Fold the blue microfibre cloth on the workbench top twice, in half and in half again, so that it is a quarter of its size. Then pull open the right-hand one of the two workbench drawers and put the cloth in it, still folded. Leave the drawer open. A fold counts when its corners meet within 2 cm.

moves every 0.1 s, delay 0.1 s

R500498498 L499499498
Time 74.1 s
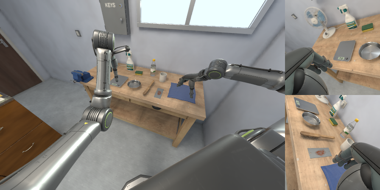C543 R571610380500600500462500593114t518487647i525624648m505625649r485625645l467623622e649551303 L449579386500600500538500407114t518513647i525376648m505376649r485375645l467377622e444590309

R500497498t500503501i500496501m500496500r500496500l500497501
R500495498t500507501i500493501m500493500r500493500l500495503
R500495498t500510501i500491500m500490500r500490500l500493504
Rt500511500i500490500m500489500r500490500l500494503
Rt500510500i500490500m500489500r500489500l501494503
Rt500510500i500490500m500489500r500489500l500495502
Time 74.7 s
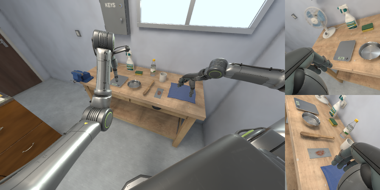C543 R571609380500600500462500593098t518498648i525613649m505614649r485614645l467615627e649549303 L449579386500600500538500407114t518513647i525376648m505376649r485375645l467377622e443590309

Rt500511500i500490500m500489500r500489500l500494502
Rt500511500i500490500m500489500r500490500l500492502
Rt500510500i500489500m500489500r500490500l500490501
Rt500509500i500489500m500489500r500489500l500490500
R500497497t500509500i500489500m500489500r500489500l500490500
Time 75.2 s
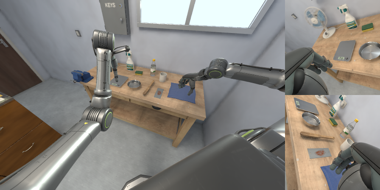C543 R571609380500600499462500593065t518514648i525597649m505596649r485598645l467603630e649549303 L449579386500600500538500407114t518513647i525376648m505376649r485375645l467377622e443590309

R500497496t500509500i500495500m500495500r500495500l500490500
Rt500503500i500495500m500495500r500495500l500495500
Rt500505499i500495499l500495500
Rt500499500i500499500m500499500r500499500l500499500
R500498498t500503500i500499500m500499500r500499500l500498500
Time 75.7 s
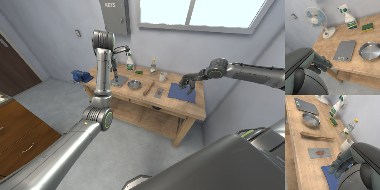C543 R571609380500600500462500593043t518524648i525585649m505585649r485586645l467590630e649548302 L449579386500600500538500407114t518513647i525376648m505376649r485375645l467377622e444590309

Rt501509498i500495499m500497499
R500499499t500501500i500499500m500499500
R505508509500503500500t500499500i500501500m500501500l500499500
R513519521501507500500
R519531533500511500500i500502500m500501500
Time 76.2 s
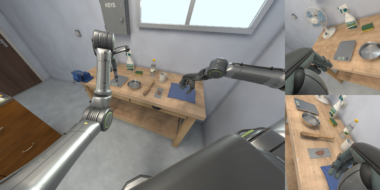C543 R572609381500600500463500593038t518528648i525583649m505584649r485585645l467588630e649550303 L449579386500600500538500407114t518513647i525376648m505376649r485375645l467377622e444590309

R522537539500513500500
R522540542500514500500
R522540543501514499500
R523540543501514499500
R523540542501514499500
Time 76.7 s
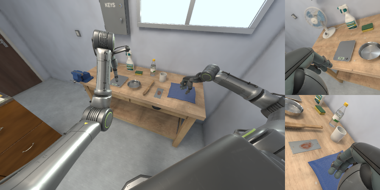C543 R581625397499600499480501598040t518527648i525585649m505585649r485585645l467588630e642581307 L449579386500600500538500407114t518513647i525376648m505376649r485375645l467377622e443590309

R523542541501513499500
R522543541502512499500
R520545536502510498500
R516545528501508499500
R510541518501505499500
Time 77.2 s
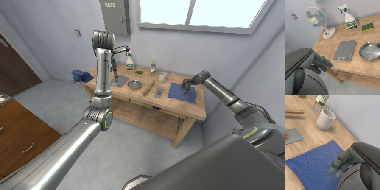C543 R591643415499600499499501600040t518527648i525585649m505585649r485585645l467588630e629601313 L449579386500600500538500407114t518513647i525376648m505376649r485375645l467377622e444590309

R505533509
R501521503
R501510500
hold
hold
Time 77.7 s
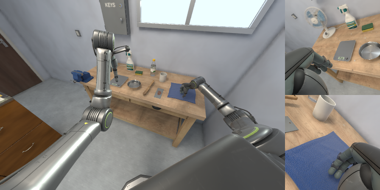C543 R593657420500600499503501600040t518527648i525585649m505585649r485585645l467588630e622610313 L449579386500600500538500407114t518513647i525376648m505376649r485375645l467377622e444590309

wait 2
R499498498
R499499498
R499500498
R499502499
R500502499
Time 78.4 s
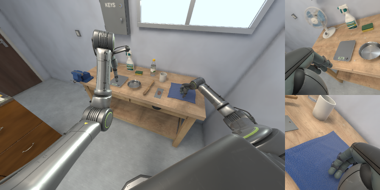C543 R594658420500600500503500600040t518527648i525585649m505585649r485585645l467588630e622610313 L449579386500600500538500407114t518513647i525376648m505376649r485375645l467377622e444590309

R500503499
R500502499
R499503498
R499503498
hold
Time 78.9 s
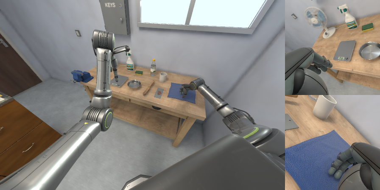C543 R594659421500600500503500600040t518527648i525585649m505585649r485585645l467588630e621611313 L449579386500600500538500407114t518513647i525376648m505376649r485375645l467377622e444590309

hold
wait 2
R499499499
R499501499
R500502499
R500502498
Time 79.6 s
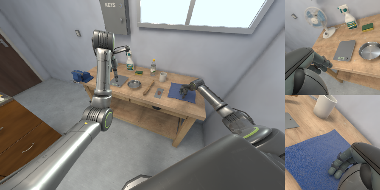C543 R594661421500600500503500600040t518527648i525585649m505585649r485585645l467588630e621612313 L449579386500600500538500407114t518513647i525376648m505376649r485375645l467377622e444590309

R500501498
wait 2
R500500499
hold
R499501499
hold
R500501498t499500501
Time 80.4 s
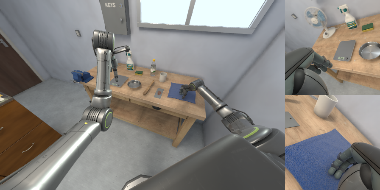C543 R594662421500600500503500600040t518527648i525585649m505585649r485585645l467588630e620613313 L449579386500600500538500407114t518513647i525376648m505376649r485375645l467377622e444590309

R500501498i500500501
Rm500500501
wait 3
R498502495
R496501488t500499499
R493501482t500499499i501500499
R492501478
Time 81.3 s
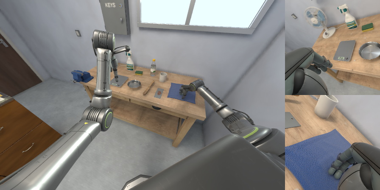C543 R593661419500600500503500600039t517528648i525585650m505585650r485585645l467588630e621613312 L449579386500600500538500407114t518513647i525376648m505376649r485375645l467377622e444590309

R491501477
R491501477i500499500m500500499
R491501478
R491501478
R493501482
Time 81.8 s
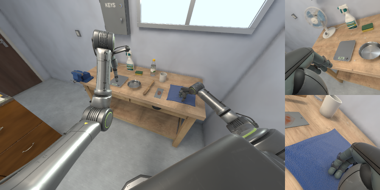C543 R589662411500600501503499600040t517527647i525585649m505585649r485585645l467588630e624614306 L449579386500600500538500407114t518513647i525376648m505376649r485375645l467377622e444590309

R495501488t501502500r500497500l500497500
Rt501506499i499497499m500499500r500495500l500495500
Rt501511498i499494499m500497500
Rt501509499r500497500
R500500498t500504500i500497500l500498500
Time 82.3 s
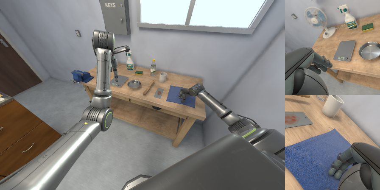C543 R588662407500600500503500600030t518535646i525581648m505583648r485581645l467583630e625615304 L449579386500600500538500407114t518513647i525376648m505376649r485375645l467377622e444590309

Rt500499500m500499500r500498500l500497500
R500498499500500500500t500498501m500499501r500497500l500497500
R500490499t500497501
R500476499t500497501
R507464505m500499500r500498500l500498500
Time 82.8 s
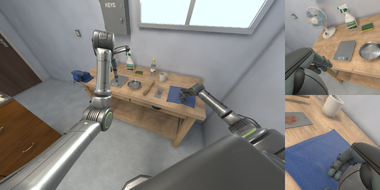C543 R588660407500600500503500600028t518534647i525580648m505582649r485577645l467580630e626614303 L449579386500600500538500407114t518513647i525376648m505376649r485375645l467377622e444590309

R517457514t499494501i500503501m500501500r500506500l500506500
R528458525t499493501i500505501m500503500r500509500l501508500
R528469526r500508500
R519482517
Rm500501500l500501500
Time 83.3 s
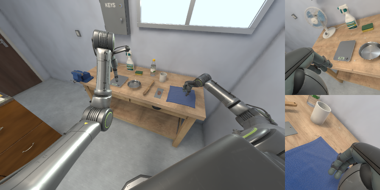C543 R596645415500600500503500600039t517527648i525584649m505584649r485585645l468587630e631601310 L449579386500600500538500407114t518513647i525376648m505376649r485375645l467377622e444590309

hold
hold
R512493510500499500500
R525489523
R536486534500498500500
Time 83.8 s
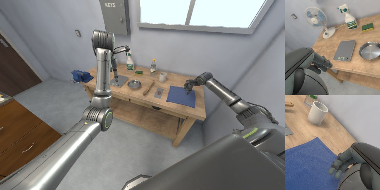C543 R600644418500600500502500600040t517527648i525584649m505585649r485585645l468587630e631599311 L449579386500600500538500407114t518513647i525376648m505376649r485375645l467377622e444590309

R538488536501498500500
R539491536501497500500
R539494535501497499500
R537497533501497499500
R535498531501497499500
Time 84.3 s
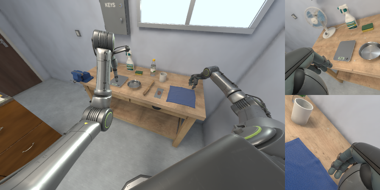C543 R616640433499600499498501600040t517527648i525584649m505585649r485585645l468587630e627593321 L449579386500600500538500407114t518513647i525376648m505376649r485375645l467377622e443590309

R526498524
R515498513
R505499503501499499500
hold
hold
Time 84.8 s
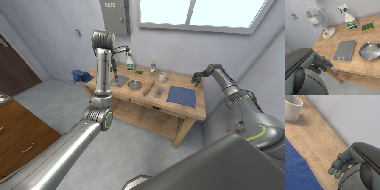C543 R625640441500600499495500600040t517527648i525584649m505585649r485585645l468587630e621589330 L449579386500600500538500407114t518513647i525376648m505376649r485375645l467377622e444590309

hold
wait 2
R498498499
hold
R498498499
hold
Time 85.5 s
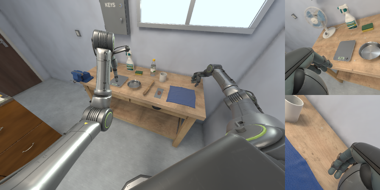C543 R625641441500600500495500600040t517527648i525584649m505585649r485585645l468587630e621589330 L449579386500600500538500407114t518513647i525376648m505376649r485375645l467377622e443590309

hold
hold
R498517497
R498536496
R497548495
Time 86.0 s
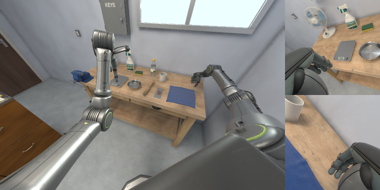C543 R625643441500600500495500600040t517527648i525584649m505585649r485585645l468587630e620590331 L449579386500600500538500407114t518513647i525376648m505376649r485375645l467377622e444590309

R497544497501499500500
R497534497
R498524496
R499513496
hold
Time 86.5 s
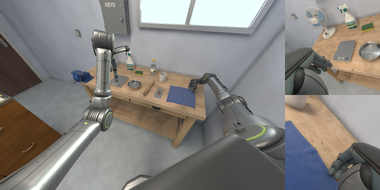C543 R624660440500600500494500600040t517527648i525584649m505585649r485585645l468587630e615597331 L449579386500600500538500407114t518513647i525376648m505376649r485375645l467377622e444590309

R499500498
hold
Rt501500500
hold
hold
hold
R500498498i501500500
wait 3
Ri500501500
R499500497t500500499
R499501497
R499502498
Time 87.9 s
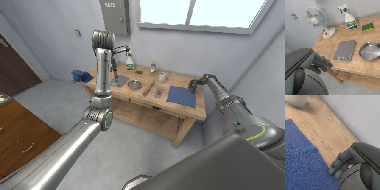C543 R624661441500600500494500600040t518527648i525585649m505585649r485585645l468587630e615598331 L449579386500600500538500407114t518513647i525376648m505376649r485375645l467377622e444590309

R499502498m500500499
hold
Ri499500500
Rt500500501
hold
Rm500500501
hold
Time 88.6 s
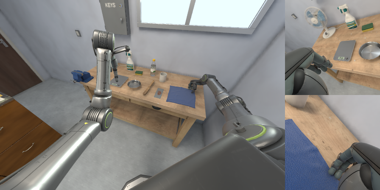C543 R624662441500600501494499600040t518527648i525584649m505585649r485585645l468587630e614598331 L449579386500600500538500407114t518513647i525376648m505376649r485375645l467377622e444590309

hold
hold
hold
hold
Ri501501500
Rm499501501
hold
hold
hold
hold
Rm500501500
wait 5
Rm501501500
Ri500500501m501501501
hold
Rt499500500
hold
Ri499501500
hold
hold
Rm499501500
Ri500501499
hold
hold
Ri501500500
hold
hold
hold
Ri500500501
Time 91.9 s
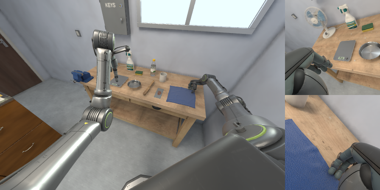C543 R624662441500600500494500600040t518527648i525585649m504585649r485585645l468587630e614598331 L449579386500600500538500407114t518513647i525376648m505376649r485375645l467377622e444590309

Rt500499500
R500502498m501500500
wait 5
Rm499501501
hold
R499501497
hold
Rt500501500
R500502497
Ri500501499
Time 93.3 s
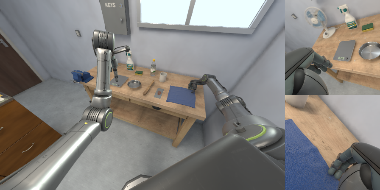C543 R624662441500600501494499600040t518527648i525584650m505585649r485585645l468587630e614598331 L449579386500600500538500407114t518513647i525376648m505376649r485375645l467377622e444590309

Rm500501500
hold
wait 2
R498489490500505500500
R496479482500510500500t500499500i499500501
R494471475500514500500
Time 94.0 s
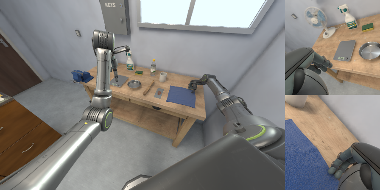C543 R624660439500600500497500600040t518527648i525585649m505586649r485585645l468587630e615599330 L449579386500600500538500407114t518513647i525376648m505376649r485375645l467377622e444590309

R493467472500515501500t500499500i500499500m500499500
R492467470500517501500
R492470469500518501500
R492474468499519500500 L499500499
R492478467499520500500
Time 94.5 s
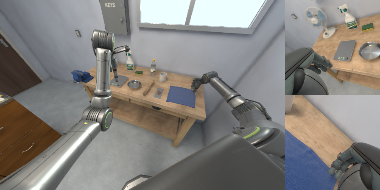C543 R621648428500600501521499598040t518526648i525584649m505585649r485585645l468587630e628597317 L449579386500600500538500407114t518513647i525376648m505376649r485375645l467377622e443590309

R492486465499521501500
R492495464500521501500
R491506464499521501500
R492513467499519500500
R494512477499513500500
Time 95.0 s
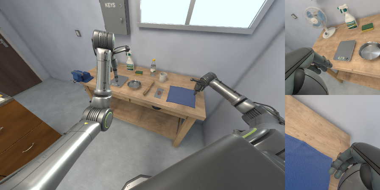C543 R617645413500600501550499587040t518526648i525584649m505585649r485585645l467587630e635596309 L449579386500600500538500407114t518513647i525376648m505376649r485375645l467377622e443590309

R496507488499507500500
hold
R499499498
hold
hold
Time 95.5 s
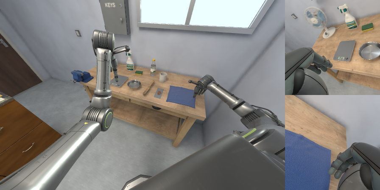C543 R616648409500600500557500582040t518526648i525584649m505585649r485585645l468587630e634599307 L449579386500600500538500407114t518513647i525376648m505376649r485375645l467377622e443590309

hold
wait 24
R502499510500493500500
R505500521500486500500
R507501530501481500500
R507501533501479500500
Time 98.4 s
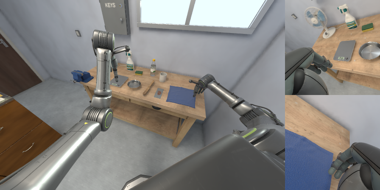C543 R617649414500600499549501587040t518526648i525584649m505585649r485585645l467587630e634599308 L449579386500600500538500407114t518513647i525376648m505376649r485375645l467377622e444590309

R507501533501479500500
R507500533501479500500
R507500532501479500500
R508500533501479500500
R508501533501479500500
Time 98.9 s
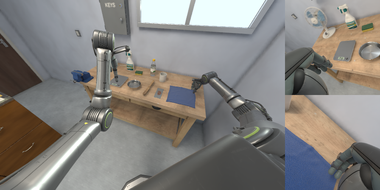C543 R621650428499600499519502598040t518526648i525584649m505585649r485585645l468587630e628597316 L449579386500600500538500407114t518513647i525376648m505376649r485375645l467377622e444590309

R508503532502480499500
R505514525502484499500
R503524517502489499500
R501528508501494500500
R500524502
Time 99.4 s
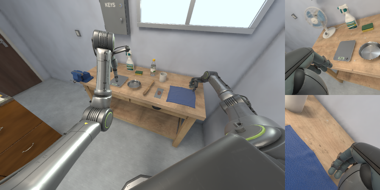C543 R624656440500600499495501600040t518526648i525584649m505585649r485585645l467587630e618596329 L449579386500600500538500407114t518513647i525376648m505376649r485375645l467377622e444590309

R500514499
R499506498
hold
hold
hold
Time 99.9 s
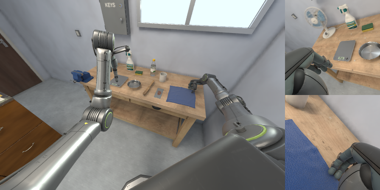C543 R624661441500600500494500600040t518526648i525584649m505584649r485585645l467587630e614598332 L449579386500600500538500407114t518513647i525376648m505376649r485375645l467377622e444590309

hold
R499500498i500500501
Rt500501500
R499501498
Ri500501500m500501500
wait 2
Rt500503500i500495500m500497500r500496500l500497500
R499501497t500505500m500496500r500495500l500495500
R499502497i500495500m500496500r500495500
Rt500505500i500494500m500496500r500495500l500495500
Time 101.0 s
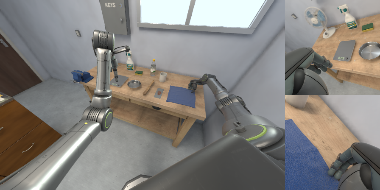C543 R624662441500600500494500600035t518528648i525581649m505582649r485582645l467585630e614598332 L449579386500600500538500407114t518513647i525376648m505376649r485375645l467377622e444590309

Rt500505500i500494500m500496500r500495500l500495500
Ri500494500m500496501r500495500l500495500
Rt500505500i500494500m500496501r500495500l500495500
Rt501505500i500494500m500495500r500495500l500495500
Rt501505500i500493500m500494500r500495500l500495500
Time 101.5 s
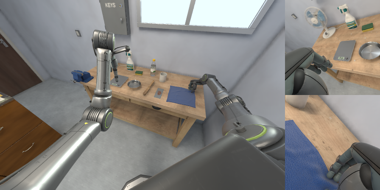C543 R624662441500600500494500600023t517534648i525573650m505576649r485574645l467577630e614598332 L449579386500600500538500407114t518513647i525376648m505376649r485375645l467377622e444590309

Rt500506500i500493500m500495500r500495500l500495500
Rt500506500i500493499m500495500r500495500l500495500
Rt500506500i500492499m500495500r500495500l500495500
Rt500506499i500493499m500495500r500495500l500495500
Rt500507499i500494499m500495500r500495500l500495500
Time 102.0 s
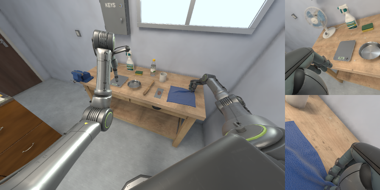C543 R624662441500600500494500600008t518540649i525564650m505567649r485567645l467569630e614598332 L449579386500600500538500407114t518513647i525376648m505376649r485375645l467377622e444590309

Rt500503499i500494499m500495500r500495500l500495500
Ri500498499m500495500r500494500l500494500
Rm500495500
R500502497t500505499i500498499m500499499
Rt501518495i499491497m500497498
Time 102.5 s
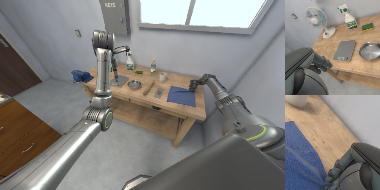C543 R624661441500600500494500600003t518540649i525561650m505561650r485558645l467561630e614598332 L449579386500600500538500407114t518513647i525376648m505376649r485375645l467377622e444590309

Rt503532488i498484494m501494496
Rt505540482i498478491m501491495
Ri498478490m501490495
Rt505539482i499478490
Ri499478490
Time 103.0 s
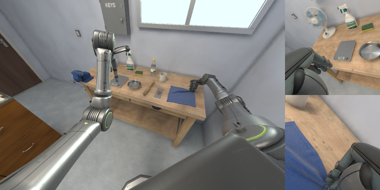C543 R624662441500600500494500600000t518543648i524560650m505560648r485558645l467560630e614598332 L449579386500600500538500407114t518513647i525376648m505376649r485375645l467377622e444590309

Rt504539482
hold
Rt504540482
hold
R499497497500501500500m501490495
R498490491500504500500
R496483484500508500500i497476489
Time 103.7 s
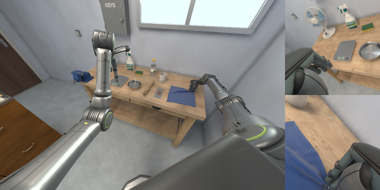C543 R624661441500600500494500600000t519543649i525561650m505560649r485558645l467560630e614598332 L449579386500600500538500407114t518513647i525376648m505376649r485375645l467377622e444590309

R495475477500512499500
R494469472500514500500
R493468470500516500500m501489495
R492470469500518500500t504540481
R492473468500519500500
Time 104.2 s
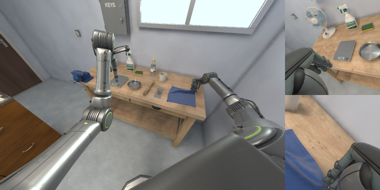C543 R622652432500600500511500599000t519544649i527561650m505560649r485557645l467560630e625598320 L449579386500600500538500407114t518513647i525376648m505376649r485375645l467377622e443590309

R492476466500520500500
R492483464499520501500
R492492463499521501500
R491504463499521501500
R492513464499521500500
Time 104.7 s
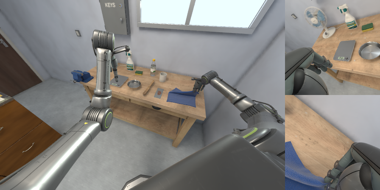C543 R618644418500600501539499592000t519544649i527561650m506560649r485557645l467560630e634595310 L449579386500600500538500407114t518513647i525376648m505376649r485375645l467377622e443590309

R494514473499515500500
R496508484499509500500
hold
hold
hold
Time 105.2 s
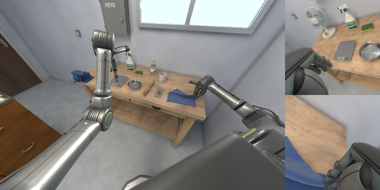C543 R616648408500600500557500582000t518544649i527561650m506560649r485557645l467560630e635599306 L449579386500600500538500407114t518513647i525376648m505376649r485375645l467377622e443590309

hold
R495507490499503500500
R491515483499507500500
R488521477500510500500
R488519478500510500500
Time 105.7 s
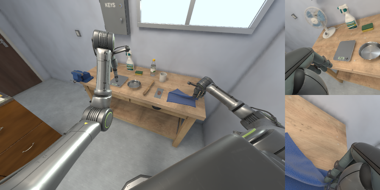C543 R614651405500600499561501579000t518544649i527561650m506560649r485557645l467560630e634601305 L449579386500600500538500407114t518513647i525376648m505376649r485375645l467377622e443590309

R490517480500509500500
R491514484500507500500m500488494
R494509489500505500500
hold
hold
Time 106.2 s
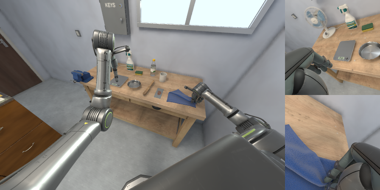C543 R610658399500600500569500572000t518544648i527560650m505560650r485557645l467560630e631609301 L449579386500600500538500407114t518513647i525376648m505376649r485375645l467377622e444590309

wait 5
R500499499
hold
hold
hold
Rt505539482i496477490m500489494
Rt503527489i497488495m500497497r499507501l499506501
Rt501502497i499508500m500512500r499516501l498517501
Rt501484500i500521500m500524501r499528502l500521500
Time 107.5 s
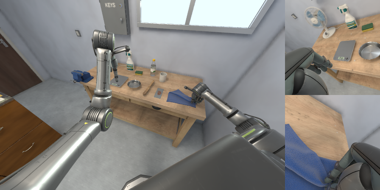C543 R611658399500600500570501572000t517544649i525560650m504560649r485559645l467561630e630610301 L449579386500600500538500407114t518513647i525376648m505376649r485375645l467377622e444590309

Rt501480500i499521500m500519500r501519499l501521499
Rt500481501i499519499m500514500r501511498l502512499
Rt500493500i500508499m500505499r501503498l501506499
Rt500499500i500502499m500502500
Rt500501500l500501500
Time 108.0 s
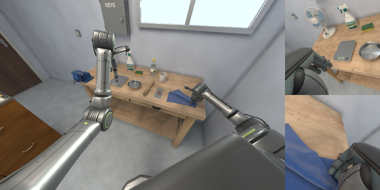C543 R611659399500600499570501572042t518525648i525585649m505585649r485584644l467587630e630610301 L449579386500600500538500407114t518513647i525376648m505376649r485375645l467377622e444590309

hold
R499496498t500501500
R498483496
R496469496500499500500
R492460507500494500500
R487460522500488500500
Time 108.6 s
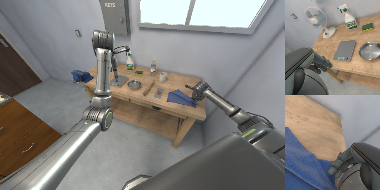C543 R610653398500600500569500572041t518527648i525585649m505585649r485585644l467588630e632607302 L449579386500600500538500407114t518513647i525376648m505376649r485375645l467377622e444590309

R482464537500483500500
R480468545500481500500
R480471548500480500500
R480471548501480500500
R480471548502480500500
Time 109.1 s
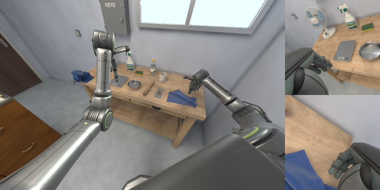C543 R603639415500600499549501587040t518527648i525585649m505585649r485585644l467588630e628601314 L449579386500600500538500407114t518513647i525376648m505376649r485375645l467377622e444590309

R481472546502481500500
R486480532501486500500
hold
hold
hold
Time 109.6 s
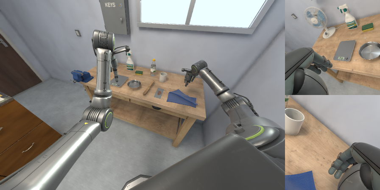C543 R597631430500600499529501596040t518527648i525585649m505585649r485585644l467588630e620597326 L449579386500600500538500407114t518513647i525376648m505376649r485375645l467377622e444590309

hold
hold
R494517509501501500500
R489535520501502500500
R486550526
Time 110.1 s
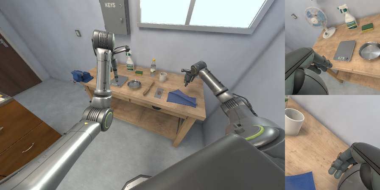C543 R596633432500600500530500595040t518527648i525585649m505585649r485585644l467588630e619598327 L449579386500600500538500407114t518513647i525376648m505376649r485375645l467377622e444590309

R486552527501502500500
R489551519501502499500
R493547510
R496538503
R499528500
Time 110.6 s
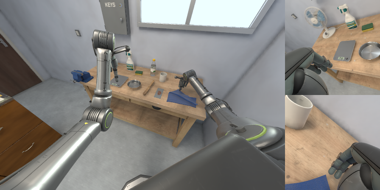C543 R592655441500600500532500595040t518527648i525585649m505585649r485585644l467588630e604609331 L449579386500600500538500407114t518513647i525376648m505376649r485375645l467377622e444590309

R499516499
hold
hold
hold
hold
hold
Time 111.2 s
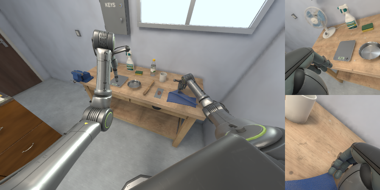C543 R592661441500600501532499595040t518527648i525585649m505585649r485585644l467588630e601613331 L449579386500600500538500407114t518513647i525376648m505376649r485375645l467377622e444590309

R500500498
R500501498
R500502498
R500502499
R500502499
Ri501499501
hold
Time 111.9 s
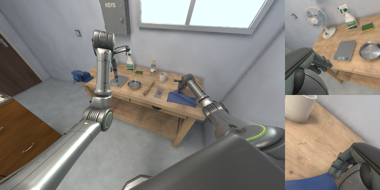C543 R592662441500600500532499595040t518527648i525585649m505585649r485585644l467588630e601613331 L449579386500600500538500407114t518513647i525376648m505376649r485375645l467377622e444590309

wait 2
Rt500502500i500496500m500498500r500499500l500498500
Rt500505500i500493500m500495500r500495500l500495500
Rm500495500
Rt500505500i500493499m500495500r500496500l500495500
Rt500505500i500493499m500495500r500496500l500495500
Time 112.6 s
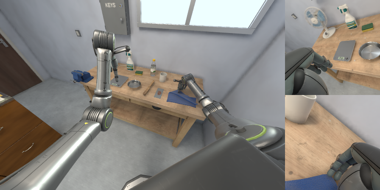C543 R592662442500600501532499595032t518529648i525578650m505580649r485581644l467583630e601613331 L449579386500600500538500407114t518513647i525376648m505376649r485375645l467377622e444590309

Rt500505500i500493500m500495500r500496500l500495500
Rt500506500m500495500r500496500l500495500
Rt500506500i500495500m500495500r500496500l501494500
Rt500506500i500493500m500495500r500496500l501494500
Rt500507500m500495500r500496500l500495500
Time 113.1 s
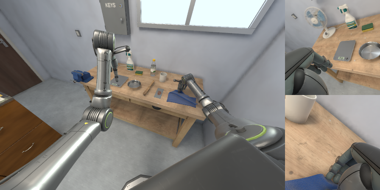C543 R592662442500600500532499595019t518534649i525570650m505572649r485575644l467575630e601613331 L449579386500600500538500407114t518513647i525376648m505376649r485375645l467377622e444590309

Rt500507500i500494500m500495500r500496500l500495500
R500502498t500508499i500493499m500494499r500496500l500495500
Rt500508499i500493499m500494500r500495500l500495500
Rt500508499i500494499m500495500r500495500l500495500
R500501499t501502499m500495500r500495500l500495500
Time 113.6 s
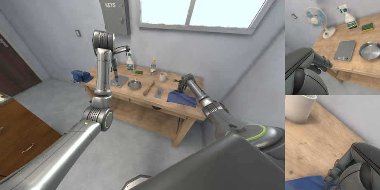C543 R592662441500600500532499595004t517540649i526561650m505564649r485568645l467567630e601613331 L449579386500600500538500407114t518513647i525376648m505376649r485375645l467377622e444590309

Rm500494500r500495500l500494500
R500502499t500505499i499498499m500499499r500495500
Rt502519495i498492497m500497498r500493500
Rt504533488i498485493m501494495
Rt505542481i498479490m501490494
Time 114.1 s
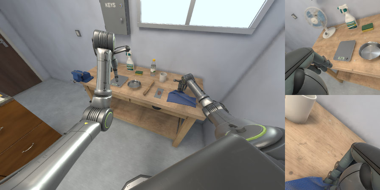C543 R592662442500600500532500595002t517540649i525559649m505561649r485559645l467560630e601613331 L449579386500600500538500407114t518513647i525376648m505376649r485375645l467377622e444590309

hold
Ri496478490
hold
R500501498
hold
Rt505540482m501489495
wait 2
R494489492500503500500i496477489
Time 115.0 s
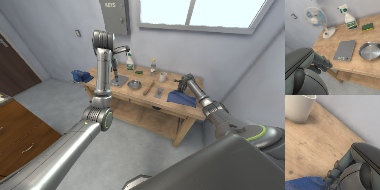C543 R592662441500600501532499595000t518543648i527561650m505562649r485557645l467560630e601613331 L449579386500600500538500407114t518513647i525376648m505376649r485375645l467377622e444590309

R489480486500506500500
R485471481500508500500m500488494
R483469478500509500500
R481470476500510500500
R479473475500512500500
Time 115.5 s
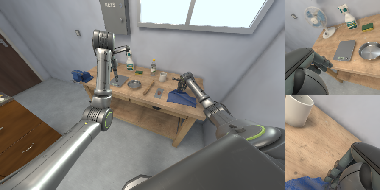C543 R588654436500600501540499592000t517544648i526561650m504562649r485557645l467560630e602614329 L449579386500600500538500407114t518513647i525376648m505376649r485375645l467377622e444590309

R478478473499513500500
R477482472499513500500
R476491471499513500500
R475500470499514501500
R475509470499514501500
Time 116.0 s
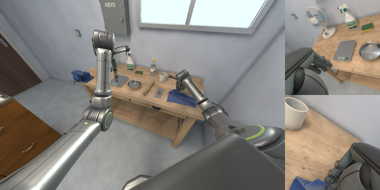C543 R579646425500600501556499583000t517544648i526561650m504561649r485557645l467560630e600617327 L449579386500600500538500407114t518513647i525376648m505376649r485375645l467377622e444590309

R476513472499513500500
R483510480499509500500
hold
R497500495
hold
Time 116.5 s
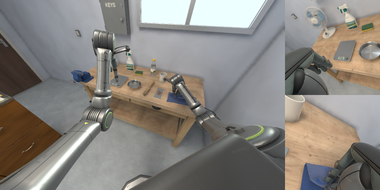C543 R571650416500600501569499573000t517544648i526561650m504562650r485557645l467560630e592625324 L449579386500600500538500407114t518513647i525376648m505376649r485375645l467377622e444590309

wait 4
R499499499
hold
hold
R499498499
hold
hold
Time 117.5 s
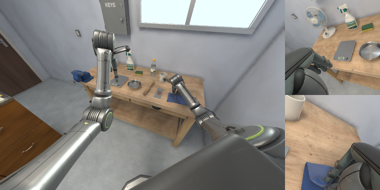C543 R570650416500600500569500573000t517544648i526561650m504562650r485557645l467560630e591626324 L449579386500600500538500407114t518513647i525376648m505376649r485375645l467377622e444590309

hold
R494508491500503500500
R488516485500506500500
R485522481500508500500
R486519483500508499500
R491512488
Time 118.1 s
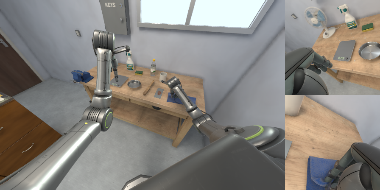C543 R567656412500600500573500568000t517544648i526561650m504562650r485557645l467560630e587630322 L449579386500600500538500407114t518513647i525376648m505376649r485375645l467377622e444590309

hold
hold
hold
hold
hold
Rt505534485i497480491m501491495r499503500l500502500
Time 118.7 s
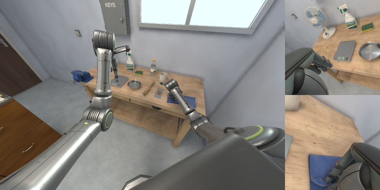C543 R565658410500600500576499566000t517544648i526561650m504562650r485557645l467560630e584633320 L449579386500600500538500407114t518513647i525376648m505376649r485375645l467377622e444590309

Rt503514494i499497497m501504498r499513501l499509501
Rt501491499i499516500m501516500r499527502l500518501
Rt500482500i499520500m501522501r500520501l500520500
Rt501478501i498519499m500520500r501510499
Rt500487501i499512499m500509499r501506498l501509499
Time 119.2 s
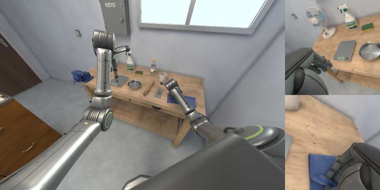C543 R565658410500600500575500566027t518534648i526577650m505580650r484581646l467579631e584633320 L449579386500600500538500407114t518513647i525376648m505376649r485375645l467377622e444590309

Rt500496500i499505499m500502499l501507499
Ri500501500m500499500r500504500
R492499493t500501500
R477499484
R468492479500498500500
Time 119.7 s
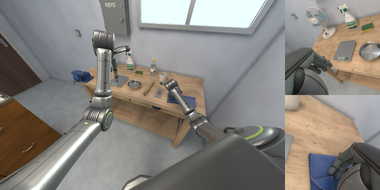C543 R564658409500600500576500566041t518526648i525585649m505585649r485586645l468588630e583633320 L449579386500600500538500407114t518513647i525376648m505376649r485375645l467377622e444590309

R469478480500493500500
R483466487500487500500
R499461496499481500500
R515466502499478500500
R525476503499477500500
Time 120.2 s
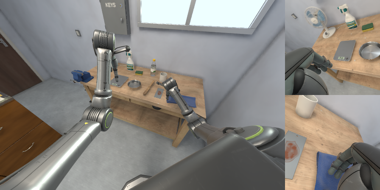C543 R556649404501600501567499574040t518526648i525584649m505585649r485585645l468588630e581635319 L449579386500600500538500407114t518513647i525376648m505376649r485375645l467377622e445590309

R530484501500476501500
R531489499500476501500
R532490498500476501500
R532491498500476501500
R533491498500476501500
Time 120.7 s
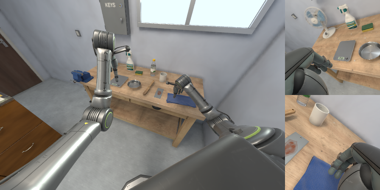C543 R568642404501600500534500594040t518527648i525584649m505585649r485585645l468588630e606623317 L449579386500600500538500407114t518513647i525376648m505376649r485375645l467377622e444590309

R533491499500477501500
R533491499500477501500
R533491499500477501500
R533492498500476500500
R533492498500476500500
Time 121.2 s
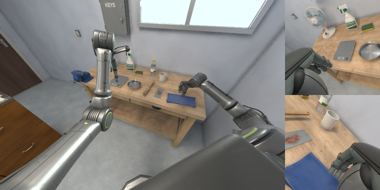C543 R582640404500600499499501600040t518527648i525584649m505585649r485585645l468588630e629604310 L449579386500600500538500407114t518513647i525376648m505376649r485375645l467377622e444590309

R533491498501477501500
R533491499501477501500
R534491499501477501500
R534491499500477501500
R534491499500477501500
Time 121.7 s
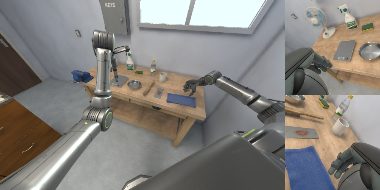C543 R596637404501600499464501593040t518527648i525584649m505585649r485585645l468588630e642585304 L449579386500600500538500407114t518513647i525376648m505376649r485375645l467377622e443590309

R533490500501477500500
R532491499501477500500
R532491499501477500500
R526492499500481500500
R515494499500488500500
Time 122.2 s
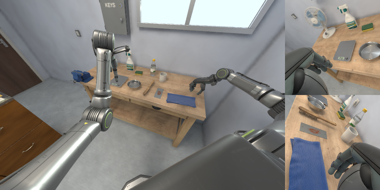C543 R610634404500600500435500576040t518527648i525584649m505585649r485585645l468588630e645575303 L449579386500600500538500407114t518513647i525376648m505376649r485375645l467377622e443590309

R505497498
hold
hold
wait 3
R500499498
R501499498
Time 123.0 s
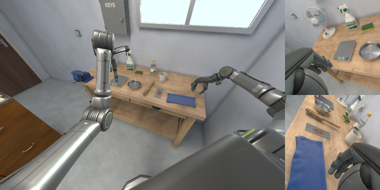C543 R613633404500600500430501571040t518527648i525584649m505585649r485585645l468588630e645575305 L449579386500600500538500407114t518513647i525376648m505376649r485375645l467377622e443590309

hold
hold
hold
R494507490502493503500
R489516481503487505500
R485523474504482507500
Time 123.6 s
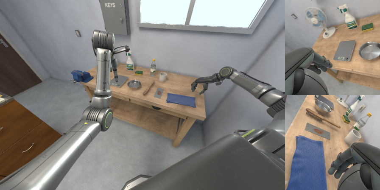C543 R613634403500600500428500570040t518527648i525584649m505585649r485585645l468588630e645575304 L449579386500600500538500407114t518513647i525376648m505376649r485375645l467377622e443590309

R485525472505480508500
R485525473505479508500
R485526473505480508500
R485529475504481508500
R487532477504483507500
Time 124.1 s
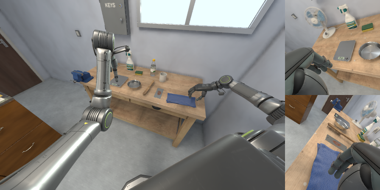C543 R606645393488599505412487546040t518527648i525584649m505585649r485585645l468588630e645583299 L449579386500600500538500407114t518513647i525376648m505376649r485375645l467377622e443590309

R491530483502488505500
R495526490
R498520496500498501500
R499515498
R499508498
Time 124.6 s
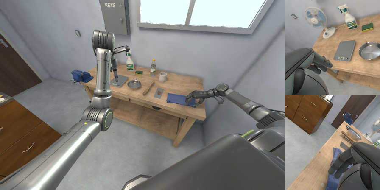C543 R602658387480598506407479531040t518527648i525584649m505585649r485585645l468588630e641594298 L449579386500600500538500407114t518513647i525376648m505376649r485375645l467377622e443590309

R499503498
hold
hold
hold
hold
hold
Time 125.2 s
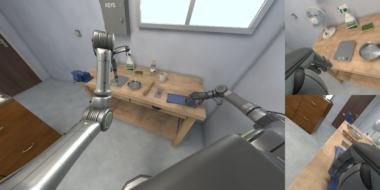C543 R602660387480598506407479531040t517527648i525584649m505585649r485585645l468588630e641596298 L449579386500600500538500407114t518513647i525376648m505376649r485375645l467377622e443590309

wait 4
R501500499
R504500499
R506500498t501500501
R508500498t501499501
R507500498t501497501
Rt500495501
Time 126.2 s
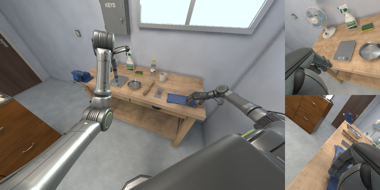C543 R604660387480598506407479531036t519530648i525584649m505585649r485585645l468588630e641595298 L449579386500600500538500407114t518513647i525376648m505376649r485375645l467377622e444590309

hold
Rt499494501
Rt499493500
hold
R499497499t499492500i500501500m500501500r500501500l500501500
R496489500503500498500t500489500i500505500m500504500r500505500l500505500
R492481501505500496500t500485500i500508500m500508500r500508500l500508500
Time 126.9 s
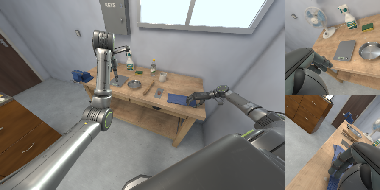C543 R604660387480598506407479530040t518527648i525585649m505585649r485586645l468588630e641595298 L449579386500600500538500407114t518513647i525376648m505376649r485375645l467377622e444590309

R485478501508499494500t500483500i500510500m500510500r500510500l500510500
R478480502509499493500t500491500i500511500m500511500r500510500l500509500
R472486503510499492500t500494500i500511500m500511500r500511500l500510500
R469492504511499492500t500495500i500511500m500511500r500511500l500510499
R467496505511499493500t500492500i500511500m500511500r500511500l500510498
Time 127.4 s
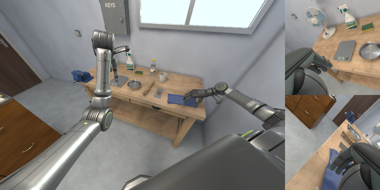C543 R598653389489598516405485528073t518509648i525599649m505599649r485600645l467602630e644589296 L449579386500600500538500407114t518513647i525376648m505376649r485375645l467377622e443590309

R467497504511500493500t500491500i500511500m500511500r500511500l500509497
R467496504510500493500t500493500
R467497504510499493500
R466497504510499493500
R466497505511499493500
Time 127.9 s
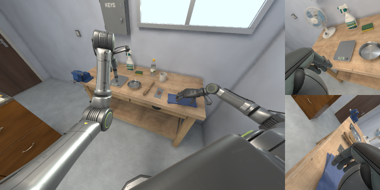C543 R585652392500595530404492525098t518498648i525614649m505614649r485614645l467615627e642594295 L449579386500600500538500407114t518513647i525376648m505376649r485375645l467377622e443590309

R467498505511499493500
R468500505510499493500
R471507505507500495500
R476512505505500496500
R485512502
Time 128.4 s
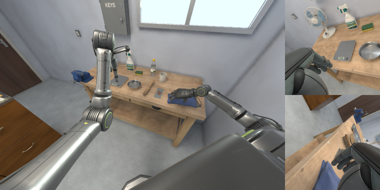C543 R572653396510589544403499524099t518497648i525614649m505614649r485614645l467615627e635606297 L449579386500600500538500407114t518513647i525376648m505376649r485375645l467377622e444590309

hold
R498501499
hold
hold
hold
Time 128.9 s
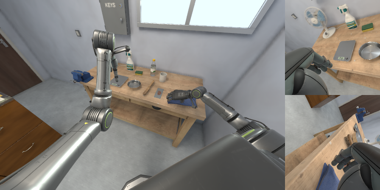C543 R568656397511588545403500524099t518497648i525614649m505614649r485614645l467615627e630612297 L449579386500600500538500407114t518513647i525376648m505376649r485375645l467377622e444590309

R502503497500499501500
R504507495501497501500
R505512495
R503512496
R501509498
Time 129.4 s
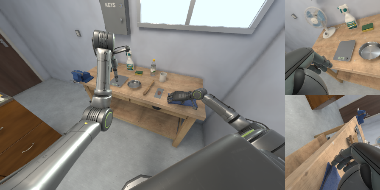C543 R569659396509588546402499521099t518497648i525614649m505614649r485614645l467615627e631613296 L449579386500600500538500407114t518513647i525376648m505376649r485375645l467377622e444590309

hold
hold
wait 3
R499500498
R499501499
hold
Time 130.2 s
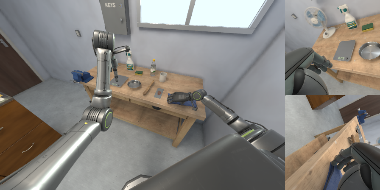C543 R570661396509588546402499521099t518497648i525614649m505614649r485614645l467615627e630614295 L449579386500600500538500407114t518513647i525376648m505376649r485375645l467377622e444590309

R500501499
hold
Rt501500500
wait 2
Rt502497500i500503500m500503500r500503500l500503499
R502501498t502493500i500508500m500506500r500506500l500505498
R503501498t502492500i500508500
R505501498t502493499i501506499
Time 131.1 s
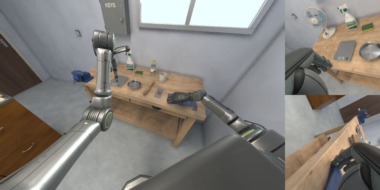C543 R570661396509588547402499521103t517496648i525617649m505617649r485617645l467617626e630615295 L449579386500600500538500407114t518513647i525376648m505376649r485375645l467377622e444590309

Rt503495499i501502500
R503500498i500499500
Ri500498500
hold
Rt504500500i500499500
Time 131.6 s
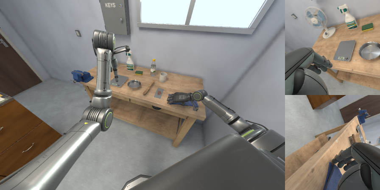C543 R571662396510588547402500521114t517488647i525621649m505620649r485620645l467620624e631614294 L449579386500600500538500407114t518513647i525376648m505376649r485375645l467377622e444590309

R500500499t504501500
hold
Rt504502500
R500498499500500500500t502505502i500497500m500498500r500499500l500502499
R500494498t501509502i500494500m500495500r500496500l500499500
R501490498t500507501i500496500m500499500
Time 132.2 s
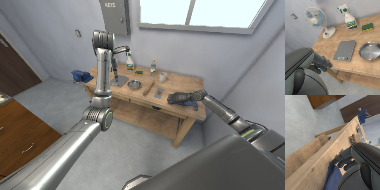C543 R571662396510588546402500521113t518489647i525620649m505619649r485620645l467620624e631614294 L449579386500600500538500407114t518513647i525376648m505376649r485375645l467377622e444590309

R504488497500499501500t500517502i500494501m500497500r500494500l500496502
R507489496499497500500t501530501i499487502m500493500r500495500l500495503
R509493495499496499500t501535499i499483502m500489500r500495500l500494503
R509498495t501520498i500489500m500492500r500495500l500494503
R506505496500498499500t500509497i500489498m500488499r500493500l500493503
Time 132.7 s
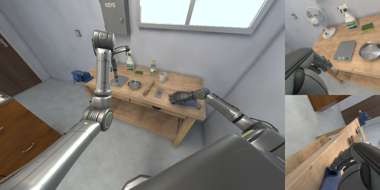C543 R574658395509588546402501518060t519526649i524601651m505608649r485612645l467613627e634609295 L449579386500600500538500407114t518513647i525376648m505376649r485375645l467377622e444590309

R503509498t499500499i500491498m500488500r500491500l500492502
R501508499t499498500i500493499m500488500r500490500l500490502
Ri500496499m500492500r500490500l500490500
Rt500497500i501497500m500495500r500489500l500490500
R500500498m500497500r500489500l500490500
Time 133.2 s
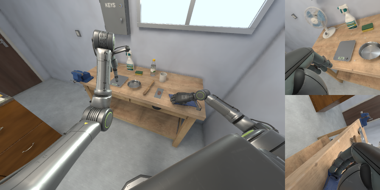C543 R575661394509588546401501516046t518528647i524590649m505593649r485597645l467598630e634610294 L449579386500600500538500407114t518513647i525376648m505376649r485375645l467377622e444590309

Rt500497500r500490500l500491500
hold
Rm500499500
Rt500498500l500499500
R500501499r500499500
Rl500499500
hold
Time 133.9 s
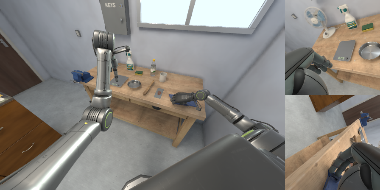C543 R575661394508588546401501516048t518524647i525589649m505590649r485585645l467588630e634610294 L449579386500600500538500407114t518513647i525376648m505376649r485375645l467377622e444590309

hold
hold
R500501498
hold
Ri500501500
hold
hold
R500501499
hold
R500500499
Rt500499501
hold
hold
Ri501500500
Rr500499500
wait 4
R500499498
hold
R501500499
hold
R500500499
hold
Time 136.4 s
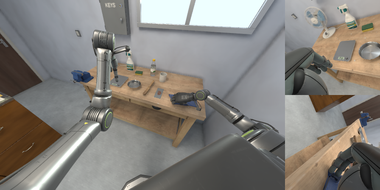C543 R575661394508588546401501516048t518524648i525590649m505590649r485584645l467587630e634610294 L449579386500600500538500407114t518513647i525376648m505376649r485375645l467377622e444590309

hold
Rt500499500i500501501m500501501r500502500l500501500
Rt500490501i500509502m500509501r500512501l500509501
Rt500478501i500520501m500520501r500519502l500520499
Rt500474500i500525500m500522500r500524500l500527495
Rt501478498i501523498m500517499r500518499
Rt501484497i501517497r500514498
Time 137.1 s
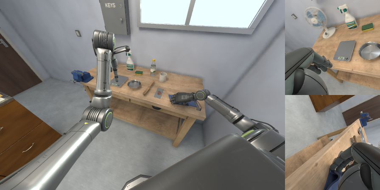C543 R575661394508588546401501516084t517505649i524606650m505608650r485603647l467607629e634610294 L449579386500600500538500407114t518513647i525376648m505376649r485375645l467377622e444590309

Rt501490498i501506499
Rt501494499i500499501
Ri500495501
R500499498t500501500
R500500498t500502501i500499500
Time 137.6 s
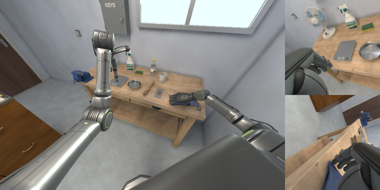C543 R575661394509588546401501516111t518489647i525618649m505616649r485617645l467617625e634610294 L449579386500600500538500407114t518513647i525376648m505376649r485375645l467377622e444590309

Rt500509502i500498501m500498500r500496500l500497501
Rt500513502i500495501m500496500r500494500l500495502
Rt500513502
hold
R500501499m500499500r500497500l500498501
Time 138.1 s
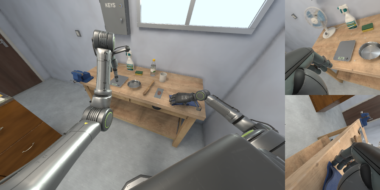C543 R575661394508588546401501516095t517501649i524614649m505613649r485611645l467612627e634610294 L449579386500600500538500407114t518513647i525376648m505376649r485375645l467377622e444590309

Rt501500500
R500500499t501498499i500499500
Rt501497499
hold
Ri501498500m500499500r500499500l500499501
hold
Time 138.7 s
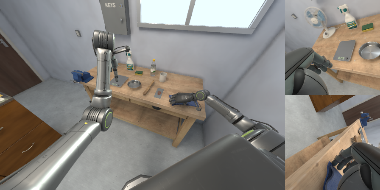C543 R575661394508588546401501516095t517500648i524614649m505612649r485609645l467610628e634610294 L449579386500600500538500407114t518513647i525376648m505376649r485375645l467377622e444590309

hold
R500500499r500499500
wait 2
R502483499499501500500
R505469500498502500500
R515461504494507502500
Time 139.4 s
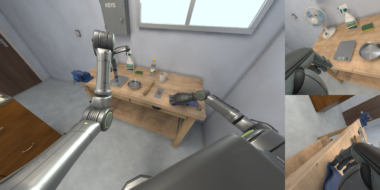C543 R575661394508588546401501516095t518500648i525614649m505611649r485607645l467609629e634610294 L449579386500600500538500407114t518513647i525376648m505376649r485375645l467377622e444590309

R526464506490511504500t500498500i500501500m500502500r500507500l500506498
R534469509487515506500t500496500i500504500m500505500r500510500l500508497
R538473510486517507500t500496500r500508500
R539475511486517507500
R539476510486517507500
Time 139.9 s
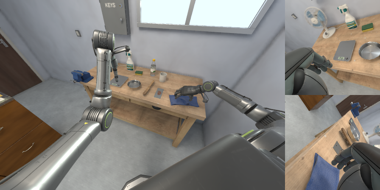C543 R586647397509595531405498532102t518496648i525616649m505616649r485616645l467616626e642592299 L449579386500600500538500407114t518513647i525376648m505376649r485375645l467377622e444590309

R538476510486517506500
R538476510485517506500
R539476510485517506500
R537477509486516506500
R526484505491512504500
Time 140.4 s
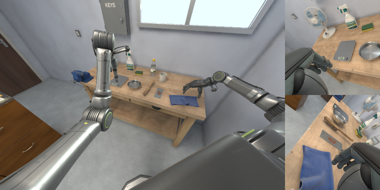C543 R602637400503600508417498556103t518495648i525616649m505616649r485616645l467617625e645579303 L449579386500600500538500407114t518513647i525376648m505376649r485375645l467377622e443590309

R513491501
hold
hold
hold
hold
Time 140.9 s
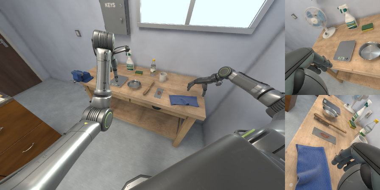C543 R609633402500600500423500564103t518495648i525616649m505616649r485616645l467617625e645575305 L449579386500600500538500407114t518513647i525376648m505376649r485375645l467377622e443590309

R501502499500496500500t500503500i500497500m500496500r500497500
R503506499500493501500t500506500i500493500m500493500r500493500l500498501
R504509499500491501500t500509500i500490500m500490500r500490500l500495502
R505510499501490501500t500510500i500490500m500489500r500489500l501493503
R504509499501490501500t500510500i500490500m500489500r500489500l501493503
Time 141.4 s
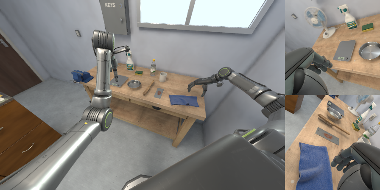C543 R610636402499600500418500558087t518503648i525608649m505608649r485608645l467614627e643578306 L449579386500600500538500407114t518513647i525376648m505376649r485375645l467377622e443590309

R505509499501490500500t500510500i500489500m500489500r500489500l500493502
R505509499500490500500t500510500i500489500m500489500r500489500l500491502
R504510499500489501500t500509500i500489500m500489500r500489500l500491501
R504510499500489501500t500509500i500489500m500489500r500490500l500490500
R504509499501490501500t500509500i500495500m500495500r500495500l500490500
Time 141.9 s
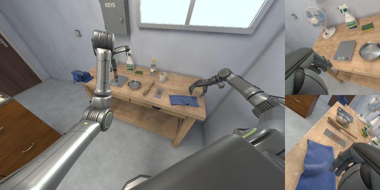C543 R612641402498600500410498544055t518518648i525591649m505590649r485590645l467600630e640583310 L449579386500600500538500407114t518513647i525376648m505376649r485375645l467377622e443590309

R504509499501490500500t500499500i500499500m500499500r500496500l500490500
R505509499501490500500t500508498i500494499m500497499l500493500
R504509499500490500500t500501500i500498500m500499500r500499500l500501500
R504509499500490501500t500505500m500499500l500500499
R504509499500490501500t500510498i500495499m500497499l500499500
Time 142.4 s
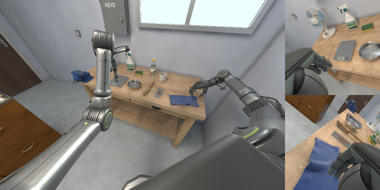C543 R614646402497600501405497530041t518525648i525584649m505585649r485585645l467590630e635587315 L449579386500600500538500407114t518513647i525376648m505376649r485375645l467377622e443590309

R504510498501490501500t500501500i500501500m500500501l500499500
R505509499501490500500t500499500i500501500l500499500
R504509498501490500500m500501501l500499500
R502505499500493500500
hold
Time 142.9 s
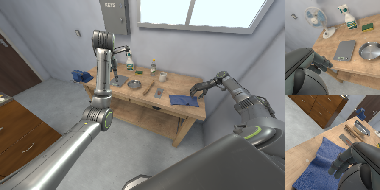C543 R616650402495600501401495515039t518527648i525584649m505585650r485585645l467588630e629590321 L449579386500600500538500407114t518513647i525376648m505376649r485375645l467377622e443590309

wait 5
R499498498
hold
hold
R498511497
R497523496500500499500
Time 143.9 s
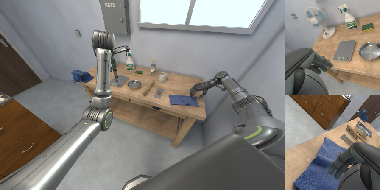C543 R617651403495600500401495514039t518527648i525584649m505584649r485585645l467588630e628590322 L449579386500600500538500407114t518513647i525376648m505376649r485375645l467377622e443590309

R497528496
R498523497
R498513498501500499500
hold
hold
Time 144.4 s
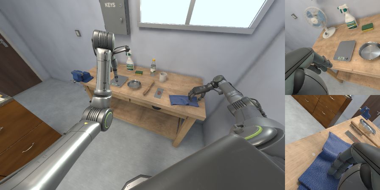C543 R616660402496600500401496514039t518527648i525584649m505584649r485585645l467588630e624595323 L449579386500600500538500407114t518513647i525376648m505376649r485375645l467377622e443590309

hold
R500499498
Rm500501499
R499499498t500499501m500501500
R499500497m500501500
R499501498
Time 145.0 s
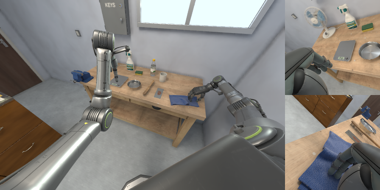C543 R616661402496600501401496514039t518527648i525584649m505585649r485585645l467588630e625595323 L449579386500600500538500407114t518513647i525376648m505376649r485375645l467377622e444590309

hold
Ri500501500
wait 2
Rt500504499i500497500m500497500r500496500l500497500
R499501498t500506499i500496500m500495500r500495500l500495500
Rt500505500r500495500l500495500
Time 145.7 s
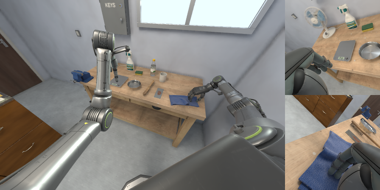C543 R616661402497600501401496514039t518528648i525584649m505584649r485585645l467587630e625595323 L449579386500600500538500407114t518513647i525376648m505376649r485375645l467377622e444590309

Ri500496500m500495500r500495500l500495500
R499501498t500503500i500496500m500495500r500495500l500495500
Rt500505500i500496500m500495500r500495500l500495500
Rt500505500i500496500m500495500r500495500l500495500
Rt500505500i500496500m500495500r500495500l500494500
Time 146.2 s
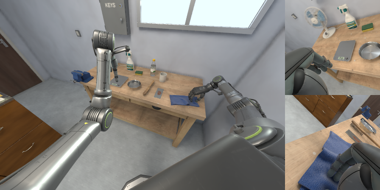C543 R616661402497600501401496514028t518532648i525578649m505578649r485577645l467579630e625595323 L449579386500600500538500407114t518513647i525376648m505376649r485375645l467377622e444590309

Rt500505500i500496500m500495500r500495500l500494500
Rt500506500i500496500m500495500r500495500l500494500
Rt500506500i500496500m500495500r500495500l500494500
Rt500506500i500496500m500494500r500495500l500494500
Rt501507499i500495500m500494499r500495500l501494500
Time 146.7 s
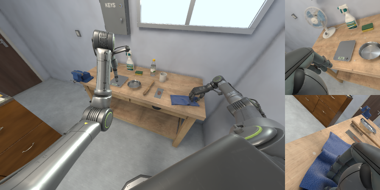C543 R616661402497600501401496514015t517539649i525572649m505570649r485568645l467569630e625595323 L449579386500600500538500407114t518513647i525376648m505376649r485375645l467377622e444590309

Rt501507499i500495500m500494499r500495500l501494500
Rt501507499i500495500m500494499r500495500l500494500
Rt501502500i500494500r500494500
Ri500493499m500497499
Ri500492499m500499499
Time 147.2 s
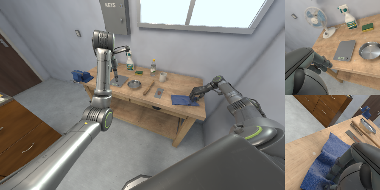C543 R616661402496600501401496514007t517542649i525567650m505565650r485561645l467560630e625595323 L449579386500600500538500407114t518513647i525376648m505376649r485375645l467377622e444590309

Rt501511497i500494498m500497499
Rt502525491i499488495m500493497
R500501497t504538484i498481491m501490495
Rt505541481i498478490m501489494
Rm501489495
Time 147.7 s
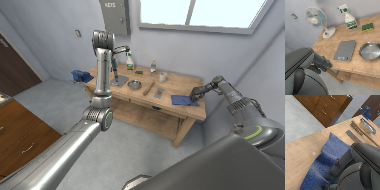C543 R616661402496600501401496514003t518544648i526565650m504564649r485558645l467560630e625595323 L449579386500600500538500407114t518513647i525376648m505376649r485375645l467377622e444590309

R499501498
hold
hold
R491487499
R483475500500500499500
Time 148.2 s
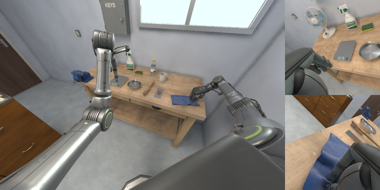C543 R616661402496600501401496514002t516545648i520565650m504564649r485558645l467560630e625595323 L449579386500600500538500407114t518513647i525376648m505376649r485375645l467377622e444590309

R475464501
R473461501500500499500
R470461501
R469464502500500499500
R464475503
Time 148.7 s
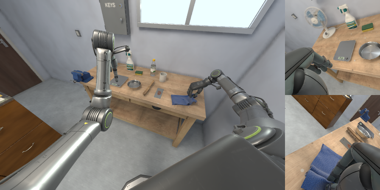C543 R606647403498600501401498513002t516545648i520565650m504564649r485558645l467560630e628592320 L449579386500600500538500407114t518513647i525376648m505376649r485375645l467377622e443590309

R461487504499500499500
R460503504
R463514503
R475514502
R487507500
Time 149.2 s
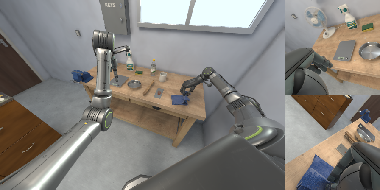C543 R590645405499600500401499513002t516545648i520565650m504564649r485558645l467560630e624595323 L449579386500600500538500407114t518513647i525376648m505376649r485375645l467377622e444590309

hold
hold
hold
hold
R490509499500501499500
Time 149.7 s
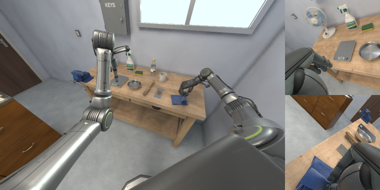C543 R588647406499600500401499513002t516545648i520565650m504564649r485558645l467560630e622597324 L449579386500600500538500407114t518513647i525376648m505376649r485375645l467377622e444590309

R482518500
R477523500
R479520501501500499500
R486512500
R493505499
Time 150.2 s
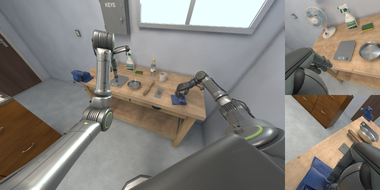C543 R581654406500600500401500514002t516545648i520565650m504564649r485558645l467560630e618603324 L449579386500600500538500407114t518513647i525376648m505376649r485375645l467377622e444590309

hold
hold
hold
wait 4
Rt505529488i504484494m501495497r499505501l499505501
Rt503503497i504503499m500511500r499520502l498514501
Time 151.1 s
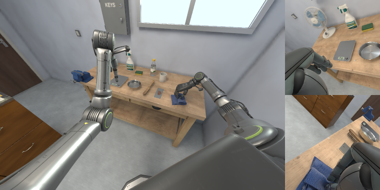C543 R581655407500600500401500514002t516545648i520565650m504564649r485558645l467560630e617604324 L449579386500600500538500407114t518513647i525376648m505376649r485375645l467377622e444590309

Rt502482500i503521500m500524501r499529500l500529500
Rt500476500i501520500m500521500r500522499
Rt500474501i501522499m500516500r501510498
Rt500489500i501509499m500506499r501506499l501507499
Rt500498500i500503500
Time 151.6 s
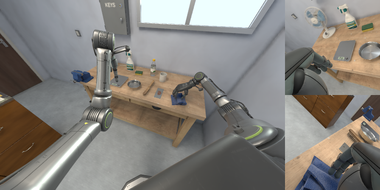C543 R581655407500600500401500514046t518524648i525587650m505587649r484586645l466589631e617604324 L449579386500600500538500407114t518513647i525376648m505376649r485375645l467377622e444590309

Rt500502500i500499500
hold
R498498499
R485495500
R470491502
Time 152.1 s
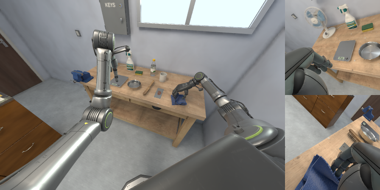C543 R580655407500600500401500514050t518521648i525589649m505590649r485590645l467592630e617604324 L449579386500600500538500407114t518513647i525376648m505376649r485375645l467377622e444590309

R472476501500502500500
R489460498500504500500
R518456490500508500500
R542464483500512501500
R557474478500516501500
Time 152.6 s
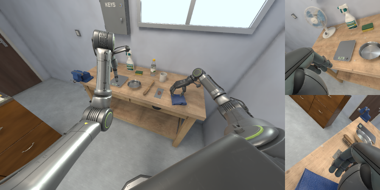C543 R575645407501600500402501518050t518522648i525590649m505590649r485590645l467592630e619601325 L449579386500600500538500407114t518513647i525376648m505376649r485375645l467377622e444590308

R563479477500517501500
R564480477500518500500
R561480478500517500500
R545484483500513500500
R524490490
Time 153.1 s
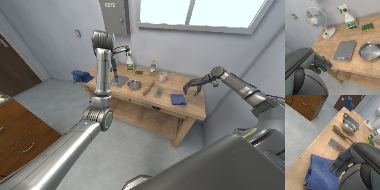C543 R600635398500600500409500541050t518522648i525589649m505590649r485590645l467592630e641581308 L449579386500600500538500407114t518513647i525376648m505376649r485375645l467377622e443590309

hold
hold
hold
hold
L500498497
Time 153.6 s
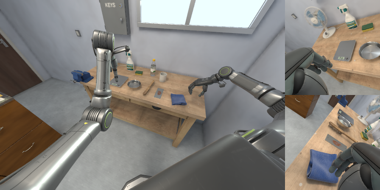C543 R606633396500600500412500547050t518522648i525589649m505590649r485590645l467592630e645575304 L449579386500600500538500407114t518513647i525376648m505376649r485375645l467377622e443590309

R500498497500500500500
R501498497
hold
hold
R500499498
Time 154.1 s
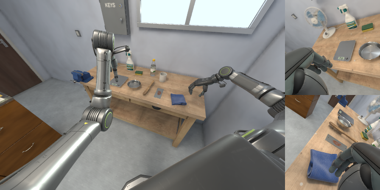C543 R606633395500600500412500547050t518522648i525589649m505590649r485590645l467592630e645574304 L449579386500600500538500407114t518513647i525376648m505376649r485375645l467377622e443590309

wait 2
Rt514486500i501493501m500492501r500513500l504499501
Ri502490500m500489499r501515501l503513498
Rt514488499i502485497m500486495r500515500l501514498
Rt513496498i500485496m501486494r499515499l498513497
Rt512498499i499485496m501486494r499515498l497513496
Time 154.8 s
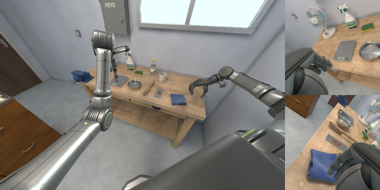C543 R607633395500600500412500547052t532509648i527579649m505579647r486604645l469602629e645574304 L449579386500600500538500407114t518513647i525376648m505376649r485375645l467377622e443590309

Rt511499499i498486495m501487493r499515498l497513496
Rt510500499i499486494m500487493r499515497l497512495
Rt510500498i499487493m500488492r499515496l497512494
Rt510500497i499487492m500489491r499515495l497512493
Rt510500497i498488492m501489491r499512496l497511493
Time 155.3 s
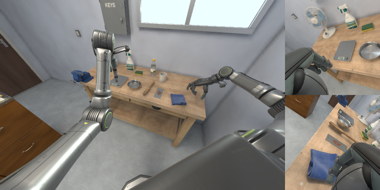C543 R607633395500600500412500547032t550507646i525556640m505557636r484629641l465621622e645574304 L449579386500600500538500407114t518513647i525376648m505376649r485375645l467377622e443590309

Rt510500497i498491493m501490490r500509497l498509494
Rt510501497i498495494m501491490r500506498l498506496
Rt510501497i500497495m500494492r500505498
Rt509501497i500498496m500497494r499505499l499501499
Rt509501497i501498496m500499495
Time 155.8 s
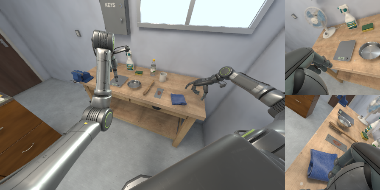C543 R607633395500600500412500547017t566508641i523542628m507542621r483644636l461636614e645574304 L449579386500600500538500407114t518513647i525376648m505376649r485375645l467377622e443590309

Rt509501496i500498495m500500495r500504499
R499498499t509501496m500500497r500504498
Rt509501496i500498496
Rt509501495i500498495
Rt509502495
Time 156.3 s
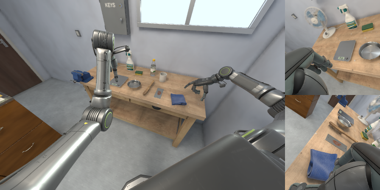C543 R606633396500600500412500547013t581509635i523539622m506541614r482651634l460636613e645575304 L449579386500600500538500407114t518513647i525376648m505376649r485375645l467377622e443590309

Rt509502495i500499496
Rt508502495i500499496
Rt508502494i500499496
R499497498t508502494i500500497 L499497498
R499491498t508502494e497498503 L499492498e500491501
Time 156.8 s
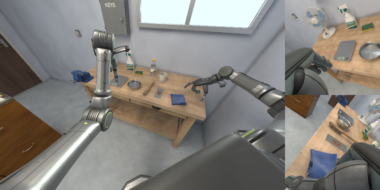C543 R606633396500600500412500547009t595512627i523537615m506541614r482651634l460636613e645575304 L449579386500600500538500407114t518513647i525376648m505376649r485375645l467377622e443590309

R499483498t508502494e497490503 L499483498e500483500
R500473498t508503494e497481503 L499474498e500474501
R500467498t507503494e498475504 L499467498e499468502
R500466498t507503493e498475504 L500467498e499468502
R500469498t507503493e497477504 L500470498e500470502
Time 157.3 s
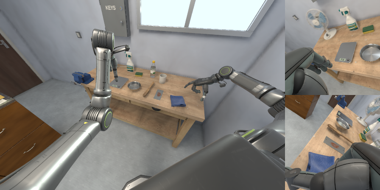C543 R606632396500600500412500547006t607516617i523537613m506541614r482651634l460636613e645574304 L448578386500600500538500407114t518513647i525376648m505376649r485375645l467377622e443589309

R499473498t507503493e497480503 L500474498e500473501
R499474498t506503493e497481503 L499474499e500474501
R499475498t506503492e497482503 L499475499e500475500
R500474498t506503492e497481503 L499474498e500474500
R500474498t506504492e496482503 L499475498e501474500
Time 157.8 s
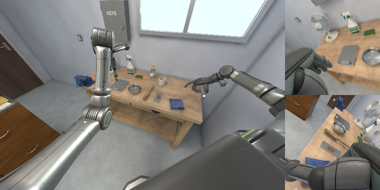C543 R606631396500600500412500547001t618521605i523537613m506541614r482651634l460636613e646573304 L449577386500600500538500407114t518513647i525376648m505376649r485375645l467377622e443588310

R500478498t508505489e496485503 L499479498e503477498
R500486498t509507485 L499487498
Rt509508483
Rt508508482
R499498499t507508483
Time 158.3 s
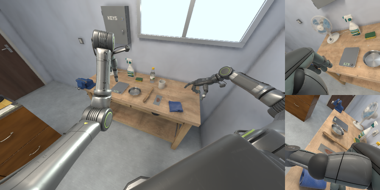C543 R607633396500600500412500547000t631530586i523537613m506541614r482651634l460636613e645575304 L449579386500600500538500407114t518513647i525376648m505376649r485375645l467377622e443590309

Rt505507485
Rt504507487
Rt502506489
R492503494501497497500t501504492
R473517486504489491500
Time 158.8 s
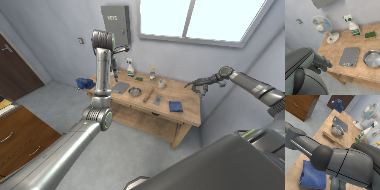C543 R606633396500600500412500547000t639541562i523537613m506541614r482651634l460636613e645574304 L448579386500600500538500407114t518513647i525376648m505376649r485375645l467377622e443590309

R454532478506482485500
R442540473508477481500
R439541472509475480500 L499499498
R440540472509475481500
R442540472508476481500
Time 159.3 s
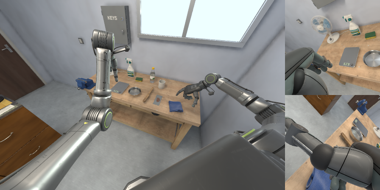C543 R590646388520598510404517524000t639543558i523537613m506541614r482651634l460636613e640590304 L448579386500600500538500407114t518513647i525376648m505376649r485375645l467377622e443590309

R446538474507478482500
R449536475507479483500
R452534476507480484500
R454533476506481484500
R455532477506482485500
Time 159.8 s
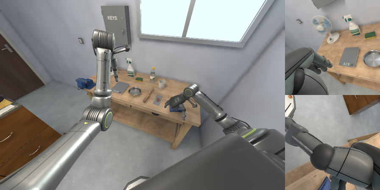C543 R568663379538587531409541495000t639543558i523537613m506541614r482651634l460636613e618623302 L449579386500600500538500407114t518513647i525376648m505376649r485375645l467377622e444589309

R456532477506482485500
R457532478506482485500
R459534479506482485500
R460538483506481484500
R462542486507480483500
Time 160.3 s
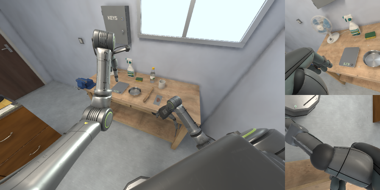C543 R551675372544576548422559479000t639543558i523537613m506541614r482651634l460636613e585649289 L449579386500600500538500407114t518513647i525376648m505376649r485375645l467377622e444589309

R465549495507479481500
R469558506508477480500
R473565516508475479500
R476569521509474479500
R478567524509475481500
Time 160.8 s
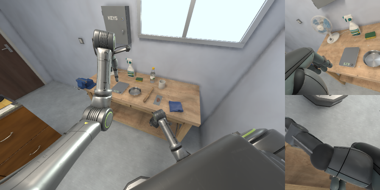C543 R535698373544556570453581465000t639543558i523537613m506541614r482651634l460636613e554658273 L449579386500600500538500407114t518513647i525376648m505376649r485375645l467377622e445589310

R481564527508477483500
R484556533506481486500
R489545540504487491500
R493535545502492495500
R498522534
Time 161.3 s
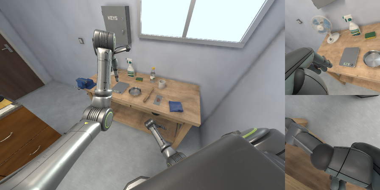C543 R527723387532538587486592465000t639543558i523537613m506541614r482651634l460636613e542656279 L449579386500600500538500407114t518513647i525376648m505376649r485375645l467377622e445589309

R500511519
hold
hold
R502499498
hold
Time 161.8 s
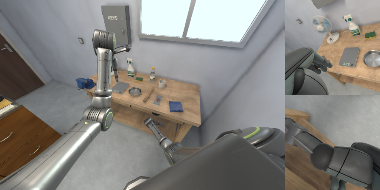C543 R526728396530537588488593465000t639543558i523537613m506541614r482651634l460636613e541653289 L449579386500600500538500407114t518513647i525376648m505376649r485375645l467377622e445589309

R503505505
R509515516502499500500
R514521526503499499500
R517519531
R516511531501500500500
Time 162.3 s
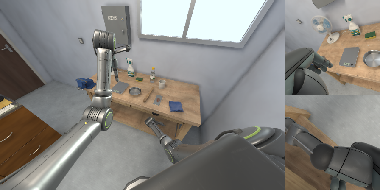C543 R528733401529535589489594466000t639543558i523537613m506541614r482651634l460636613e542652295 L449579386500600500538500407114t518513647i525376648m505376649r485375645l467377622e445589309

R513503526
R509499518
R505498509
R502497504
hold
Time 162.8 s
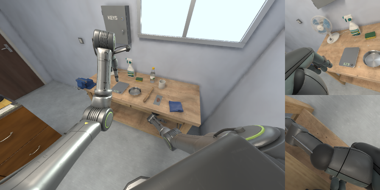C543 R534736411529534589489594468000t639543558i523537613m506541614r482651634l460636613e542646308 L449579386500600500538500407114t518513647i525376648m505376649r485375645l467377622e445589309

hold
hold
hold
R500498501
R501498503
R502498505
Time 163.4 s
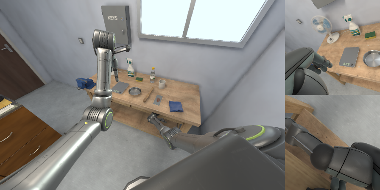C543 R534736412529535589489594467000t639543558i523537613m506541614r482651634l460636613e542645309 L449579386500600500538500407114t518513647i525376648m505376649r485375645l467377622e445589309

R503498505
R503497505
R503498505
R502497506
R502497506
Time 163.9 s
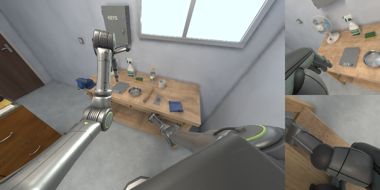C543 R535736415529535589489594467000t639543558i523537613m507541614r482651634l460636613e541643312 L449579386500600500538500407114t518513647i525376648m505376649r485375645l467377622e445589309

R500497498i500500502
Ri500500503m500500502
Ri500501504m500500503
Rm500500501
Rm500500499
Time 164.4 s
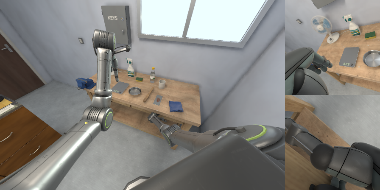C543 R535736414529535589489594467000t639543558i523537614m507541616r482651634l460636613e541643313 L449579386500600500538500407114t518513647i525376648m505376649r485375645l467377622e445589309

Ri500502502m500500498
R500497500i500503501
R500495499i500503500
R499493499i500502499
R499491498i500500499
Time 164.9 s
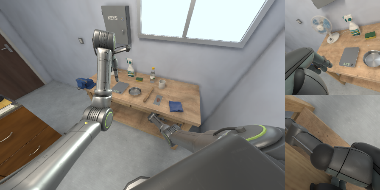C543 R535735414529535589489594467000t639543558i523539614m507541614r482651634l460636613e541643312 L449579386500600500538500407114t518513647i525376648m505376649r485375645l467377622e445589309

R499490498i500498499
R500491497m500500501
R500491497
R500491498
R500491499
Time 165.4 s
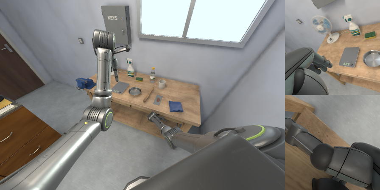C543 R535732414529535589489594467000t639543558i523538613m507541615r482651634l460636613e543645310 L449579386500600500538500407114t518513647i525376648m505376649r485375645l467377622e445589309

R500491499
R500491498
R500491498
hold
R500495499
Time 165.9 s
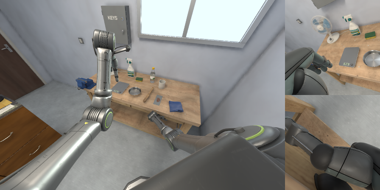C543 R535729414529535589489594467000t639543558i523538613m507541615r482651634l460636613e544646307 L449579386500600500538500407114t518513647i525376648m505376649r485375645l467377622e445589309

Ri500499500
hold
Ri500498500
Ri500497499
R498498495
R494499486500499501500
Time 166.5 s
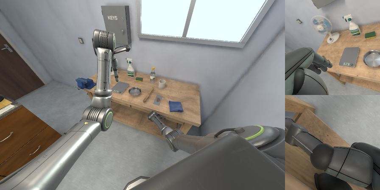C543 R535729414529535589489594467000t639543558i523537614m507541615r482651634l460636613e545647307 L449579386500600500538500407114t518513647i525376648m505376649r485375645l467377622e445589309

R489500475499498502500i500498496
R483501462498497503500m500500499
R479501452496496504500i500499495m500499496
R476502444495496504500m500499494
R477500444494496504500i500500496m501499494
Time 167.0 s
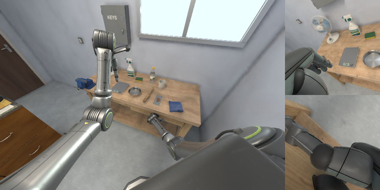C544 R529729402524539589486592463000t639543558i523536612m507541615r482651634l460636613e545651296 L449579385500600499538500407114t518513647i525376648m505376649r485375645l467377622e444589308

R479499449494497504500i499501499
R479500452493497505500i499502501
R480500453493497505500i500502505m500499498
R480499452492496504500m499499500
R480499451491496504500i501500503m499499501
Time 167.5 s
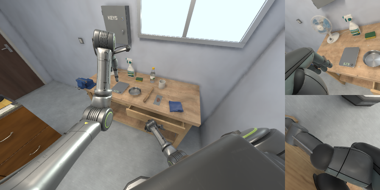C543 R520730382517549585482587453000t639543558i523538613m507541613r482651634l460636613e544656278 L449579386500600499538500407114t518513647i525376648m505376649r485375645l467377622e444589309

R480498451491497504500i500499500m499499502
R480498452491497504500i500499498
R480498453490497504500m500499498
R480499453490497503500i500499498m500500495
R481499456490498503500i500498498m501500495
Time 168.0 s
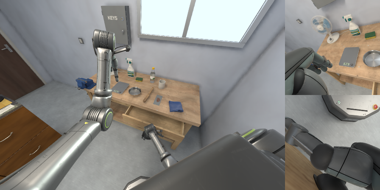C543 R511731363509562578480578441000t639543558i523538614m506541617r482651634l460636613e541658265 L449579386500600500538500407114t518513647i525376648m505376649r485375645l467377622e444589309

R484498462491498502500m501500495
R487498469493498502500i500499500m502499495
R490498477495499502500i500501501m501498495
R493498483496499501500i500502502m500497494
Ri500503504m499496494
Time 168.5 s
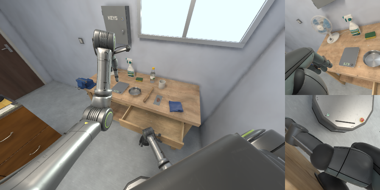C543 R506731349504570571479570432000t639543558i523536612m508542614r482651634l460636613e536658256 L449579386500600500538500407114t518513647i525376648m505376649r485375645l467377622e445589309

Ri500503505m498495494
Ri500503506m498495495
Ri500502505m498495496
Ri500501504m500497496
R499499498i501499502m502498496
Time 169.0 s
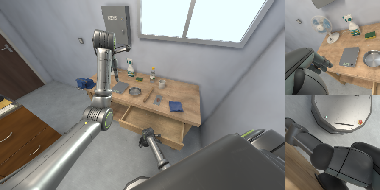C543 R505731347504572570479569431000t639543558i523539615m505539614r482651634l460636613e536657255 L449579386500600500538500407114t518513647i525376648m505376649r485375645l467377622e445589309

R501509493i501498500m502500496
R504520487i502497498m502502497
R515520477i501498497m501504499
R524512471i500500498m500506501
R532503468i499501500m499502502
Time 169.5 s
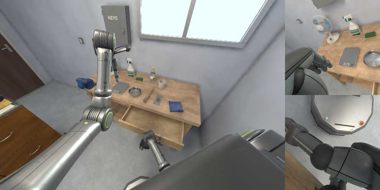C543 R508737343504572570479569430000t639543558i524535612m508542612r482651634l460636613e537658252 L449579386500600500538500407114t518513647i525376648m505376649r485375645l467377622e445589309

R534500467500501501500i499502501m499499502
R532493470500507502500
R529486474500514504500m500498500
R526479477500519505500
R525477477500521506500
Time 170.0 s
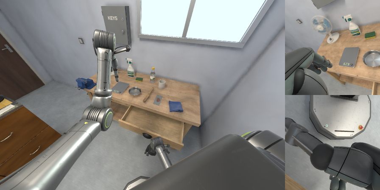C543 R521734331508572569470568433000t639543558i523537613m507541614r482651634l460636613e545657238 L449579386500600500538500407114t518513647i525376648m505376649r485375645l467377622e444589310

R525476477500522506500
R525476478500522506500
R524475479500522506500
R522473481500522506500
R520471483499522506500
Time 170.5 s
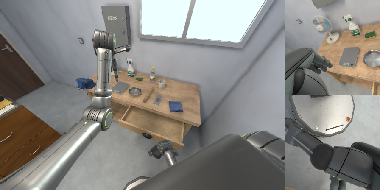C543 R532724321523574563444563446000t639543558i523537613m507541614r482651634l460636613e552655226 L449579386500600500538500407114t518513647i525376648m505376649r485375645l467377622e444589310

R518469485499522506500
R516466487499522506500
R514463488500522506500
R512461490500522505500
R510462491500521505500
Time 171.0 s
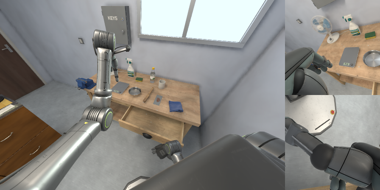C543 R540710315535577553424556468000t639543558i523537613m507541614r482651634l460636613e558652219 L449579387500600500538500407114t518513647i525376648m505376649r485375645l467377622e444589310

R506472494500515504500
R503485496
R501495498
hold
hold
hold
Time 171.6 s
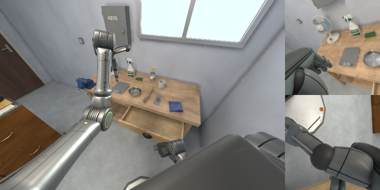C543 R543702313540579547417553480000t639543558i523537613m507541614r482651634l460636613e561651217 L449579387500600500538500407114t518513647i525376648m505376649r485375645l467377622e444589310

hold
R500499500
hold
R500500500
hold
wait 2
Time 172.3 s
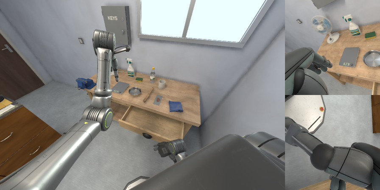C543 R543702313540579547417553480000t639543558i523537613m507541614r482651634l460636613e561651217 L449579387500600500538500407114t518513647i525376648m505376649r485375645l467377622e444589310

R506479501500513503500t498493513i501514518m499514517r503473511l504491507
R512461506499526507500t481476545i502550536m498546535r503469511l507484511
R517455520499534510500t454467568r502472508l506483511
R518462535499534510500t422473569r500484502l503487507
R518469549499534510500t398490546r500489500l501493504
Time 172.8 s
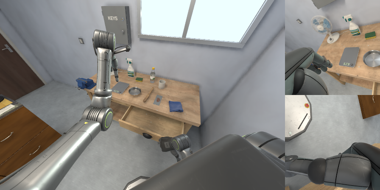C543 R547691316545583534411546504052t610514615i525583648m505583648r485619645l466619624e569652223 L449579387500600500538500407114t518513647i525376648m505376649r485375645l467377622e444589310

R517472558499534510500t423497521r500489500l501494503
R518473563499535510500r500489500l501494503
R519473565499537510500t488501500r500489500l501496502
R520472567500538511500t497505499r500489500l501495502
R520472567500538511500t499509499r500489500l501493501
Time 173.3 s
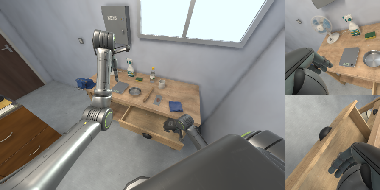C543 R555680340543590509420534549061t518508648i525587649m505587649r485601645l467609629e596650257 L449579386500600500538500407114t518513647i525376648m505376649r485375645l467377622e444589309

R521473568500538511500t500510500r500489500l501490501
R522476569500538511500t500511500r500495500l500490500
R523481570500539511500t501503500i500498500m500499500r500495500l500490500
R523486570501539511500t501513498i499492499m500496499l500492500
R524490570501538511500t500501500i499500500m500501500l500501500
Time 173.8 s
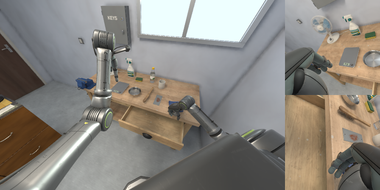C543 R564671369526595486455525586048t518520648i525586649m505586649r485589645l467594630e612635288 L449579386500600500538500407114t518513647i525376648m505376649r485375645l467377622e444589309

R524492570501538511500t500503500i500503500m500501500l500500499
R524493570501536510500l500498500
R524494571501532509500l500496500
R524494573501524506500
R523494573501514503500
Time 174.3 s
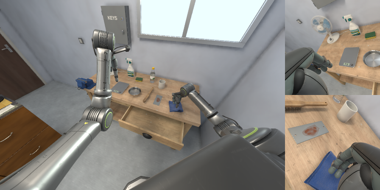C543 R574668400502598478501522598045t518524648i525587649m505587649r485587645l467590630e612624308 L449579386500600500538500407114t518513647i525376648m505376649r485375645l467377622e444590309

R518495560501506501500
R510497535
hold
R500500500502500499500
hold
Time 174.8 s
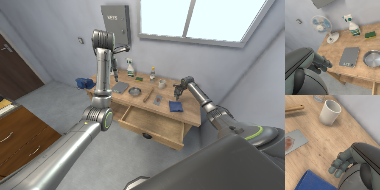C543 R580667419497597478509522597045t518525648i525587649m505587649r485587645l467590630e605617323 L449579386500600500538500407114t518513647i525376648m505376649r485375645l467377622e444590308

hold
R499500498
hold
hold
hold
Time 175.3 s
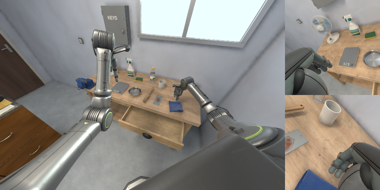C543 R580667419498598479510521597045t518525648i525587649m505587649r485587645l467590630e605617323 L449579386500600500538500407114t518513647i525376648m505376649r485375645l467377622e444590309

hold
R500517497
R500535497501499500500
R500546497
R500542498
R499532499
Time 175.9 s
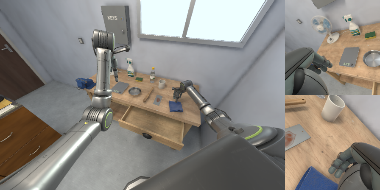C543 R580676419498598479509521597045t518525648i525587649m505587649r485587645l467590630e602621321 L449579386500600500538500407114t518513647i525376648m505376649r485375645l467377622e444590309

R499523498
R499512498501500499500
hold
hold
hold
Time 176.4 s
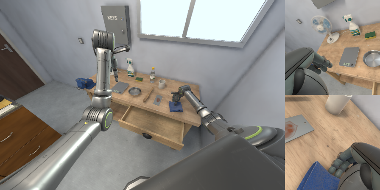C543 R580687419498598479509521597044t518525648i525587649m505587649r485587645l467590630e599625320 L449579386500600500538500407114t518513647i525376648m505376649r485375645l467377622e444590309

hold
Rt499500501
hold
R500497499i500499501
Rt500499500
hold
Ri500500499
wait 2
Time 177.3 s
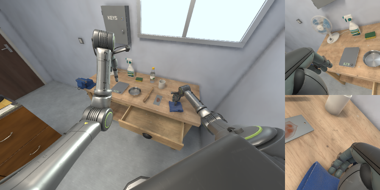C543 R580686419498598480509521597044t518524648i525586650m505587649r485587645l467590630e599625320 L449579386500600500538500407114t518513647i525376648m505376649r485375645l467377622e444590309

hold
R499500498
R499501497
R499502497
R500502497
R500502498
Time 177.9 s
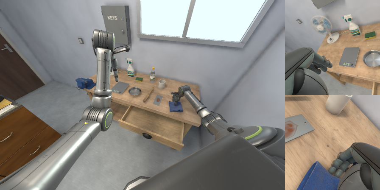C543 R580687419498598480509520597044t518524648i525587649m505587649r485587645l467590630e599625320 L449579386500600500538500407114t518513647i525376648m505376649r485375645l467377622e444590309

Ri500501501
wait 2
Rt500504500i500498500m500497500r500496500l500497500
Rt500506500i500495500m500496500r500495500l500496500
Rm500496500r500495500l500496500
Rt500506500i500495500m500496500r500495500l500495500
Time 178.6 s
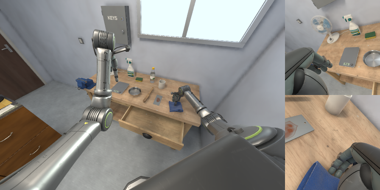C543 R580687419498598480509520598040t518526648i525585649m505584649r485584645l467588630e599625320 L449579386500600500538500407114t518513647i525376648m505376649r485375645l467377622e444590309

Rt500506499i500495500m500496500r500495500l500495500
R500502497i500495500m500496500r500495500l500495500
Rt500506499i500495500m500496500r500494500l500495500
Rt500505500i500495500m500496500r500495500l500495500
Ri500495500m500496500r500494500l500494500
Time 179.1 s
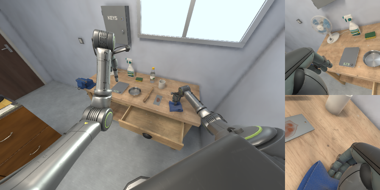C543 R580687419498598480509520598029t518531648i525577649m505578649r485577645l467580630e599625320 L449579386500600500538500407114t518513647i525376648m505376649r485375645l467377622e444590309

R500502498t500505500i500495500m500496500r500494500l500494500
Rt500501500i500494500m500496501r500494500l500494500
Ri500494499m500495500r500494500l501494500
Ri500493500m500495500r500494500l501494500
Ri500494500m500494500r500494499l500494500
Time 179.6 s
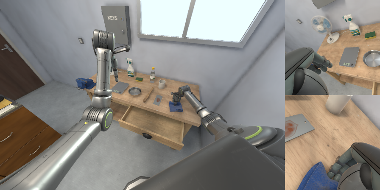C543 R580687419498598480509521597022t518531649i525571650m505572650r485568645l467571630e599625320 L449579386500600500538500407114t518513647i525376648m505376649r485375645l467377622e444590309

Ri500494500m500495500r500494499l500494500
R500502497i500492499m500494499r500494500l500494500
Ri500491498m500494499r500495500l500494500
Rt500502499i500491498m500494499
Ri499497499m500494500
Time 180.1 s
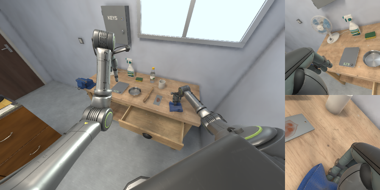C543 R580687419498598480509521597017t518529649i526564650m505565649r485559645l467562630e599625320 L449579386500600500538500407114t518513647i525376648m505376649r485375645l467377622e444590309

Rm500494499
Rt500508499i499497499m500499499
R500502497t501522495i499489496m500496497
Rt503535490i499482493m501493496
Rt504544484i498477490m501489494
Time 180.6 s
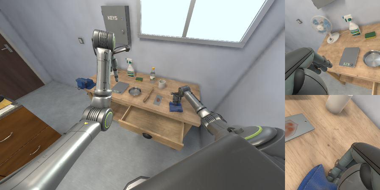C543 R580688419498598479509521597014t518530648i525562650m504562649r485558645l467560630e599625320 L449579386500600500538500407114t518513647i525376648m505376649r485375645l467377622e444590309

hold
Rt504541484i497478490m501488494
Rt504541484i497477490
Rt504541484m501487494
Rt504542483i498476489m501487494
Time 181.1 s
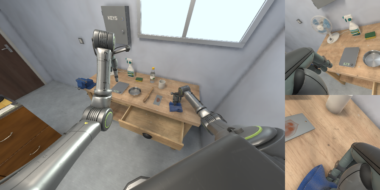C543 R580688419498598479509521597009t518534648i525560650m505561649r485558645l467559630e599625320 L449579386500600500538500407114t518513647i525376648m505376649r485375645l467377622e444590309

Rt504543483m501486494
R500496498
R499485495
R499472491t504544483
R498455485500498500500
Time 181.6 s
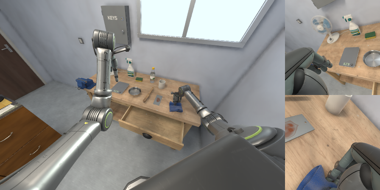C543 R580685418498598479509521597008t518534648i525560650m503560650r485558645l467559630e599625320 L449579386500600500538500407114t518513647i525376648m505376649r485375645l467377622e444589309

R498443481500496500500
R498437478500493500500
R497437476500490501500
R494445473500486501500
R489455470500482501500 L499500499
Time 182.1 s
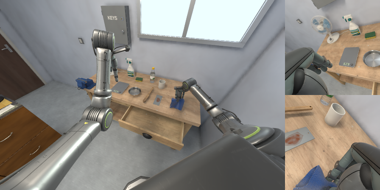C543 R579662410500598481500519598008t519535649i525561650m503560650r485558645l467559630e612618317 L449578386500600500538500407114t518513647i525376648m505376649r485375645l467377622e444590309

R485471468500479501500
R481484468500477501500
R479493468500476501500
R479496469500476501500t502543482
R479498468500476501500
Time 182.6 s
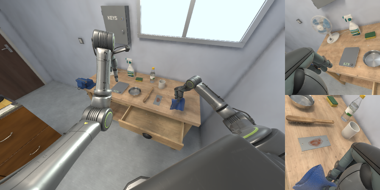C543 R572652397506598483470518594007t521535649i525561650m503559650r485558645l467559630e621612312 L449579386500600500538500407114t518513647i525376648m505376649r485375645l467377622e443590309

R479498468500476502500
R479498468500476502500
R479497468500476502500
R479497468501476501500
R479498468501476501500
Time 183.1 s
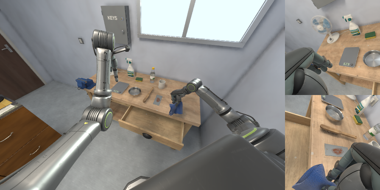C543 R564652385510599486439517578007t523536649i525562650m503558650r485558645l467559630e624613307 L449579386500600500538500407114t518513647i525376648m505376649r485375645l467377622e443590309

R479500469500476501500
R480504469500476501500t499542482
R480515470500476501500
R481527470501476501500
R481537471501476501500
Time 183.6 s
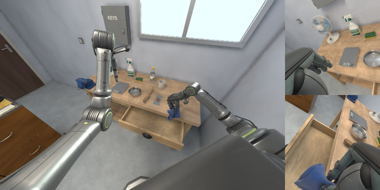C543 R555655372513599492416515552006t525536649i525562650m504557649r485558645l467559630e624617303 L449579386500600500538500407114t518513647i525376648m505376649r485375645l467377622e444590309

R483540473501477501500
R488530481500484501500
hold
R498503496
hold
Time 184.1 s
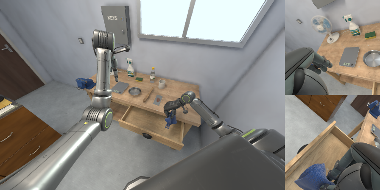C543 R550668365513599496405514530005t527537649i525562650m504556649r485558645l467559630e616629296 L449579386500600500538500407114t518513647i525376648m505376649r485375645l467377622e444590309

hold
hold
hold
R499499499
hold
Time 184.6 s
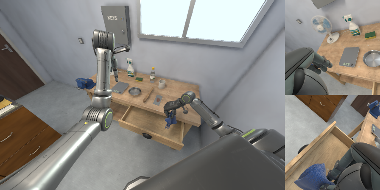C543 R550668364513599496405514530005t527537649i525562650m504556649r485558645l467559630e616629295 L449579386500600500538500407114t518513647i525376648m505376649r485375645l467377622e444590309

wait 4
R500515498
R500531499
R500544498
R500547499
R499547498
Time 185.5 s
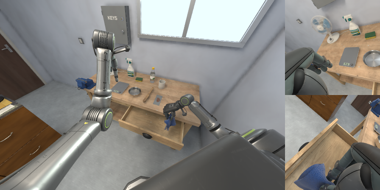C543 R550676365513599496405514530005t527537649i525562650m504556649r485558645l467559630e612633292 L449579386500600500538500407114t518513647i525376648m505376649r485375645l467377622e444590309

R498546499
R493545500
R488543503
R479539507
R472534511
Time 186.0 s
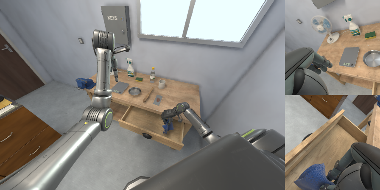C543 R548697365513599495405514530005t527537649i525562650m504556649r485558645l467559630e602642287 L449579386500600500538500407114t518513647i525376648m505376649r485375645l467377622e444590309

R467530513
R465529513
R465528513
R465528512
R468526511
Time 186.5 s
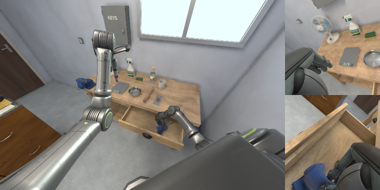C543 R536712371513599495405514530005t527537649i525562650m504556649r485558645l467559630e584648291 L449579386500600500538500407114t518513647i525376648m505376649r485375645l467377622e444590309

R472524510
R476520509
R482516506
R488508503
hold
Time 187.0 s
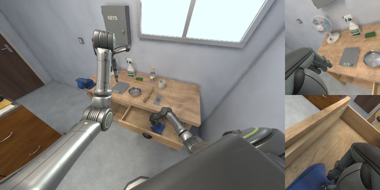C543 R524722376513599495405514530005t527537649i525562650m504556649r485558645l467559630e571650297 L449579386500600500538500407114t518513647i525376648m505376649r485375645l467377622e444590309

hold
R499499499
hold
hold
Ri497475489
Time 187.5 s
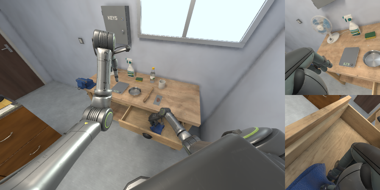C543 R523724376513599496405514530005t527537649i525562650m504556649r485558645l467559630e569650297 L449579386500600500538500407114t518513647i525376648m505376649r485375645l467377622e444590309

Rt495531488i499486494m501499497r499507501l499507501
Rt493507496i500507499m501511498r500516501l498517501
Rt491488499i499521500m500530500r499525501l499526501
Rt491483500i498523498m501528501r500528500l501524499
Rt493481500i499521497m501522500r501517499
Rt498491500i500511498m501508499l502508498
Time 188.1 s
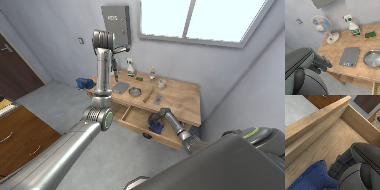C543 R523723376513599496405514530035t519529648i525581650m504583649r484582646l466585631e569650297 L449579386500600500538500407114t518513647i525376648m505376649r485375645l467377622e444590309

Rt500498500i500502500m500501500
R499497499t501502500l500502500
R495484501t501504501i500501501m500501501
R490468503t501508500i500500501m500500499r500497500l500497500
R492451503500501500500t500500501i500499500m500499500r499500500l500499500
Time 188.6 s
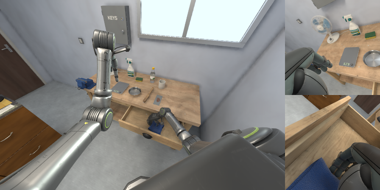C543 R522722376513599496405514530050t518522648i525590649m505590649r485590645l467593630e569650297 L449579386500600500538500407114t518513647i525376648m505376649r485375645l467377622e444589309

R498441499500502501500t500498500m500499500r500501500
R513438493501506502500l500502500
R525440488502510503500l500501500
R534443484502513504500
R537445483502514505500
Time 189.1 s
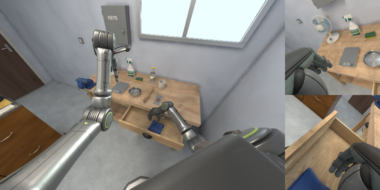C543 R524699376511599497407511535049t518522648i525589649m505589649r485590645l467592630e579648295 L449579386500600500538500407114t518513647i525376648m505376649r485375645l467377622e445589309

R538445483501514505500
R537445483501514505500
R537445483502515505500
R536447483502514505500
R526461487501510504500
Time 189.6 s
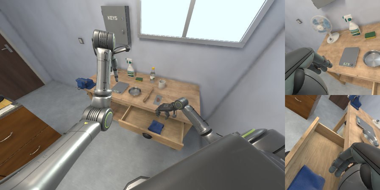C543 R539676370503600499416503554050t518522648i525589649m505589649r485590645l467592630e605639289 L449579386500600500538500407114t518513647i525376648m505376649r485375645l467377622e444590309

R514478492500505502500
hold
hold
R499499499
hold
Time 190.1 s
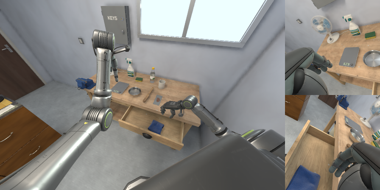C543 R546666367500600500421500562050t518522648i525589649m505589649r485590645l467592630e618631288 L449579386500600500538500407114t518513647i525376648m505376649r485375645l467377622e443590309

hold
hold
hold
hold
hold
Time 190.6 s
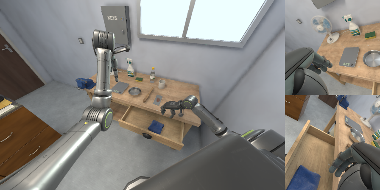C543 R546666367500600500421500562050t518522648i525589649m505589649r485590645l467592630e618630288 L449579386500600500538500407114t518513647i525376648m505376649r485375645l467377622e444590309

hold
hold
hold
hold
hold
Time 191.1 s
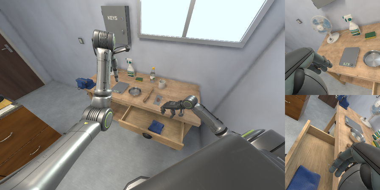C543 R546666366500600500421500562050t518522648i525589649m505589649r485590645l467592630e618630288 L449579386500600500538500407114t518513647i525376648m505376649r485375645l467377622e444590309

hold
hold
hold
hold
hold
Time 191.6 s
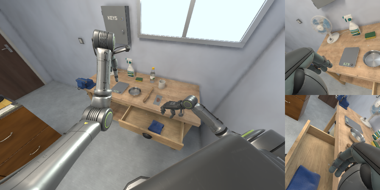C543 R546666366500600500421500562050t518522648i525589649m505589649r485590645l467592630e618630288 L449579386500600500538500407114t518513647i525376648m505376649r485375645l467377622e444590309

done
